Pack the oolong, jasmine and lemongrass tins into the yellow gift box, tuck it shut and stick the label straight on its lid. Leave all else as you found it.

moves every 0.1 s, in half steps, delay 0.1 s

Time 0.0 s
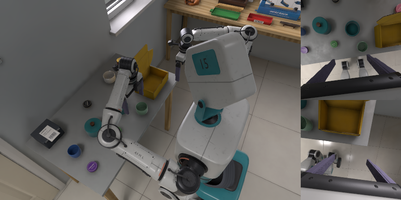C553 R539724469502600500550499587128e614658468 L470710404499600500549500587128e456668334

hold
R500496500 L500496500
R500486500e500486500 L500486500e500486500
R500474500e500472500 L500472500e500472500
R500462500e500462500 L500462500e500462500
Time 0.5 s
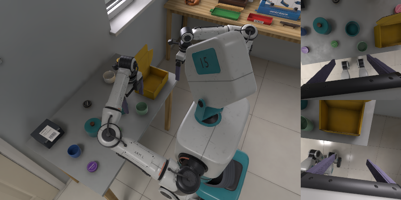C553 R539721469502600500550499587128e614657468 L470708404499600500549500587128e456667334

R500452500e499456499 L500454500e501456501
R500450500e500454497 L500450500e501454501
R500456500e500458500 L500456500e501458501
R500460500e500460500 L500460500e500460500
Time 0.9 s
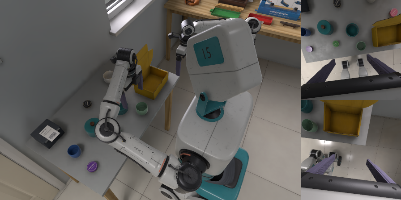C553 R539711469502600500549499587128e614647468 L470697404499600500549500587128e457657334

R500462500e500460500 L500462500e500460500
R500460500e500460500 L500462500e500460500
R500460500e500462500 L500460500e500460500
R500462500e500462500 L500462500e500462500
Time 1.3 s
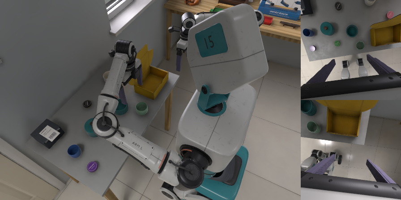C553 R539702469502600500550499587128e614638468 L470688404499600500549500587128e457648334

R500464500e500462500 L500464500e500464500
R500462500e500462500 L500462500e500464500
R500464500e500464500 L500462500e500462500
R500464500e500464500 L500464500e500462500
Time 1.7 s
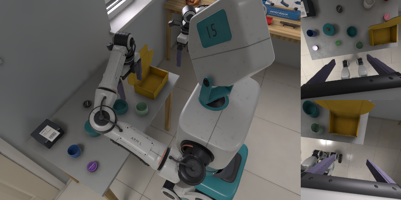C553 R539693469502600500550499587128e614630468 L470680404499600500549500587128e457640334

R500466500e500464500 L500466500e499466499
R500474500e500468503 L500474500e496470499
R500488500e500482503 L500488500e496482499
hold
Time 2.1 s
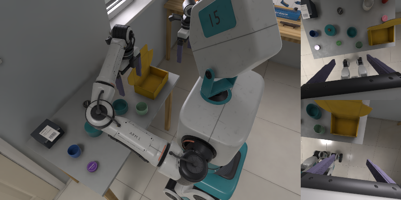C553 R539687469502600500550499587128e614622468 L470673404499600500549500587128e456632334

hold
hold
hold
hold
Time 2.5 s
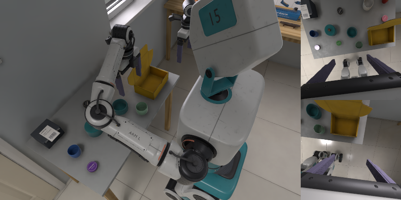C553 R539687469502600500550499587128e614622468 L470673404499600500549500587128e456631334

B500500497
B500500490
B500500482
B500500473
B500500464
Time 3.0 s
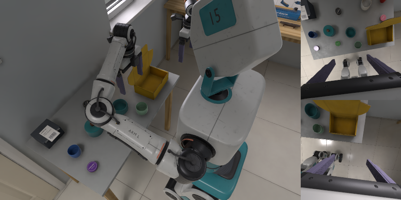C553 R542687469502600500552499585128e618621467 L472673407499600500551500586128e456631337

R503500500 L501500501 B500500457
B500500450
B500500443
B500500437
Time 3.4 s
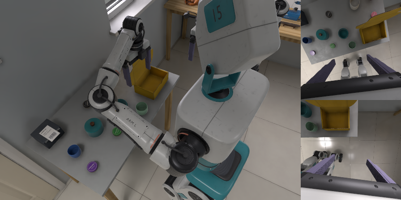C553 R559687471502600500563499578128e633622459 L481673419499600500562500578128e456631351

B500500432
B500500428
B500500425
R503500500 L501500501 B500500422
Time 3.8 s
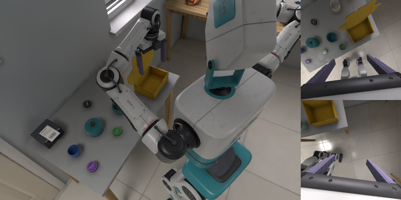C553 R585687469502600499578499563128e656622442 L498674434499600500577501564128e460631374

B500500420
B500500420
B500500421
B500500422
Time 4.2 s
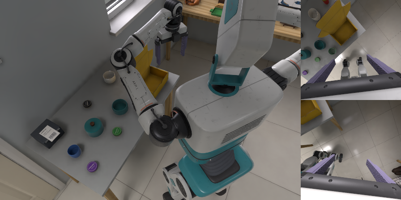C553 R615687460501600499591499542128e677623416 L522674448499600500590501543128e470631399

B500500424
B500500428
B500500432
L499498499 B500500437
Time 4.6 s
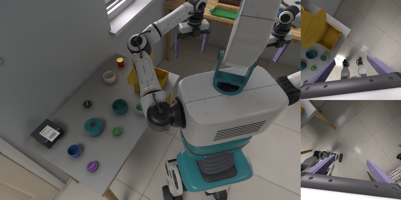C553 R641687445501600499598499520128e690623388 L547674455499600500598501520128e485631419

R499500501 B500500443
B500500450
B500500457
B500500464
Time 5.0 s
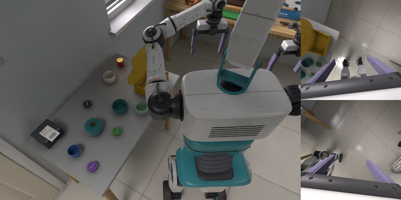C553 R657687430501600499600499502128e695622365 L567673456499600500600501503128e499631432

B500500472
L499500501 B500500481
R499498501 B500500490
R497498503 L497502500 B503500497
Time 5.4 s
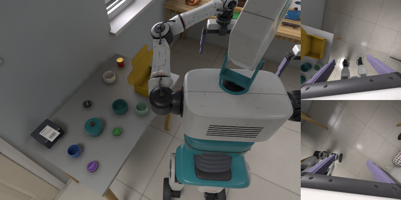C553 R664687421501600499600499493128e697622353 L577673455499600501600501493128e507631437

R499500501 B512500500
B525500500
L500502506 B538500500
B549500500
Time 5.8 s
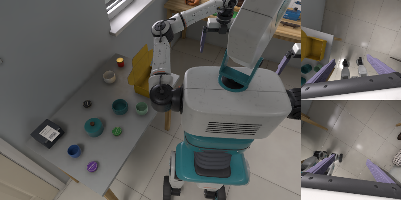C553 R665687426501600499600499492128e697622358 L577673460500600501600500493128e508631443

B556500499
B559500499
B558500499
B554500499
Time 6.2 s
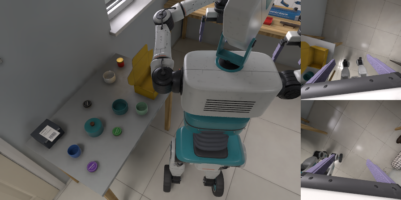C553 R667687450501600498600499492128e699622381 L580673484500600501600500493128e510631467

B547500500
B537500500
B525500500
B511500500
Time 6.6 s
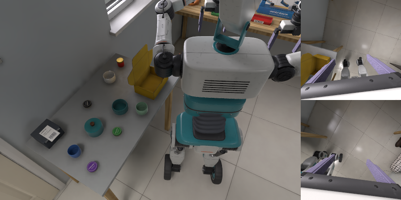C553 R669687471501600498600499492128e701621403 L581674506500600500600500493128e512631488

B501500503
R498498496 B498500509
B499500518
B500500526
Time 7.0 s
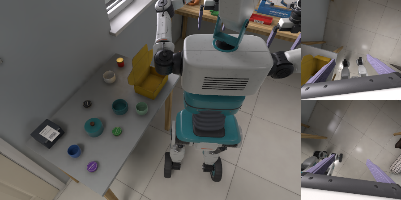C553 R668687474501600498600499493128e701621407 L580673508500600501600501494128e511631490

B501500534
R499500501 B501500541
B501500548
L497500500 B500500554
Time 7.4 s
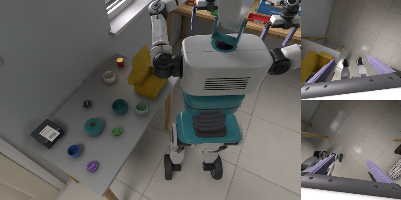C553 R660687485501600499600499503128e699621420 L569673509500600501600500504128e502631484

B500500560
B500500565
B500500570
R499500501 B500500573
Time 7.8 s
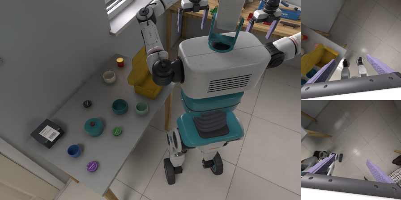C553 R642687500501600499598499522128e693621444 L549673507500600500597500522128e487631471

B500500576
B500500578
B500500580
B500500581
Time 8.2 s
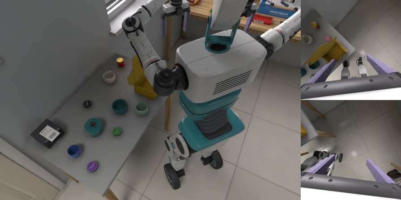C553 R616687515502600499590499544128e678621472 L524673500500600500590500544128e472631450

B500500580
B500500579
B500500577
B500500574
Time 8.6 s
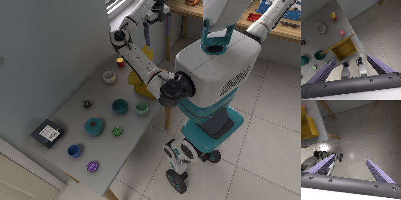C553 R586687523502600499576499565128e657621497 L500673485500600500576500565128e463631424

B500500571
B500500567
B500500562
B500500556
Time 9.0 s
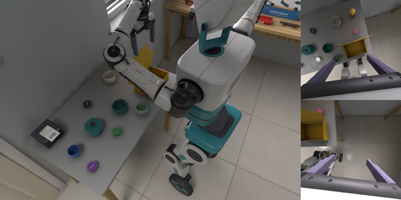C553 R558687524502600500560499580128e633621514 L483673468499600500559500580128e460631400

B500500550
R503500500 B500500543
B500500536
B500500529
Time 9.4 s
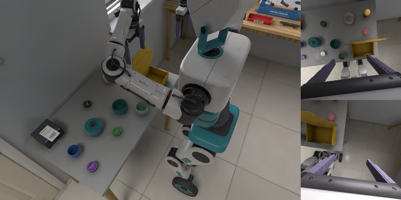C553 R539687521502600500546499589128e614621523 L473673454500600500546500589128e461631383

L501500501 B500500521
B500500512
R501500501 L500500503 B500500505
hold
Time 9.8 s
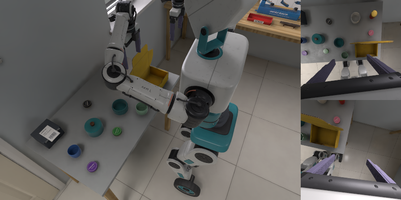C553 R530687519502600500540499591128e605621526 L469673447499600500540500592128e462631376

hold
hold
hold
R500524506497492503460 L505524489502494483460e488510478
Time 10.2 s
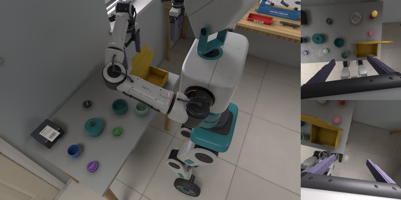C553 R530687519502600500540499592128e605621526 L469673447499600500540500592128e462631376

R499552513497484506460 L508550477503486465460e479520452
R492572514496476510460 L508558469504476449460e473540438
R488582516495472511500 L510554469507470440460e471566434
R481582520495468511500 L513546471508464439500
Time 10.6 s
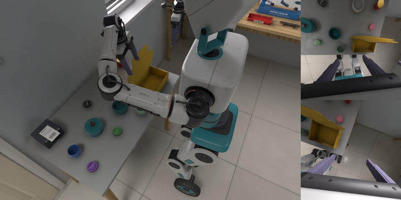C553 R530699521496600497527504596128e608633529 L471683442528596505525488596083e459636367

R474574528496468510500 L512538476507460440500
R470558529497472509460 L508526483506460448500
R465544531499474510478 L505516489504462455500
R457534534499474510500 L501510493503460456500
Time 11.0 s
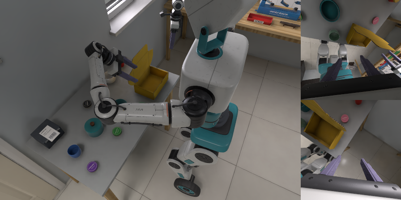C553 R524714527490599491503509600076e607642532 L473691438561575523488480597076e455653352

R440526540499472510500 L493508496499454452500
R423516543499470510500 L483504498497448448500
R414504545499470510500 L476500499496446449500
R408492542500472511500 L472498498493448449500
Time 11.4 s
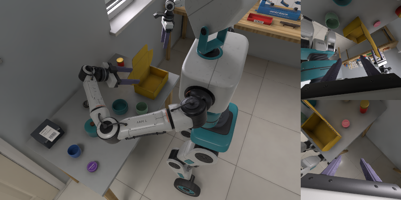C553 R511720536487598487480510597076e593631533 L470692437572550548448493585076e456665339

R403488538500472511500 L467496499491450448500
R403492527500472508500 L460498498490450447500
R403498510500470511500 L453498494489450448500
R409504491499468513500 L450500491487452447500
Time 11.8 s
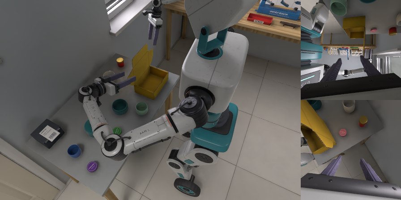C553 R490718544484597483458509590076e571629532 L462692436563527573422525558076e461672325

R421510472499466513500 L447502489487454444500
R432518455499466513500e436506481 L447502489487456444500
R445526439497468511500e440490473 L447502486487458444500
R455532425497470511500e448486473 L447504483487458441500
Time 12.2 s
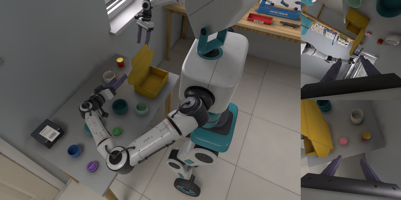C553 R474722537481595476435506576076e554633529 L450692434542513590427563525076e467675314

R468536415496470513500e461486477 L448510479488460439500
R475538410495470511500e461488474 L448512476491460439500
R479534417496474510500e463492476 L447512472493462438500
R489520448499484507500e480494486 L458510474494470451500
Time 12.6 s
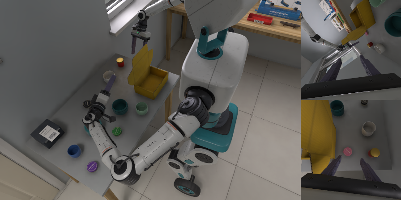C553 R467730518479593469419502559076e543630523 L439695428517507598461592500076e472674305

L481504488498486476500
L497500500500496494500
hold
hold
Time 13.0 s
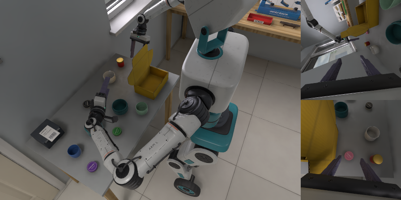C553 R467732514479592468417500555076e541629521 L435696426508506599478597496076e475673301

R509492520500502500500 L478502485498486473500
R521486542499506501500e539510526 L457506470496470446500
R534478563499510501500e560518538 L457508464497464436500
R547474575499514501500e575518540 L459512467498464435500
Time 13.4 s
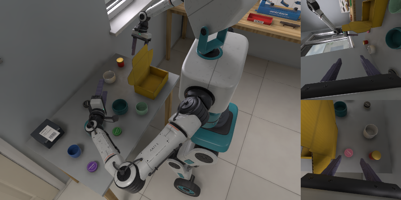C553 R470730520477592468418500558076e545630524 L429697422495508600505600492076e477671298

R557470573499522501500e586508537 L458516463501464435500
R565472565499530501500e593490527 L458520460504464438500
R568474550499534501500 L462522459505462439500
R565476536500536500500 L465522459507462438500
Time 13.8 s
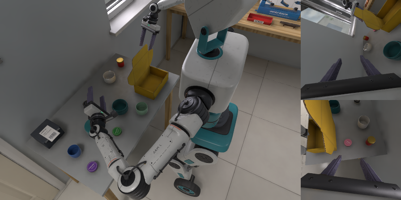C553 R483723535470591472431499572076e564631532 L420700413473514595553585502076e481667293

R562482525500538500500 L468522458507462438500
R558484517499538499500 L472522457508462439500
R555486511500536497500e572482491 L473524453510460440500
R551488507501534499500e563482488 L475528448511456442500
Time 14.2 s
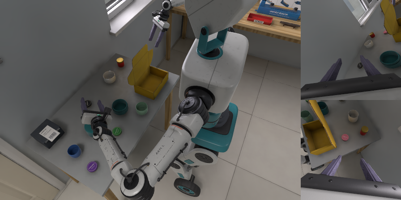C553 R496719540463591482455499589076e584628533 L414705404455526586582550528076e484662289

R543492504499528499500e552488489 L480530445513454443500
R531494502499518499500 L483532442511454445500
R516498501500508497500 L483534440510454446500
L483538437508450447500
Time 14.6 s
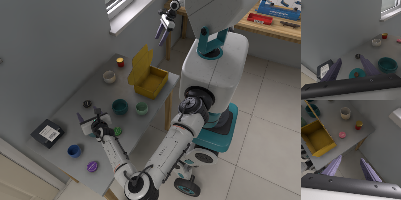C553 R504718541460591489472499596076e596625530 L409711392442542570579509560076e488659286

R500500500500500500500 L487546427506448450500
R500500500 L492548418502446452500
L497550407494446453500
L501554397486450457500
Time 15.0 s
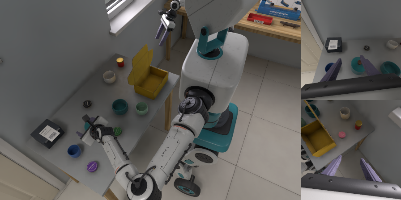C553 R504718541460591489472499596076e596625530 L406721375438563547546481587076e490658284

L510550391478460460500
L517544392472474460500
L527538399468490458500
L533532413466504460500
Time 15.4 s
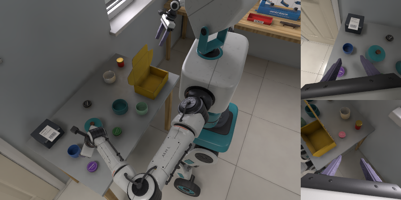C553 R504718541460591489472499596076e596625530 L409732351454587518516488598076e490657284

L529520434474512464500
L524510457482514472500
L512504478491510486500
L503500494
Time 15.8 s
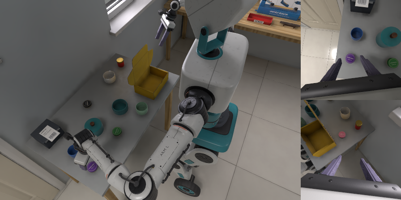C553 R504718541460591489472499596076e596625530 L415736338477597505523500597076e487657286

L500500500499500499500
hold
hold
hold
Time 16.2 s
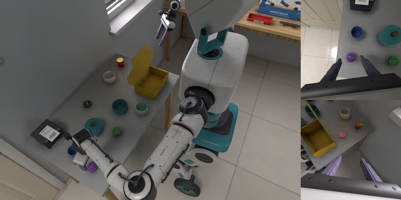C553 R504718541460591489472499596076e596625530 L415736338478597505523501597076e487657286

R501500501
R504498507500502500500
R510496515
R513496521501502501500
R518496525501504501500e527520501
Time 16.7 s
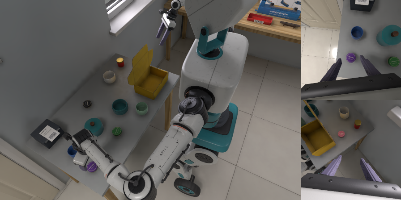C553 R506717543460591490473499596076e598625530 L415736338478597505523501597076e487657286

R522498529501504501500e533526501
R523500530500504503500e530530501
R522502529500504503500e530534501
R522508526499502501500e527540501
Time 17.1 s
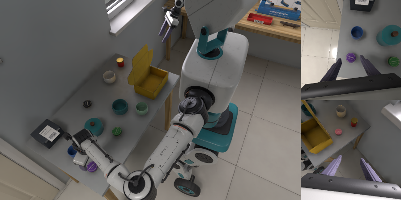C553 R511717549458590491476498597076e604631530 L415736338478597505523501597076e487657286

R519512521499500501500e523546502
R513518512496498502500e520552502
R504520507496498502500e510556504
R497522500496496502500e503558506 L500500500
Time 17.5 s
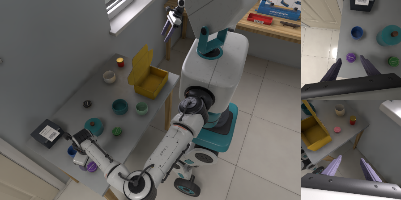C553 R514720553456589489476500597076e609641531 L415736338477597505523501597076e487657286

R488522492497492500500e493554504
R480522486497488500500e483556509
R474522484497486500500e475552509
R466514481500486500500e466542509
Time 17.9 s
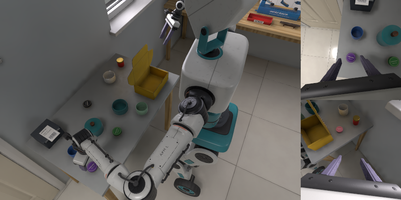C553 R511725551457589483469503595076e608654532 L415736338477597505523501597076e487657286

R460508478501484499500e462536508
R461506477503484497500e459528508
R461502480503484497500e458522507
R463498481504484498500e459520505
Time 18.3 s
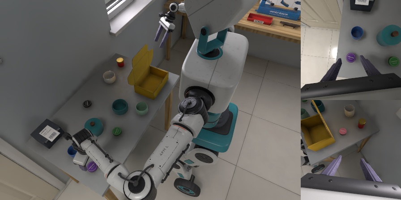C553 R503726547460589479457502590076e600662534 L415736338478597505523501597076e487657286

R466496484504486498500e463514504
R471494487504488498500e469504504
R477492489504490498500e475498504
R483494492504492498500
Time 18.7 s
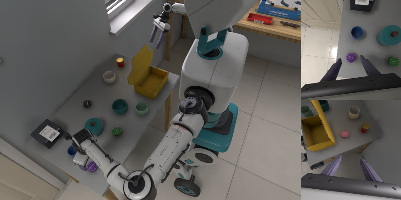C553 R496725543464591478448500586076e591665535 L415736338477597505523501597076e487657286

R489496495
R494498497503498500500
hold
R500500500500500500500
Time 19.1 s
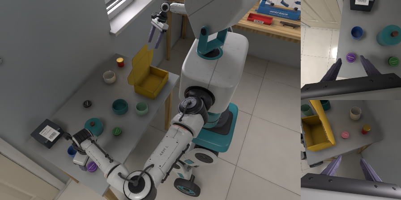C553 R494725543465591479445499584076e588665535 L415736338478597505523501597076e487657286

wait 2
L499520499
L497540497
L497554497
L498560496
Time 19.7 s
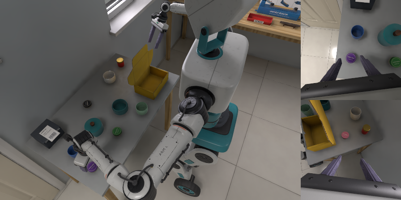C553 R494725543465591479446499584076e588665535 L415740338478597505523501597076e486658287

L498556496
L500550497
L500542497
L501534499
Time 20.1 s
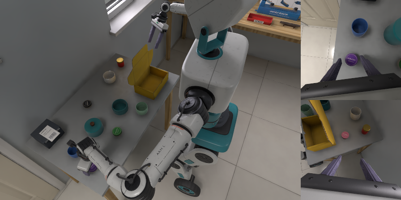C553 R494725543465591479446499584076e588665535 L414752337478597505523501597076e485662288

L500518500
hold
hold
L500500500500500500471
hold
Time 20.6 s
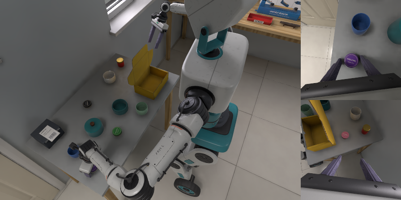C553 R494725543465591479446499584076e588665535 L414757337478597505523501597076e484663289

hold
hold
hold
hold
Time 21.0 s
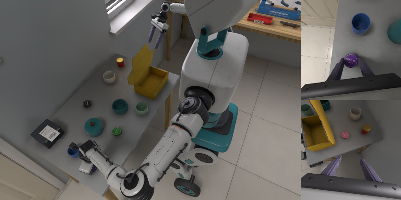C553 R494725543465591479446499584076e588665535 L414757337478597505523501597053e484663289

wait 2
R481504485500494500500 L500474500
R462508470500488500500 L501444501
R445510459500484497500 L506422505501500499500
R436512451500480497500 L513412515
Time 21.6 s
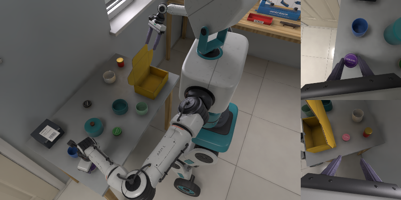C553 R488726538467591477441499580076e584667535 L415749337477597505523501597053e485661288

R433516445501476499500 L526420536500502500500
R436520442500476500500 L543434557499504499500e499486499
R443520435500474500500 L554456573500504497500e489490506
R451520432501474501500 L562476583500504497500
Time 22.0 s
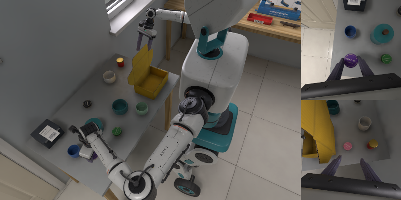C553 R474730526473592471427500568076e566672532 L422732346477597505525501597053e487657286

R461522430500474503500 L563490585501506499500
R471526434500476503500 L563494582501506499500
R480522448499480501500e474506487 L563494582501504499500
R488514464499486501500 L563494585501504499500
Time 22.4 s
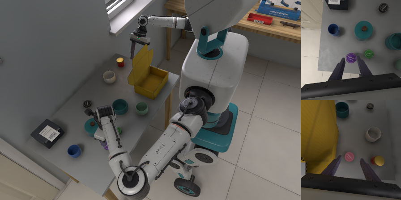C553 R466735511478592466415499552076e555676528 L436730365478597506528500596047e482658290

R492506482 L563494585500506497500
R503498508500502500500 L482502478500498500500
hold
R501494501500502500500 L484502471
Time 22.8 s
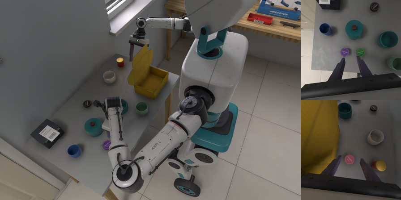C553 R466736510479591465413499550076e553676527 L439729369478597505528501596047e477661295

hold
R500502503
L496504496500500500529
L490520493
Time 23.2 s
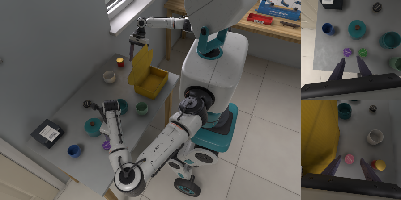C553 R465735510479591465413499550076e553676527 L439729369478597507529500596047e479660293

L483534495500502500500
L480540495
L479540494
L477540495
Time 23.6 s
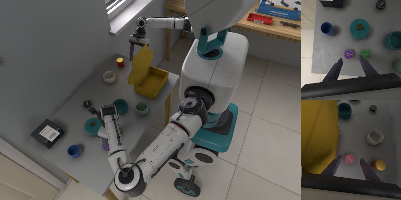C553 R465735510479591465413499550076e553676527 L435737368479597507529500596076e479662293

L479540496
L484542496
L489544497
L493544499500502503500
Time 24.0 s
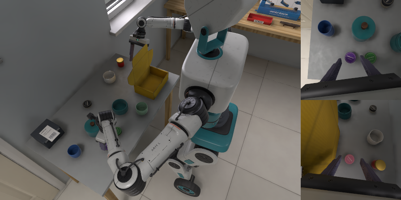C553 R465735510479591465413499550076e553676527 L431746367479597507529500596076e478665295

L497540497e497508506
L499538499e496508507
L499530501e496508507
L501518501
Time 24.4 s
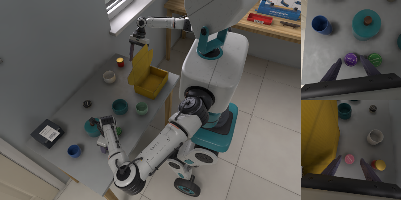C553 R465735510479591465413499550076e553676527 L431755367478597507530500595076e477667296

hold
hold
L500500500500500500467
hold
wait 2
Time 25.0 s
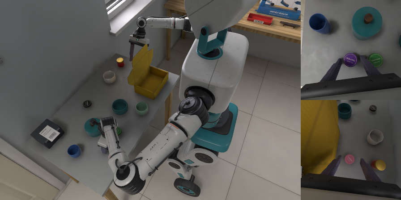C553 R465735510479591465413499550076e553676527 L431756367478597507530500595076e477668297

hold
hold
hold
hold
L500476500
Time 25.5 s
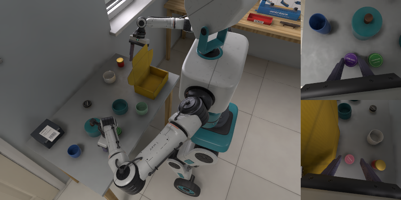C553 R465735510479591465413499550076e553676527 L431756367478597507530500595052e477668297

L500450500
L504424507
L513412518
L528420537
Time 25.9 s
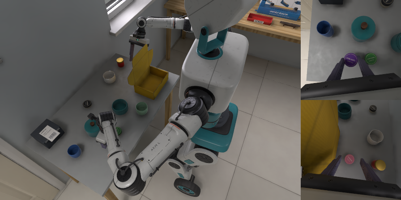C553 R465735509479591465413499550076e553676527 L431744368477597507530500595052e477665295

L541438555499502499500
L553462572499504499500
L559482583500504500500e456506558
L559496586500504500500e455512565
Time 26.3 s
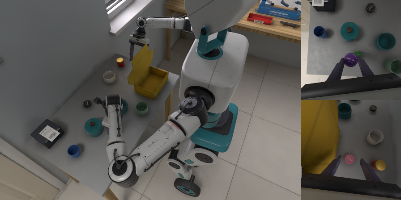C553 R465735510479591465413499550076e553676527 L442732382478597507532501595052e473664300

L557498585501504499500
R500500500 L556500586501504499500
L556498589501504499500
L556502592501504499500
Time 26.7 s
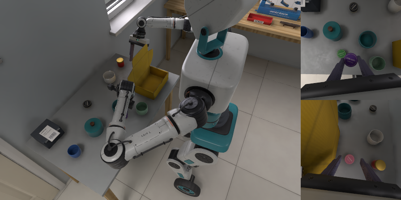C553 R465735509479591465413499550076e553676527 L454731401478597508535500594052e463668317

L553504592500504500500
L548504592500506500500e483512605
L544504594e492506605
L537502595503506500500
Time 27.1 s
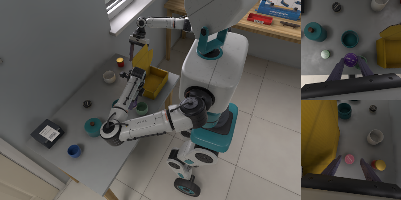C553 R465735510479591465413499550076e553676527 L466732421479597508538501593052e458672340

L532500597503506500500
L530498597503506500500
L525498598501506501500
L520500601501506501500
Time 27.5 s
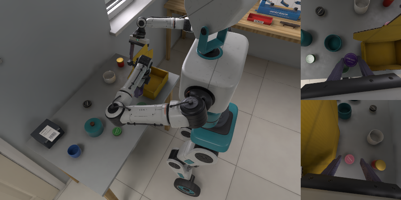C553 R465736510479591465413499550076e553676527 L473732443479597509542500591052e459673363

L516500603501506499500e529488591
L513498600503506500500
L511494593503506500500
L509496572501506501500
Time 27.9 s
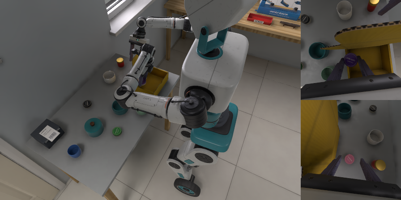C553 R465735510479591465413499550076e553676527 L477732465480598510545501589052e466672384

L504498551
L501500525
L499500507503502500500
hold
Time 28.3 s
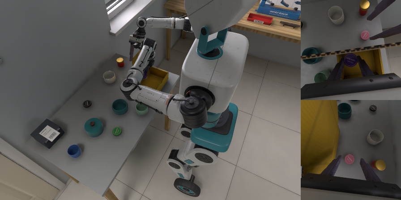C553 R465735510479591465413499550076e553676527 L478732474480597510547500588052e472670394

hold
L499524499
L500552497
L500572497
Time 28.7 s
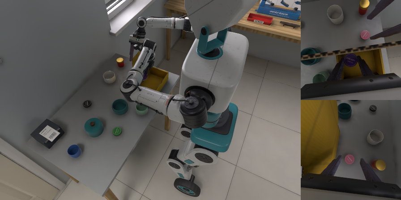C553 R466735510479591465413499550076e553676527 L478736474480597511548500588052e472671393

L501578499e510532498
L503566500
L503548503500500500500
L501536501
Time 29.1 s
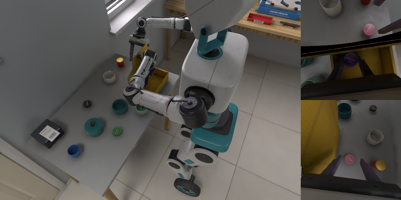C553 R465736510479591465413499550076e553676527 L478751474480597511548500588052e474678393

L500528500500500500514
L500514500500500500511
hold
hold
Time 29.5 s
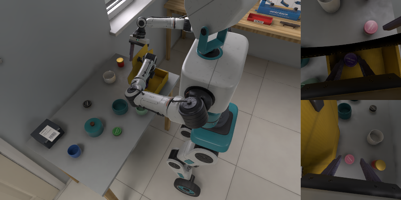C553 R465735510479591465413499550076e553676527 L478756474480597511548500588065e476681393

hold
L500500500
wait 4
R499518499 L500482500
R497540500 L500460500
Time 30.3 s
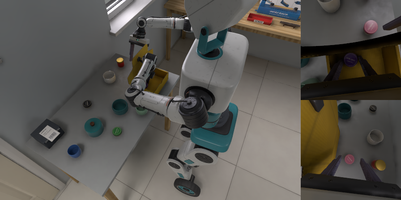C553 R465736510479591465413499550076e553676527 L478755474480597510548500588063e476681393

R500556497500498500500 L500442500
R503562494 L501432499e486464503
R503558494501498501500 L507430496
R501550499 L514434494
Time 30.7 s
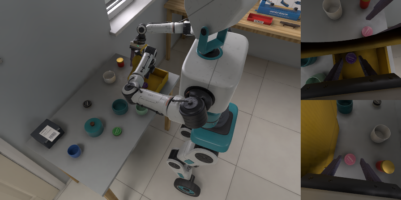C553 R466748509480591465413500549076e552680525 L479742474480597511548500588063e473676393

R501540499 L514448494
R501532499 L508464494
R500518500 L504482496
L500496497
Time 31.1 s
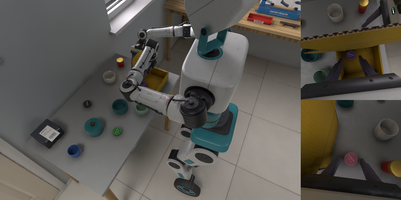C553 R466757508479591465413499549076e552684523 L481731473480597511548500588063e471671393

hold
R500500500500500500467
hold
hold
hold
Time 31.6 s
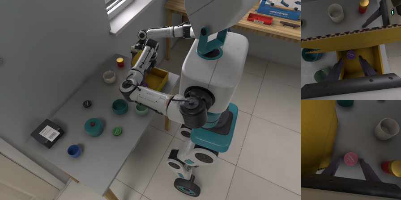C553 R466757508479591465413499549064e552684523 L481731472480597511548500588063e471671393

hold
hold
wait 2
R501472501 L491502478501504501513
R503444506 L479504450503510503500
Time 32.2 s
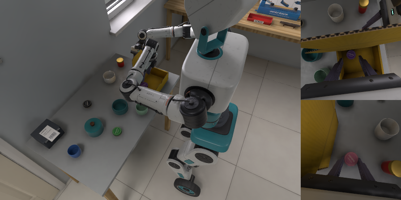C553 R466756508479591465413499549052e552684523 L481731472480597511548500588063e471671393

R506418508499504499500 L465502426504512504500e454500418
R509404514498506496500 L455502411504514504500
R509402537497512492500e502452518 L455506405504516504500
R511414555494518489500 L455508405504518504500
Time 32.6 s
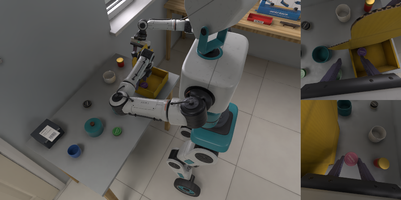C553 R467737512479592465415500552052e554678527 L473732455478596517557499582076e462671375

R519432570494524486500 L455506405502518504500
R528448578495530485500 L454504404502516504500
R533460578495532485500 L455506405503516506500
R537468574495532485500 L455506405504516504500e511482375
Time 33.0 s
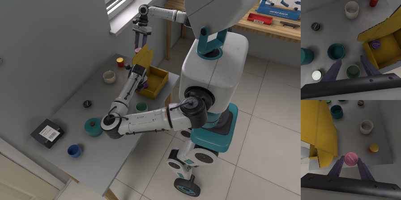C553 R472723527482592465428512568052e554670529 L463733433477595523567499574076e457672348

R544474561497532483500 L455504405504516504500
R554480545500532486500 L456502406503516506500
R566488521501532487500 L458504405503516506500
R576494498503532489500 L456504406504516504500
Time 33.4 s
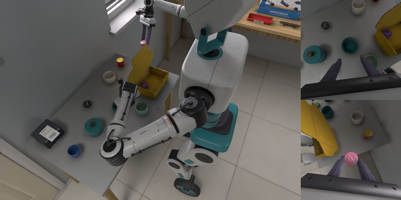C553 R483717539484593468449520584052e559665532 L453734412477593529576499564076e462668320

R581502472505530489500e605488517 L455504408504516504500
R584508452505528491500 L457504415503516506500
R582510440505528494500 L468504432502512504500
R575508433505530494500 L479502452501508501500
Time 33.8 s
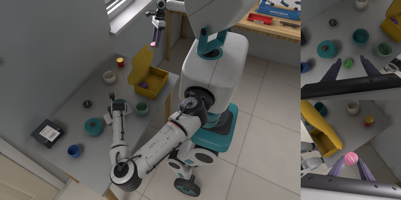C553 R501718532484596477472518594052e582663536 L444735392477591535584500555076e475663298

R559512429507532496500 L488502475
R539516430508532500500
R516518430507532504500 L499500499499500501500
R495518432507534507500 L500500500
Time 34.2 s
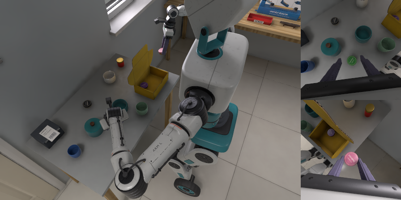C553 R512721516480597488496511599052e600657534 L442735388478590536585500552076e479661293

R476520438509534505500
R460518443509532508500
R448516445510532512500
R438516444510532512500
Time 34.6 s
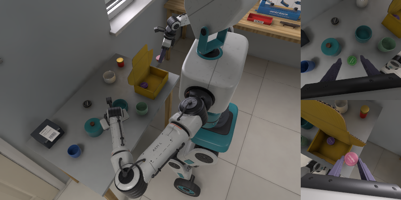C553 R505725503473596502521504598052e594661535 L442735388477591536585500552076e479661293

R432518444510532512500e391558490
R433520445510532512500e389554480
R445516456509526511500
R462514470506518508500
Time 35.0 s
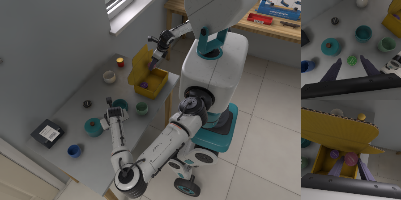C553 R490730490466593516543500590052e572674533 L442735388477591536585500552076e479661293

R481508485503508506500
R494502495
R500500500500500500500
hold
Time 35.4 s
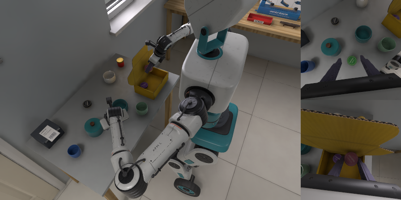C553 R486731488464591521549499587052e563679529 L442735388477591536585500552076e479661293

R500504500
R501528501
R503554506
R502572504
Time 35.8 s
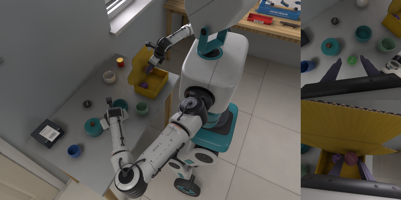C553 R486735488465591521549499587052e563680529 L442735388477590536585500552076e479661293

R500578500
R501566496
R504548496
R503536497
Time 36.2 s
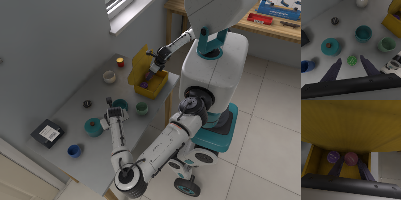C553 R487751488465591521549499587052e566686527 L442735388477591536585500552076e479661293

R501526499500500500514
R500514500500500500511
hold
hold
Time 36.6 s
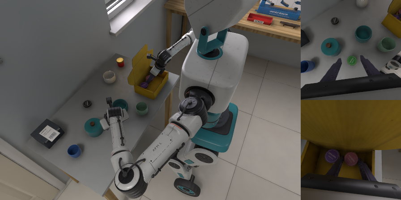C553 R487756488465591521549499587066e567688526 L442735388477591536585500552076e479661293

hold
hold
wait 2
R501480499 L501520501
R501460499e492480509 L503542500
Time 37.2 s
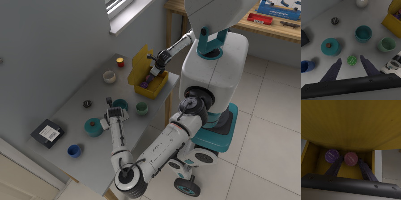C553 R487755488465591521549499587063e567688526 L442735388477591536585500552076e479661293

R501442496 L501554499
R503428494 L500558500
R508426494 L500554500
R511432497 L500544500e493508510
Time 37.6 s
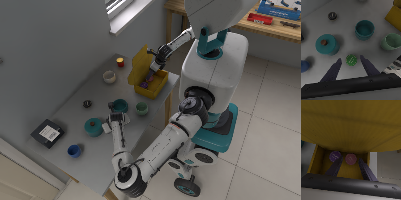C553 R487743487464591521549499587063e566683528 L442747388478591536585500552076e478665294

R510448498 L503538500
R507466498 L500532500
R504484498 L501522499
L501506499501500499500
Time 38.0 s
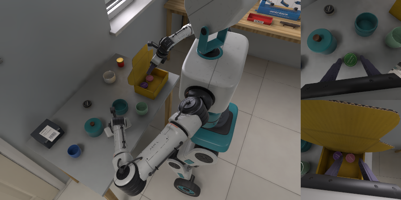C553 R490731486465591521549499587063e565679529 L442756388478591536585500552076e477667296

hold
L500498500500500500467
hold
hold
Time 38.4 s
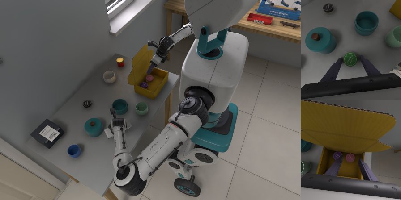C553 R490731486465591521549499587063e564679530 L442756388478590537585500552076e478667296

hold
hold
hold
hold
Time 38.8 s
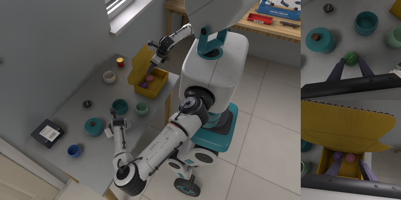C553 R490731486465591521549499587063e564679529 L442756388478590537585500552052e477667296

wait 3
R506490505500490500473 L500476500
R509478511501480499500 L500448500
R512466514501472499500 L503426506
R512462514500466497500 L507418515500498500500
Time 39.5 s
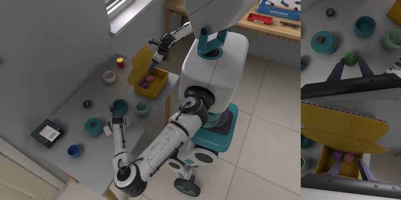C553 R491727487463591518539498592047e568677531 L442749388478590536585500552052e478665295

R513462515500464497500 L519422538500496500500
R515462514500462497500 L533436559500494500500
R515462514500462497500 L543460574500492500500
R516460515500464497500 L549480582500490500500e445516575
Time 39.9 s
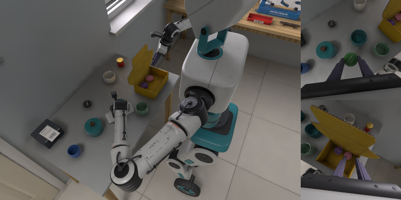C553 R495719491462592507512497599036e578668535 L448733397476590536583500556052e475663297

R513462515501464499500 L549490585500490500500
R510464518501464499500 L549498585500492500500
R509466520499464499500 L549504585501492499500
R508470524499464499500 L549508585501490499500
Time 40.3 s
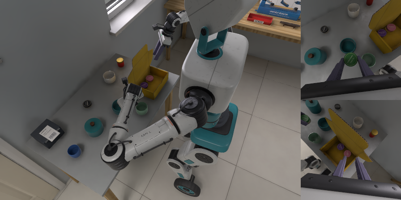C553 R498710494462593497484497599036e587662536 L459731416474590534579500561052e464668316

R505474524500464500500 L549504585500490500500e475522614
R504476525500464500500 L550498586500490500500e483516619
R501482528500464500500 L549496588500492500500e495516619
R499486530500464500500 L550498586501492501500e506516619
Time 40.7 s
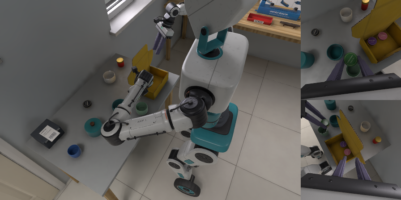C553 R500704500465593486457498590036e592658535 L470732436471591531574500568052e458673342

R497488530500464500500 L553500583503490500500e516514614
R494492530499462499500 L555498582501490499500
R491494533499462501500 L555496582500492500500
R490496534499464501500 L553496583501492501500
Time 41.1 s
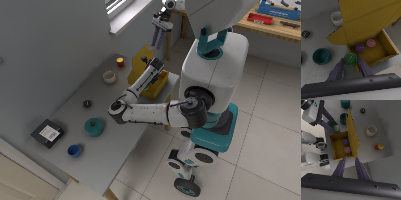C553 R499702507471592475433499574036e590659536 L482732454469591529568500573052e461676367

R487500537499466501500 L552500582503492500500
R481504537499466501500 L546504577501492499500e546496585
R483508533499472501500 L534504563500494500500
R488508524499480501500 L522500543503496500500
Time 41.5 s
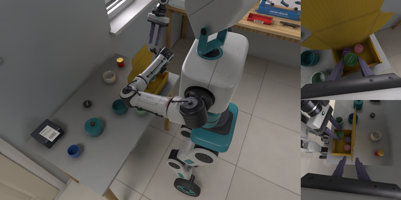C553 R496702516478592466416500554036e583661536 L492732472467591527563500577052e471677389

R495502511 L513500521503498500500
R497500503501498501500
hold
hold
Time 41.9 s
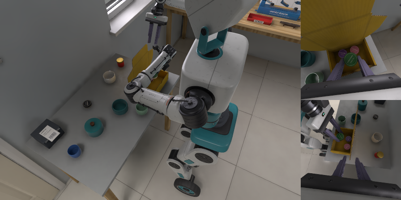C553 R495703518479591465413499549036e579662536 L495732476467590527562500578052e475677395

L499528501
L499556504
L499572504
L500578503500500500500
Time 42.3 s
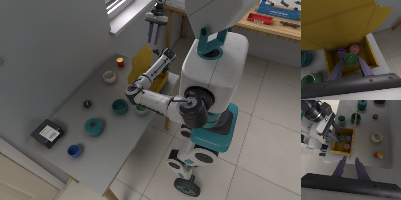C553 R495703518479591465413499549036e579662536 L494740477467590527562500578052e476680394

L500568500
L500550500e507516496
L499534499
L500524497500500500514
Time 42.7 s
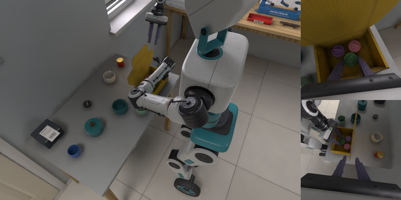C553 R495703518479591465413499549036e579662536 L494754477466590527562500578052e479686393

L500514497500500500511
hold
hold
hold
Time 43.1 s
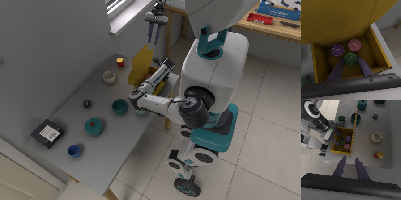C553 R495703518479591465413499549036e579662536 L494756477466590527562500578062e479687393

hold
hold
hold
L500500500500500500507
hold
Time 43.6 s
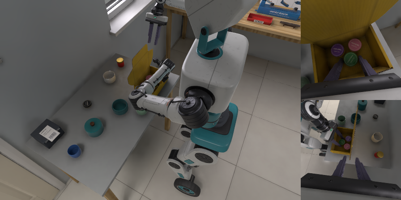C553 R495703518479591465413499549036e579662536 L494756477466590527562500578063e479687393

hold
L500474500
L499444499
L501420499
L501406499500502500473e482456508
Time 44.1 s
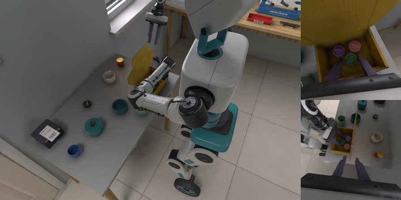C553 R495703518479591465413499549036e579662536 L494750476466590527562500578063e478685393

L497402497500510500500e476448502
L490404496499518499500
L486412495499526499500
L481424493499532501500
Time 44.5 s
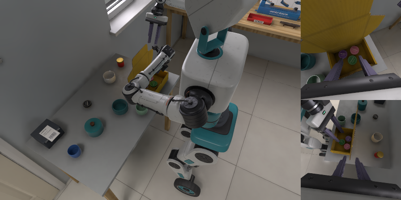C553 R495703518479591465413499549036e579662536 L494729476469590529568499573053e473675392

L480430492499536501500
L480432492500536500500
L481432493500534500500
L482430496500534500500
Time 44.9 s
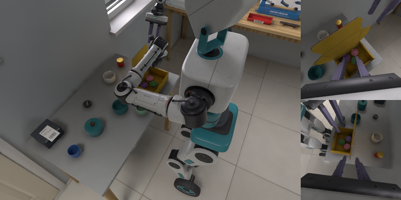C553 R495703518479591465413499549036e579662536 L490712474477590536585500553036e466667386

L481430493500536500500
L484434491500536500500
L484438491500536500500
L481440493500534500500
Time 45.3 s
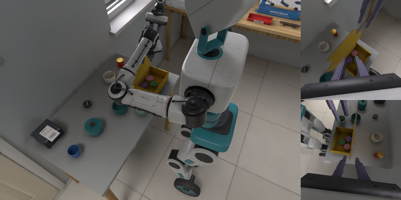C553 R495703518479591465413499549036e579662536 L486697472488590541596500528036e462660380

L481442493500534500500
L481446493500536500500
L477458495500536500500
L473472496499536501500
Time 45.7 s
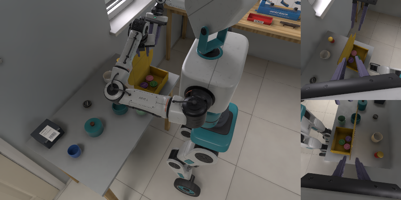C553 R495703518479591465413499549036e579662536 L482684470500590543600500501036e460655376

L470488497499536501500
L466502498500534500500
L463514498500534500500
L462522500501534501500
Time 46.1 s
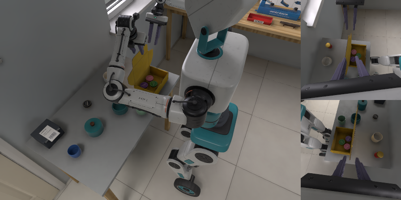C553 R495703518479591465413499549036e579662536 L475680469512591541596500473036e459654376

L466524501501528501500
L473522502500518500500
L487514502500510500500
hold
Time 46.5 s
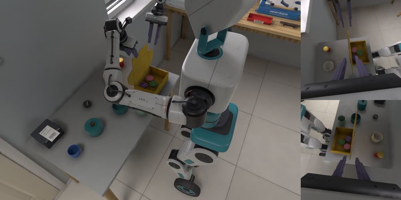C553 R495703518479591465413499549036e579662536 L468685469520590538589499454036e460656376

L500500500
hold
L497500500
R496500502 L494500500 B499500499
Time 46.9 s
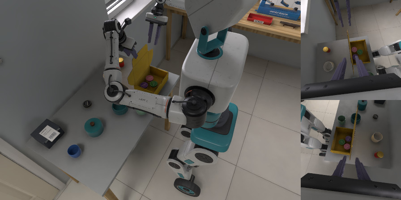C553 R495703518479591465413499549036e579662536 L468686469521590538588500452036e460656377

R490500502 L492500500499498501500 B497500498
R487500502500498500500 L490498502 B495500497
R483500503 L486498503 B493500495
R477500503 L480500503 B491500493
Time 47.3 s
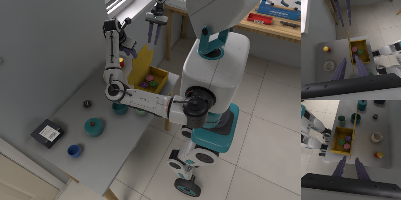C553 R495703519479591465413499549036e579662535 L467685469520591537588500452036e461655377

R473500505500498500500 L476500502500498500500 B489500492
R469500504e465498497 L472500501501496501500e496490496 B487500492
R462500502500498500500e460496495 L467500499501496501500 B486500491
R459498503500496500500 L465498500500496500500 B486500490
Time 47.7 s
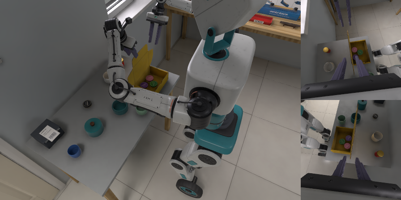C553 R496703519479591465413499550036e579663532 L468686470520591537588500452036e465654378

R458500504 L463500501500496500500 B485500489
R455500504501496501500 L463500501500496500500 B485500489
R455500501501496501500 L463498498500496500500 B485500490
R453500500500496500500 L462500497501496501500 B485501490
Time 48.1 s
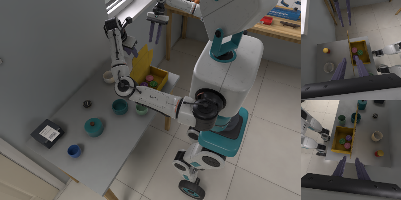C553 R496703520479591465413499550036e579662527 L469685471521591537587500451036e471652379

R455502501 L460502495501496501500 B485501490
R459500500501496501500 L463500495500496500500 B486500490
R463500501 L469500498500496500500 B488500491
R465500502501498501500 L472500498500496500500 B489500493
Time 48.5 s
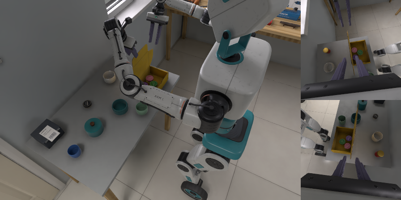C553 R496703519479591464413499549036e577661521 L468685471521590537587500451036e476651380

R466500498500496500500 L473500494500496500500 B491500494
R472500495 L479500494500496500500 B493500495
R479500499503498500500 L482500496 B495500496
R486500498 L487500496501498501500 B496500498
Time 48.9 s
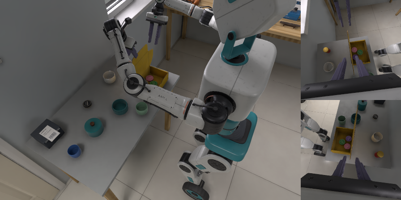C553 R495703519479591464413499549036e575659516 L468686470521590537588499452036e480650380

R490500496500498500500 L494500495
R493500496 L497500494500498500500
L497500497
hold
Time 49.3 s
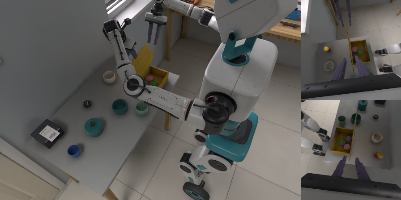C553 R494703518480591464412499548036e573658514 L467685469520590538588500453036e480650379

R500500500
hold
R497500497 L499502499
hold
L500500500
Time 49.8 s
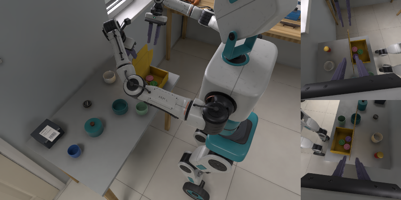C553 R494703518480591465412499548036e573658514 L467685468520590538588500453036e480650379

hold
R500504500 L501502501
R503518494 L504512507
R505534489501500501500 L509522517
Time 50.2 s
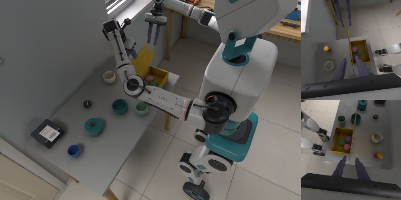C553 R494704517480591465412499548036e573659514 L467686469520590538588500453036e480650379

R498548484 L512532519499500501500
R492550482 L510538518
R491542480 L507534515
R494532486 L503526511
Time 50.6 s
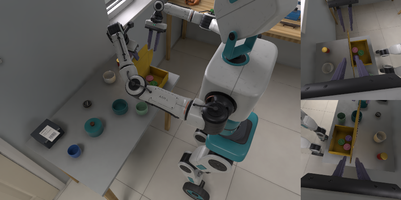C553 R493714514479591465412499548036e575664514 L469693473520591537588500453036e481653381

R498518493 L502516507
hold
hold
R500500500499502501464 L499498499500500500464
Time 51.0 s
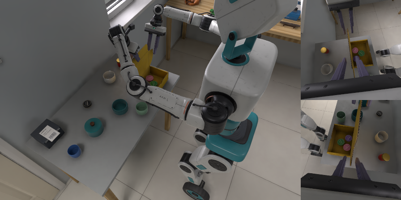C553 R492717512479591465412498548036e575667514 L470696474520591537588500453036e482655382

hold
R500500500500500500500
hold
L500500500
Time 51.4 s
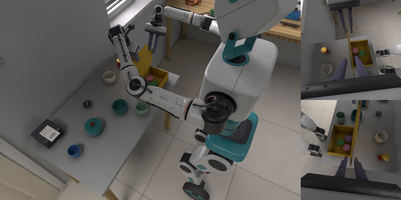C553 R492717512478591465413498549015e576667514 L470696474520591537588500453022e482655382

hold
hold
hold
L500502500506498508500
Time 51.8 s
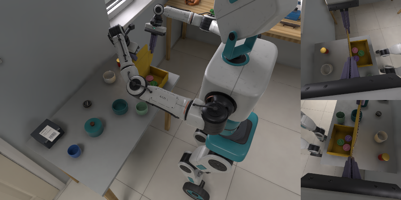C553 R492717512478591465413498549002e576667514 L470696474520591537588500452002e482655382

L503502497510498518500
L504504496515498525500
L507504496516496529500
L508506494518496531500
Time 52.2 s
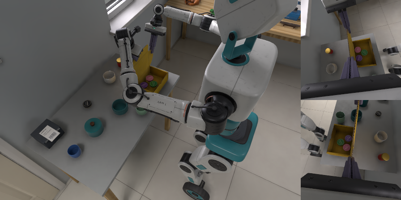C553 R492717513478591465413498549002e576667514 L471696473507589545586517452002e478659375

L508508494518498531500
L507508496516498532500e487514455
L506508497516498532500
L506508497518498531500
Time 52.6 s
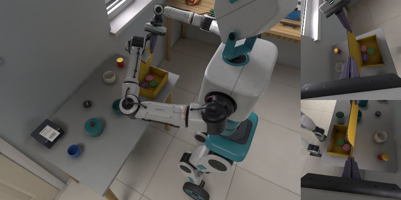C553 R492717513478591465413498549002e576667514 L473697472487582556579543457002e475663364

L507510496516498532500
L506510497516498532500
L506510497518498531500
L506512497518498531500
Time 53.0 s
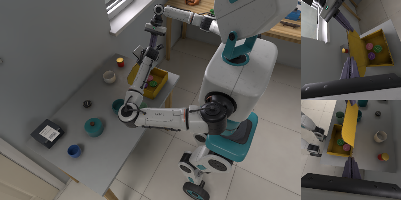C553 R492717513478591465413497549002e576667514 L475699471469568566566566464002e474668357

L503512497516498532500
L503512497516498532500
L503514497518498531500
L503514497518496531500
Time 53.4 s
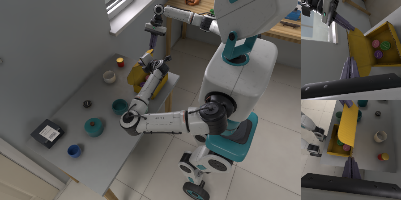C553 R492717513478591466413498549002e576667514 L476701470455549575548584474002e475675353

L500512497516496529500
L499514499516496529500
L499514499516496529500e517538494
L497514500516496529500e518536498
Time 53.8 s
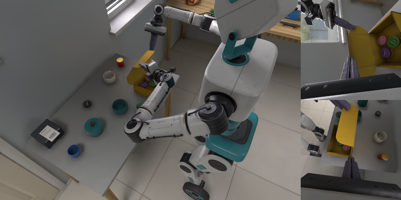C553 R492717513478591466413498549002e576667514 L477703470446526580526596487002e478685350

L497514500515496531500e520536499
L497512500515496531500e520536502
L497512500515496531500e521534504
L496510502516496529500e521530509
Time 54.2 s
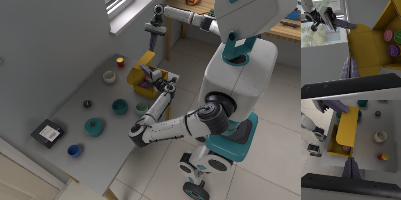C553 R492717513478591466413498550002e576667514 L477706470443502582503600500002e482692348

L496510502516496529534
L496508502512496525500
L497506500509496517500
hold
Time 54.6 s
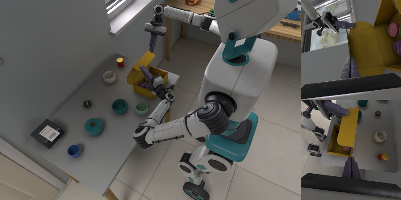C553 R492717513478591466413498549002e576667514 L477708470445481581483598511002e486698349

L497500500500496503500
hold
hold
hold
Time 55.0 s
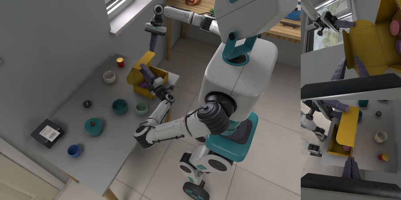C553 R492717512478591465413498549002e576667514 L476708470444479580480597512036e487699350

hold
L500498500495500490500
L499496499490500482500
L496490496485500475500
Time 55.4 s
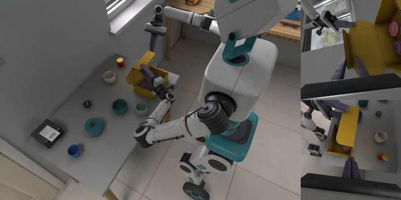C553 R492717512478591465413498549002e576667514 L477708470443484580486598510036e487698349

L496490496484498471500
L497488497484500468500e479468496
L496490496484500468500e476462499
L494488492482500469500
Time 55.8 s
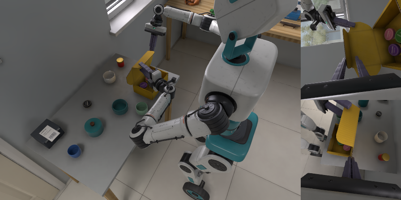C553 R492717512479591465413498549002e576667514 L476706469442507581508600497036e483693347

L495490487482500469500
L493490485484500468500
L490488482482500467500
L487488479481500468500
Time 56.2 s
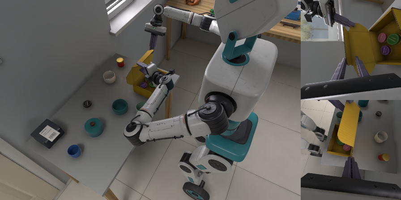C553 R492717512479591465413498549002e576667514 L475703466446531578532594484036e478685346

L488488481482500469500
L484488479482500467500
L481488476482500467500
L478488474484500468500
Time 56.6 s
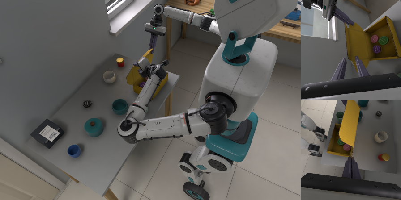C553 R492717512479591465413498549002e576667514 L471700461457554572553580472036e474674343

L478490474482500467500
L478494477481500468500
L480500481482500469500
L481508485484500468500
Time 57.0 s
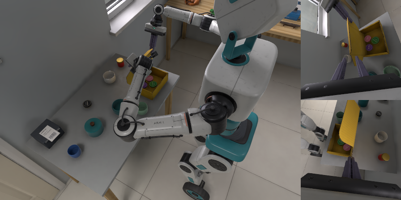C553 R492717512479591465413498549002e576667514 L467698455472572564570560462036e472665341

L481512491482500467500
L483516495481500468500
L484516496482500469500
L484514496484500468500
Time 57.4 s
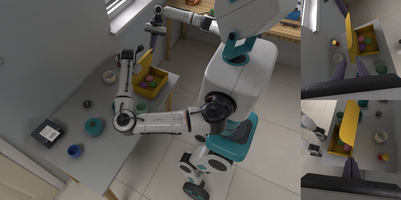C553 R492717512479591465413498549002e576667514 L463700453492585553582535456036e471662345

L484514496482500469500
L483518498482500469500
L486526500484498471500
L496542510490498482500e508502541
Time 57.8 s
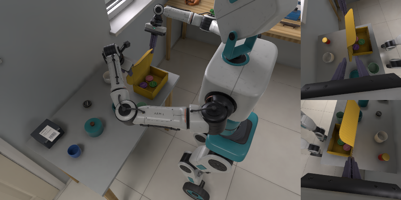C553 R492717512479591465413498549002e576667514 L459704453514590541588508452036e472660355

L506556520494500492500
L509554520
L509544517
L503524511
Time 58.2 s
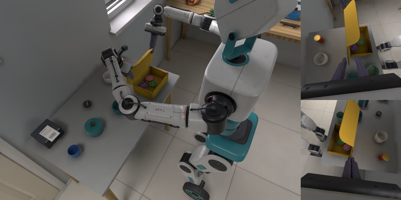C553 R492717512479591465413498549002e576667514 L461715456521591537588500452036e474663363

L502508504
hold
L499500499500498500464
hold
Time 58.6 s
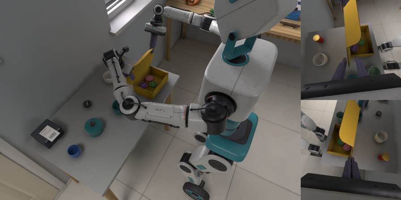C553 R492717512479591465413498549002e576667514 L461717457520591537588500453036e475664364

L500500500
hold
hold
hold
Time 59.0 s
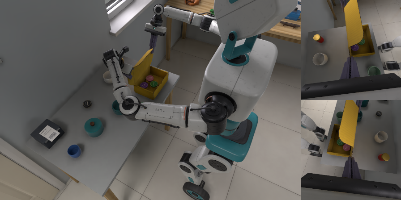C553 R492717512479591465413498549002e576667514 L461717457520591538588500453002e475664364

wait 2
R503500500500510500500 L503502500500490500500
R504502498500522500500 L506502500500480500500
R508504497500530500500 L507504498500472500500
R510504495500534500500 L507504498500466500500
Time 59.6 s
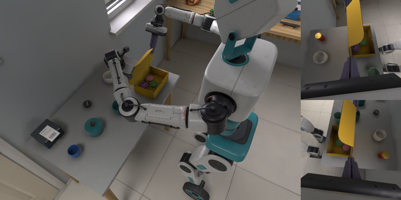C553 R493717512476591467417498556002e579668515 L461717457516591539592501460002e474665361

R508506494500536500500 L510506498501464499500
R505506494499536499500e539500512 L510506498501464499500
R505506494499538499500e534500510 L510506498500462497500
R505506494499538499500 L508506500500462497500
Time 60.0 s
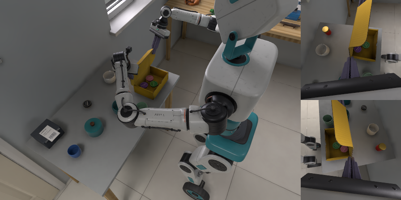C553 R494717510467591475435497576002e589670518 L463717457505590543599502486002e473666356

R507508493499538499500 L510506501499464499500e498494493
R505508491499538499500 L510508501499464499500
R504508493499538499500 L510508504499462499500
R503508491499538499500 L510508504499462499500
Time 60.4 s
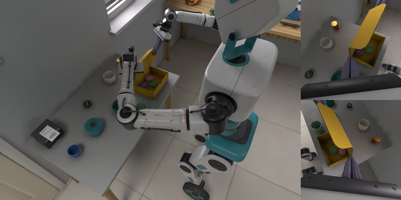C553 R495717508461591485459497591002e595671520 L466717457493590543599501514002e473665354

R503508491498538496500 L509508505500464497500
R503508491498536496500 L509508505500464497500
R503510491498536496500 L509508505499464499500
R501510490498538496500 L507510507499464499500
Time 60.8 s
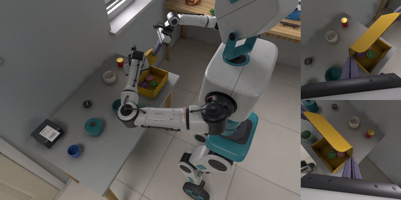C553 R496717505458590496486498599002e597671520 L468717458481590540591501542002e473666357

R501510490499538499500 L507510507500464497500
R501512490499536499500 L510510507500464500500
R503512489500536500500 L511510505501464501500
R504516487502536504500 L514512502504464504500
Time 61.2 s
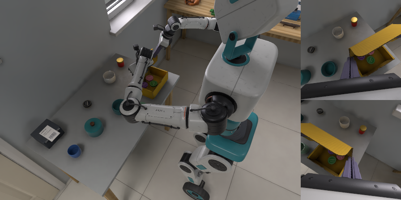C553 R495717503457590508515498599002e596672519 L470717460470589534576501565002e475666363

R507518487503534508500 L516514501507466507500e511508527
R510520487503532511500 L518516498509468511500e509510520
R511524488505528515500 L520520497512472514500
R512528490506526520500 L520522494513476518500
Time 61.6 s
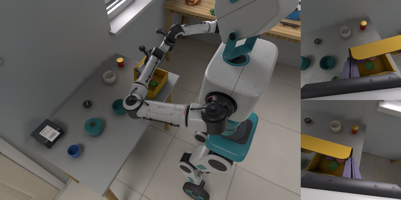C553 R496718499453585523541498591002e596676518 L473718460455584530556501583002e477668369

R518530490509518522500 L521526490516482521500
R521532490511512524500e534526493 L521530487516490524500
R522532491511506524500e539524493 L519532485515494525500
R522532494513504524500e542528490 L518534487513496524500
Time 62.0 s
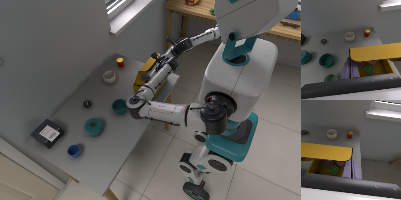C553 R499722496439569538553501585002e602682517 L478722459435568535545498589002e480674371

R520532494513502524500e538530486 L517536488513498524500
R515532495513502524500e534530485 L517538488512498525500
R515532495515502525500 L515540487513498527500
R515532495515502525500 L514540488515500525500
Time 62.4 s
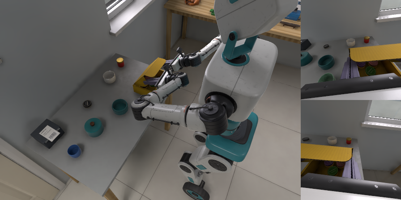C553 R503727494425547546553503584002e612690513 L482727457421545542545496589002e484681374

R513534498515502525500 L512540490513498524500
R510534501515500525500 L511540491512498522500
R508530500512500519500 L510534493509498517500
R507522498506502511500 L507526496507500510500e522534494
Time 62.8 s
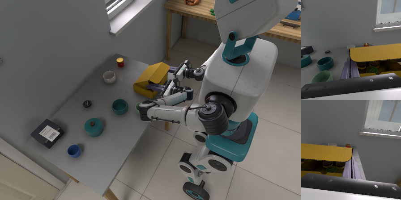C553 R506734493416521550552504585002e618698508 L485734456413518547546495588002e491691377

R506514500500502503500 L503516497501500501500e511524488
R501506501
R500496503494500486500 L497502497491500486500
R499488504490500479500 L496494499485500481500
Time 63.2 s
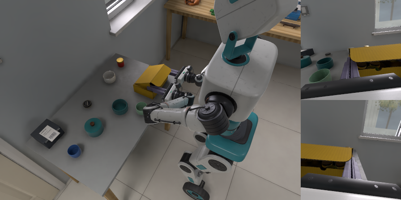C553 R507736492415512552552504585002e618701505 L485736455412510547547494588002e494696377

R495482506487500473500 L492486500482502475500
R492478506486498471500e487462529 L487482502481502474500
R492482506488498475500 L489484500484500476500
R493488502493498485514 L492490500488500483514e483476492
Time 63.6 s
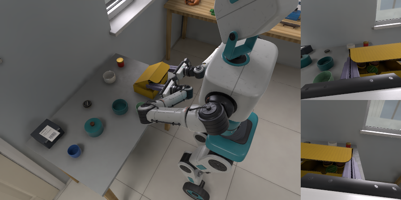C553 R506732493419532549552501586002e617694510 L484731456416530546547497588002e488690374

R497494500497500492500
hold
L497504497499500499500
hold
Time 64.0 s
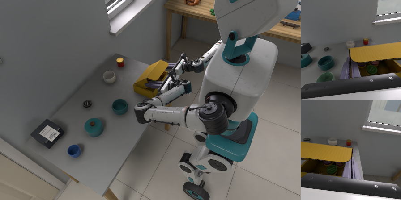C553 R505730493421540547551500586002e616691512 L483730456419538545547498588016e486687373

hold
hold
hold
R518486492500498497500 L515486490497504500500
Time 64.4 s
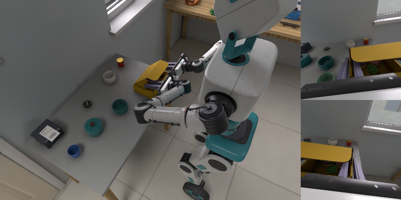C553 R505730493422540547551500586016e615692512 L483730456419538545548498588016e486686372

R536474488498494493484 L529474481493508499500
R538480495497486483500 L523474475486516500500
R530490503495480476500 L509480473480522501532
R524498509495478473500 L498486476477526501500e464450463
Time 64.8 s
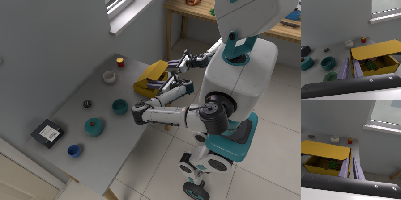C553 R512726492422548540545497589016e621685515 L488725451424542549556505583016e483684370

R522502512494476472500 L492488479477526501500
R519502515494476472500 L491490480477526501500
R516500518495476473500 L491492480475526501500
R512502517495476473500 L491492480475526501500
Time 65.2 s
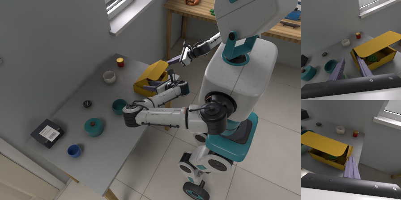C553 R517726495429566524527493596000e629670519 L486723446434551555571519568048e476673361

R505502518495476473500 L491490480477526501500
R494502521499474475500 L492488482477526501500
R481500523504472476500 L494486483476526502500e491442466
R460500528506472479500 L497482489476524502500e491438472
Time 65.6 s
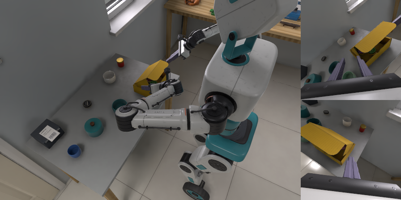C553 R517726500439579511506491599000e630664520 L485720442445561557583530547048e472662350

R440498534509470481500 L500480492476524502500
R426496537512468484500 L506476497476524502500
R418494538514470488500 L509474503475524504500
R417498532514470488500 L512468511475524506500
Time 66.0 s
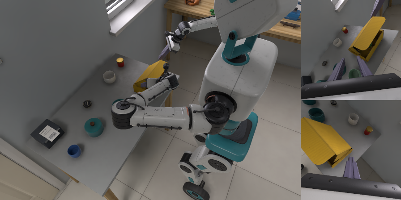C553 R503726507449586504482485597000e614665522 L486716440454570555589539524048e471649346

R423502523514468488500 L518462522476524508500
R430508510510466490500 L526456530475524509500e515436548
R438514496507466490500e417498482 L534454537476524511500e523436560
R449520482504466490500 L532458544475522512500
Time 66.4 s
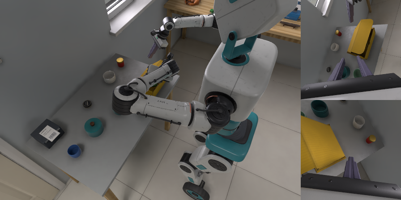C553 R487727511457590498456481588000e593667520 L490707445459577549588547499048e473636353

R457524470501466490500 L530466550473520511500
R466532457497468489500 L526484557473518511500
R469534449494468489500 L522500564473518511500
R472536443494466489500 L517518569472516509500
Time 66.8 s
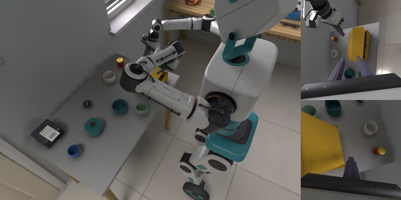C553 R478732504467593486433487574000e577668514 L497701457459583538582552476048e480627369

R474538443494468489500 L515532569473512508500
R479538447494470492500 L510534556479508508500
R483534451494472492500 L508528541487506505500
R493528466497482494500 L503516520494504503500
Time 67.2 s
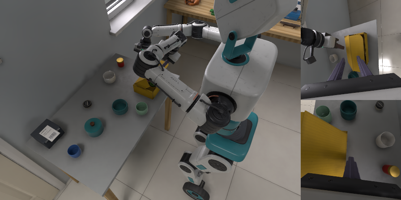C553 R473741492479594474417497555000e562671504 L500708470457587526576550459048e490630389

R502522480500492497500
R505514494
hold
hold
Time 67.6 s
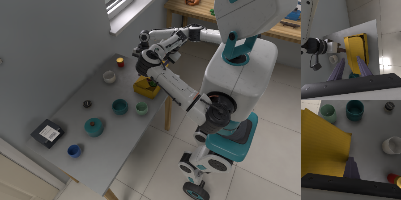C553 R473745488483595472413499550000e557673499 L500709472457587525575550458048e493631392

hold
L503518500498500496500
R500500500 L507538498497500492500e499516504
L510544495495500490500
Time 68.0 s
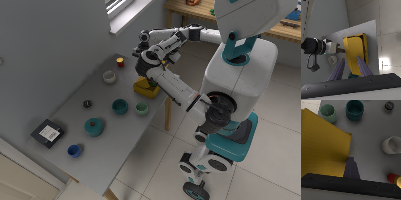C553 R473744488483595472413499550000e557673499 L500712472459588524577548457048e492632392

L511542494494500489500
L508538494
L507534496500500500500
L504530498502500504500
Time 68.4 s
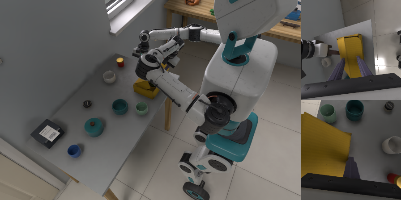C553 R473745488483595472413499550000e557673499 L502720471464591522579542456048e492637393

L500528500503500506500
L496526502503500506500
L492522503503500506500
L489516506503500506500
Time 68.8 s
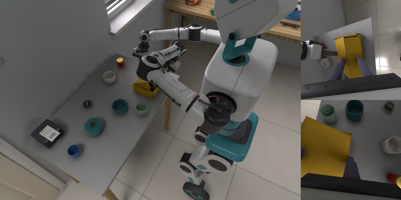C553 R473744488483595472413499550000e557673499 L502726471460589524577546457048e492640394

L489514506503500506500
L487514507
L486514509
L485512510
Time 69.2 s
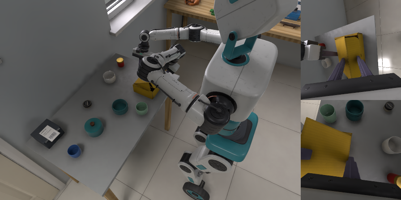C553 R473744488483595472413499550000e557673499 L500729472458587525576549458048e493642395

L486510509
L489512506
L490516505500500500500
L494518503
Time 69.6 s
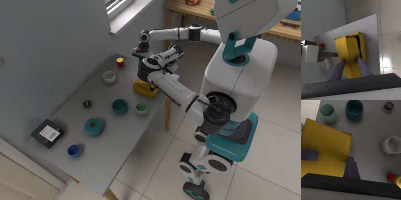C553 R473744488483595473413499550000e557673499 L498731473458587525576549458049e493644396

L500520500e503502503
L506518497497500497500
L508516494496500493500
L508516494494500489500
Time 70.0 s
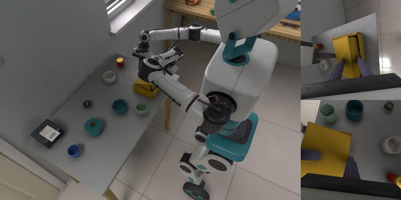C553 R473744488483595472413499550000e557673499 L499735473459588524577547457049e493645397

L507512496494500489521
hold
L501504499
hold
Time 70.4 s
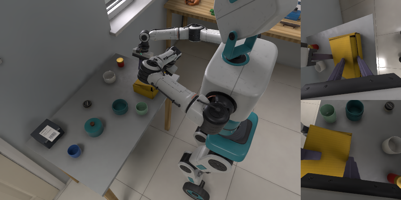C553 R473745488483595472413499550000e557673499 L500737472464591521579542456051e493647396

hold
hold
L500498500499500499500
L504500498496500493500
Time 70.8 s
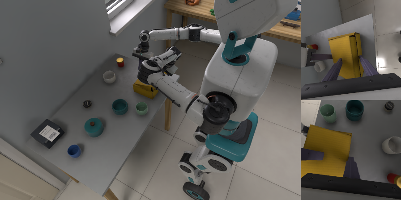C553 R473745488483595472413499550000e557673499 L500737472464591521579541456070e493647396

L510504495493500487500
L511512491491500483500
L512516490491500483500
L513522493491500486500
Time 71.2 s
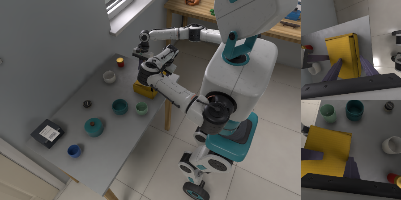C553 R473744488483595472413499550000e557673499 L502738471473595516583531454071e492649395

L508522497494500489500
L506524497495500490500
L503520497496500493500
L500514497
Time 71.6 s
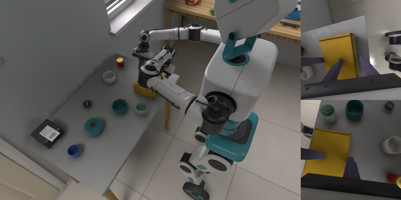C553 R473745488483595472413499550000e557673499 L503742470481597512585523453071e492653395

L500506497
hold
hold
R496476502 L497476497
R493452504500502500517 L490450493500500500460
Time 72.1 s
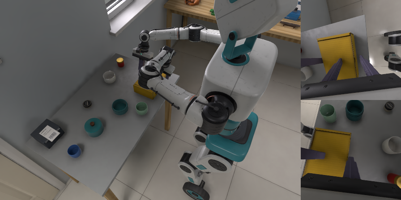C553 R473745488483595472413499550000e557673499 L503743470481598511585522452071e492654395

R500436506500508500500e509466520 L467444477503500503460e478458471
R509438505500518497500 L445458456504500507500
R513458507501526496500 L428478443505500510500
R513484507503532494500 L418494436505500510500
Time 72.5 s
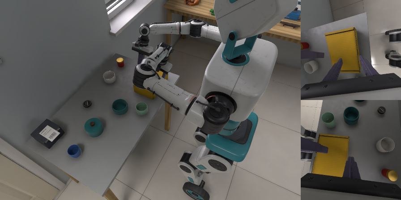C553 R473732489481595474417499556010e559667503 L496733465479597513584525453058e486646388

R512496508503534494500 L413496437505500510500
R512496508501534496500 L413494440506498511500e468480429
R513498507501534496500 L413498440506498511500
R513498507501534496500 L413502440505500510500
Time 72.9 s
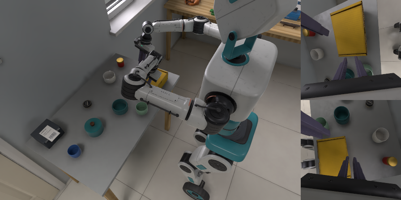C553 R476729490479596481434501575017e564665507 L477731451471594518582534454030e477642371

R512498508501534496500 L413504437505500510500
R512498508503534494500 L416504434506500511500
R514498508503534494500 L419502434506500511500e489494424
R514498508500534494500 L419502437506500511500
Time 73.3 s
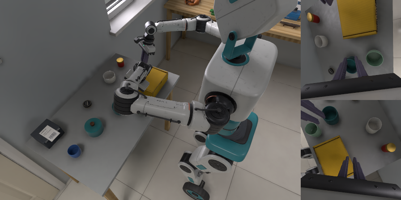C553 R478729492478597488457501590017e567665509 L458732437464591522579542456030e472642354

R514498508500534494500e507488507 L419500440506500511500
R514498508503534494500 L421498439506500511500
R514498505503534494500 L419492434506498511500
R517500505503536494500 L418490433506498511500
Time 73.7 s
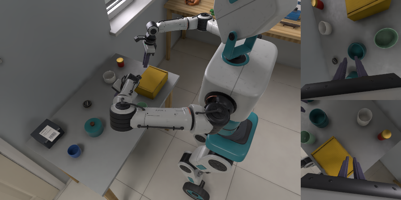C553 R481729493480598495482501598017e569663511 L440732423456586526575551458030e471643337

R516498507503534494500 L418492433505500513500e510502440
R513498507501532496500 L419496431505500513500
R510498504501526496500 L416496434506500511500
R507498504503518497500 L415500433506500508500
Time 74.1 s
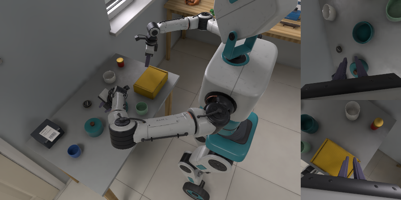C553 R484728494483599502508500600017e570662511 L422730408449581530570559461030e473644323

R503498503501510499500 L415498433506500511500
L416498434506500511500
L416498434506498511500
L418498433506498511500
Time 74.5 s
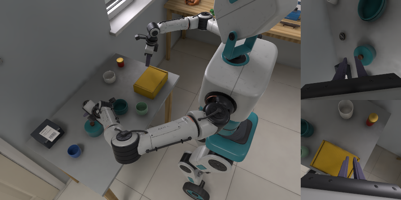C553 R485728495485599504518499598017e569662511 L403730394443575534566566463030e476647314

L418496433506500511500
L416494434506500511500
Re500500500 L419494437506500511500e500526497
L423496441506500511500e499534501
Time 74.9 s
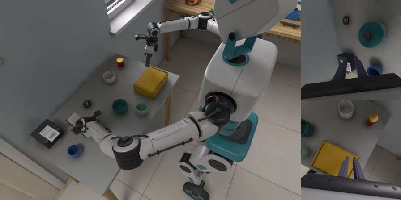C553 R485728495485599504517499598017e569662511 L384730379437569537560573467030e477649311

L439498448505500510500
L458496466503500508500
L478498482
hold
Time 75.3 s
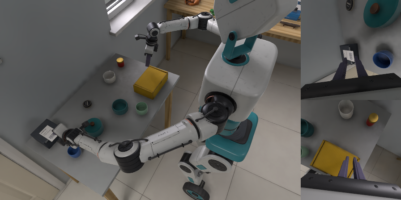C553 R485728495485599504517499598017e569662511 L371729368433563539555578470030e477656311

hold
L499500501
hold
hold
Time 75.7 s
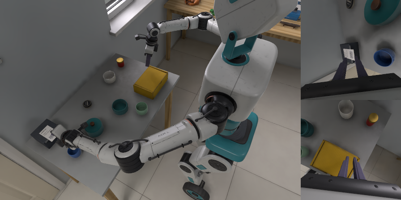C553 R485728495485599504517499598017e569662511 L370729367432562539555578470030e477657311

L494518503
L487538507
L482548510
L478542509
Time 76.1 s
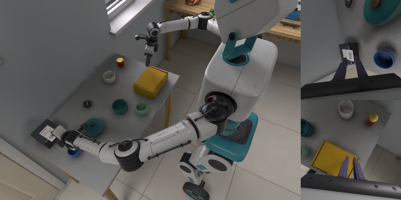C553 R485728495485599504517499598017e569662511 L368733368433563539555578470030e476661314

L473526511
L471508514
L472498518
L478496515
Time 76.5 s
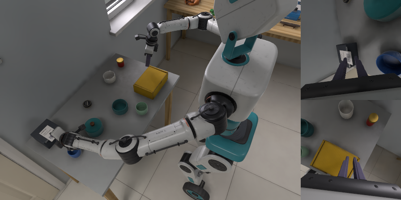C553 R485728495485599504517499598017e569662511 L363739371433563539555578470030e475670323

L486496509
hold
L493498502501500501469
hold
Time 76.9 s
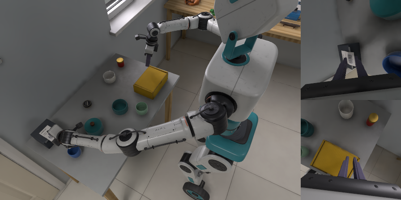C553 R485728495485599504517499598017e569662511 L360738373433563539555578470030e474671330

hold
hold
hold
L503502500
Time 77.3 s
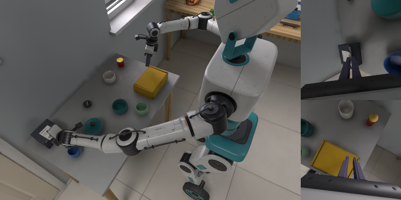C553 R485728495485599504517499598017e569662511 L359738373433562540555578470001e474672331

hold
hold
L500482500
L500458500
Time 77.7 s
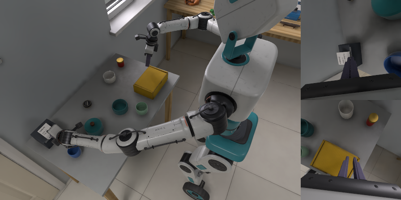C553 R485728495485599504517499598017e569662511 L359738373432562540555578471000e474672330

L504436504e493446466
L517434511e500434456
L542444523499500499500e504430449
Re500500500 L566460538e509424453
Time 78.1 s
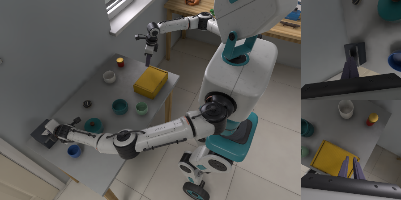C553 R485728495485599504517499598017e569662511 L361726374432562539555578470000e474661323

L579474545e512432461
L583480549500500497500e513462466
L586484551e515490464
L588486553
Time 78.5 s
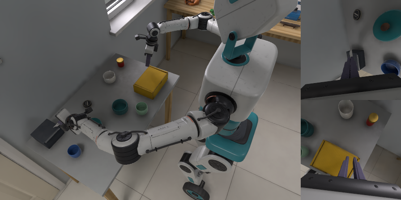C553 R485728495485599504517499598017e569662511 L377719383433563539555577469000e476648313

L591486558
L592488563501500501500
L589492563503500503500
L587496560504500504500
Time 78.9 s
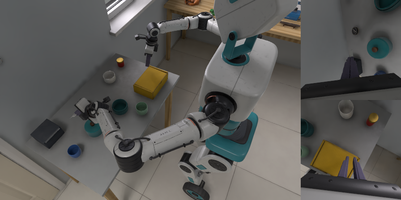C553 R485728495485599504517499598017e569662511 L398716396433563539555578469000e478649308

L585500561504500507500
L584502563504500507500e487512529
Re500500500 L584506563506502508500e484514540
L584510566505502510500
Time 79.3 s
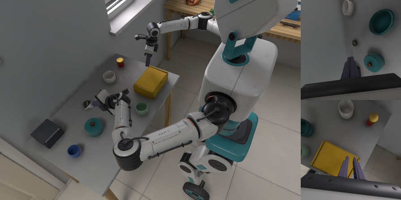C553 R485728495485599504517499598017e569662511 L417715409429558541551581472000e477652312

L581512566506500511500
L577516567507500510500
L578518569507500510500
L582516567507500513500e491540591
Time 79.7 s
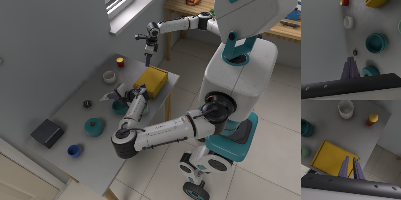C553 R485728495485599504517499598017e569662511 L435718424425550544544586476000e473659325

L584514566507500513500e498542595
R500500500 L580512564506500511500e507544595
L577512564506500511500e514542596
L580514564506500511500
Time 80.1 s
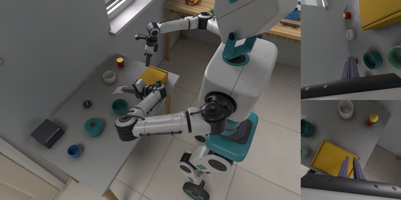C553 R485728495485599504517499598017e569662511 L453721439421541546536591481000e472668345

L580516567506500511500
L578516569507500513500
L581516569507502513500e554542595
L585512570506502511500e561536593
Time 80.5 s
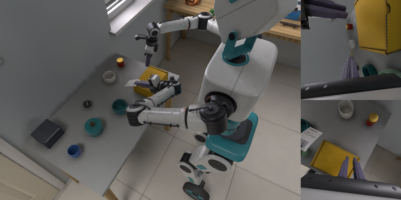C553 R485728495485599504517499598017e569662511 L471725454418531547528595486000e480679367

L585510567506500511500e569536587
L580510564506500511500e573532577
L567506555505502510500
L548504540504502507500
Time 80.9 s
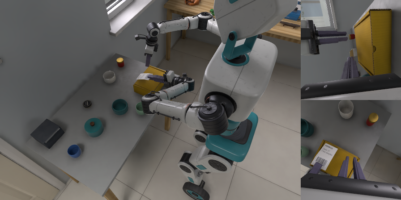C553 R485728495485599504517499598017e569662511 L489727469415521549519598491000e495687387

L528504523
L510502510
hold
hold
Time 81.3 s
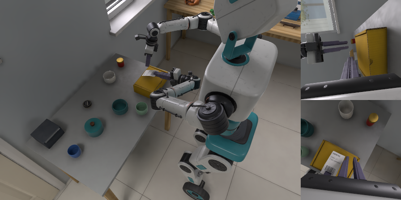C553 R485728495485599504517499598017e569662511 L496728475415517550516599493000e503690392

hold
R500502497 L500502500
R491504483 L498512496500502500500
R484508468 L498524493500504500500
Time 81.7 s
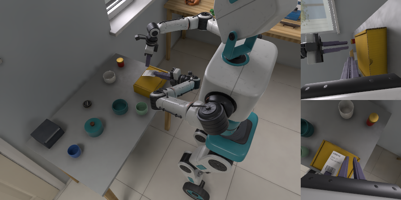C553 R485728495485599504517499598017e569662511 L496728475415517550516598493000e502690392

R481510462 L498528493500504500500
R479512464 L498526496500504500500
R482514464 L501520496
R483518465 L504516496
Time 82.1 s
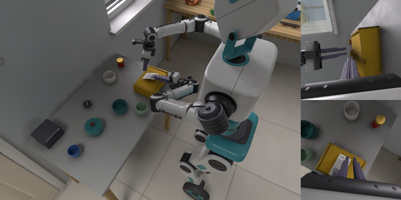C553 R480731486485599504517499598017e564664507 L496734473417517552515598492000e502692390

R488526478 L504514498
R493530493499500501500 L504514498
R497526497
R500520500
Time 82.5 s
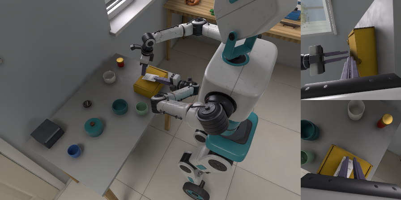C553 R478736482485599504517499598017e561667504 L497737473417517552515598492000e503694389

R500518500
R500516500e500500500 L500500500500500500514
R500510500 L500500500500500500509
L500500500
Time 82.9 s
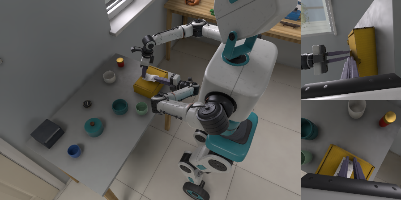C553 R478740482484599503517499599017e561668504 L496737473417517552515598492000e503694389

hold
L501500499
L511500494497500494500
L525498488493500487500
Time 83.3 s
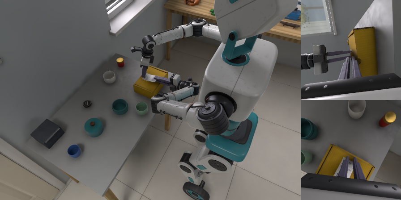C553 R478740482484599504517499599017e561668504 L497737472417518552516598492009e503694389

L529496484488500483500
L529496484488498481500
L529498484487496476500
L531502485484496474500
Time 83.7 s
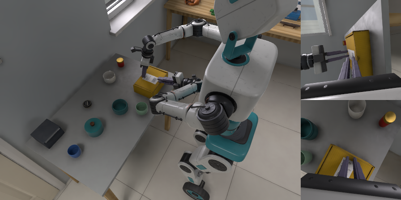C553 R478740482484599504517499599017e561668504 L504736469420534550530594484009e502693388

L527514489484496476500
L521528492487496479500
L510540498493498485500
L499544501495500490500
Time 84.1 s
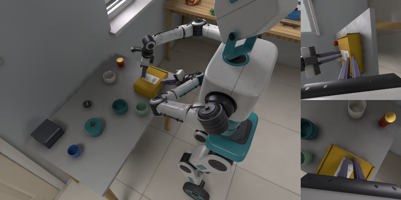C553 R478740482484599504517499599017e561668504 L509740466426552543546585475009e503695388

L494540503497500494500
L493530504
L496516502
L499506501
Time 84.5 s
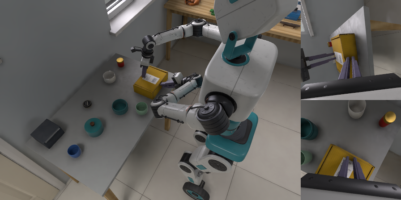C553 R478740482484599504517499598017e561668504 L508748467428556542549583474009e504697387

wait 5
L499500501
hold
hold
R508506497
R520506491
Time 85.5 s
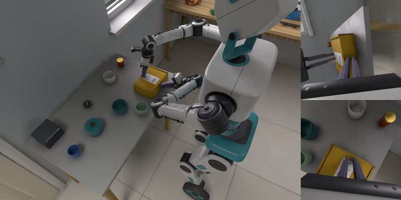C553 R478740482484599504517499599017e561668504 L508748467428556542549583474008e504698386

R529508484
R533508482
R533508482
R533508482
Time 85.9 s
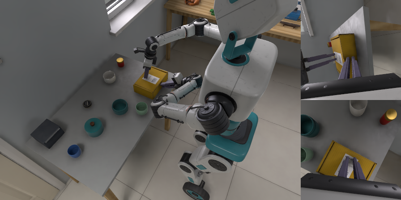C553 R483740480483598504517499598017e564668507 L508748467428556542549583474008e504698386

R535508481
R535510481
R535510481
R536510479
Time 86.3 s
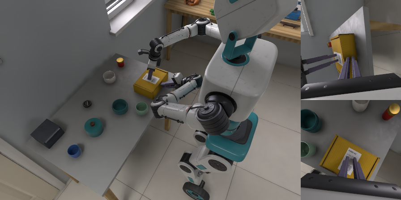C553 R489740476483598504517499599017e568669509 L508748467428556542549583473008e504698386

R535508481
R533508482
R527508487
R515508493
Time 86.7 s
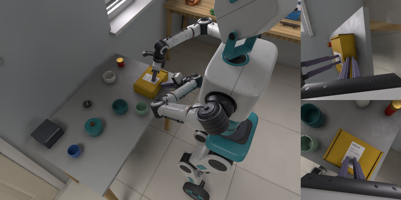C553 R495740473483598504517499599017e571670511 L508748467428556542549583473008e504698386

hold
hold
R507484501 L511486486499500499540
R512460508500500497533 L520468470499500499540
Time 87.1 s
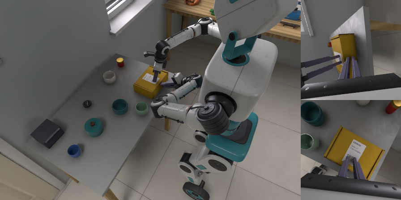C553 R496740472483598504517499598017e572670511 L508748467428556542549583473008e504698386

R521442531500500500500 L509454450497500494540
R538446550 L487446438493500490538
R548450562 L476444433491500489500e445474456
R554452568 L475444430493500487500e448472453
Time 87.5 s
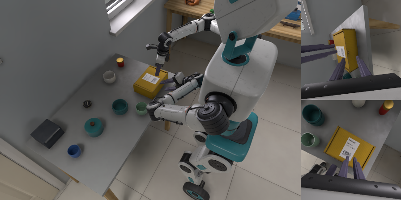C553 R502730478484599504517499598023e578665515 L509739457431560541553580471048e498696381

R554456565 L475444430493500487500
R553462558 L474444434493500490500e455466457
R542470546 L479456447494500492500e458454471
R529478533 L486472462e470460482
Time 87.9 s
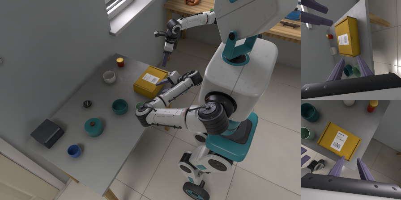C553 R514720492484599504517499599050e594660521 L504726442438568538559573466050e487689371

R515488517 L491486480497498497500e486478492
hold
hold
hold
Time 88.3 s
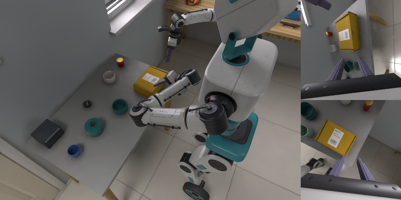C553 R518717496484599504517499599050e599658522 L502722437439571537562571465050e482683368

hold
hold
hold
hold
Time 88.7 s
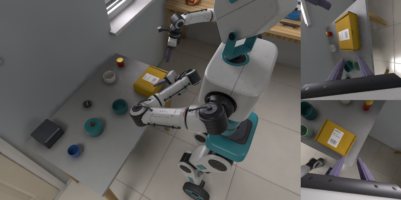C553 R518717496484599504517499599050e599658522 L502722437439571537562571465050e482683368

hold
hold
hold
hold
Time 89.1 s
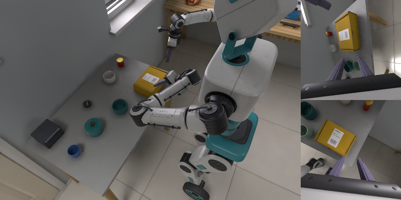C553 R518717496484599504517499599050e599658522 L502722437439571536562571465050e482684368

done
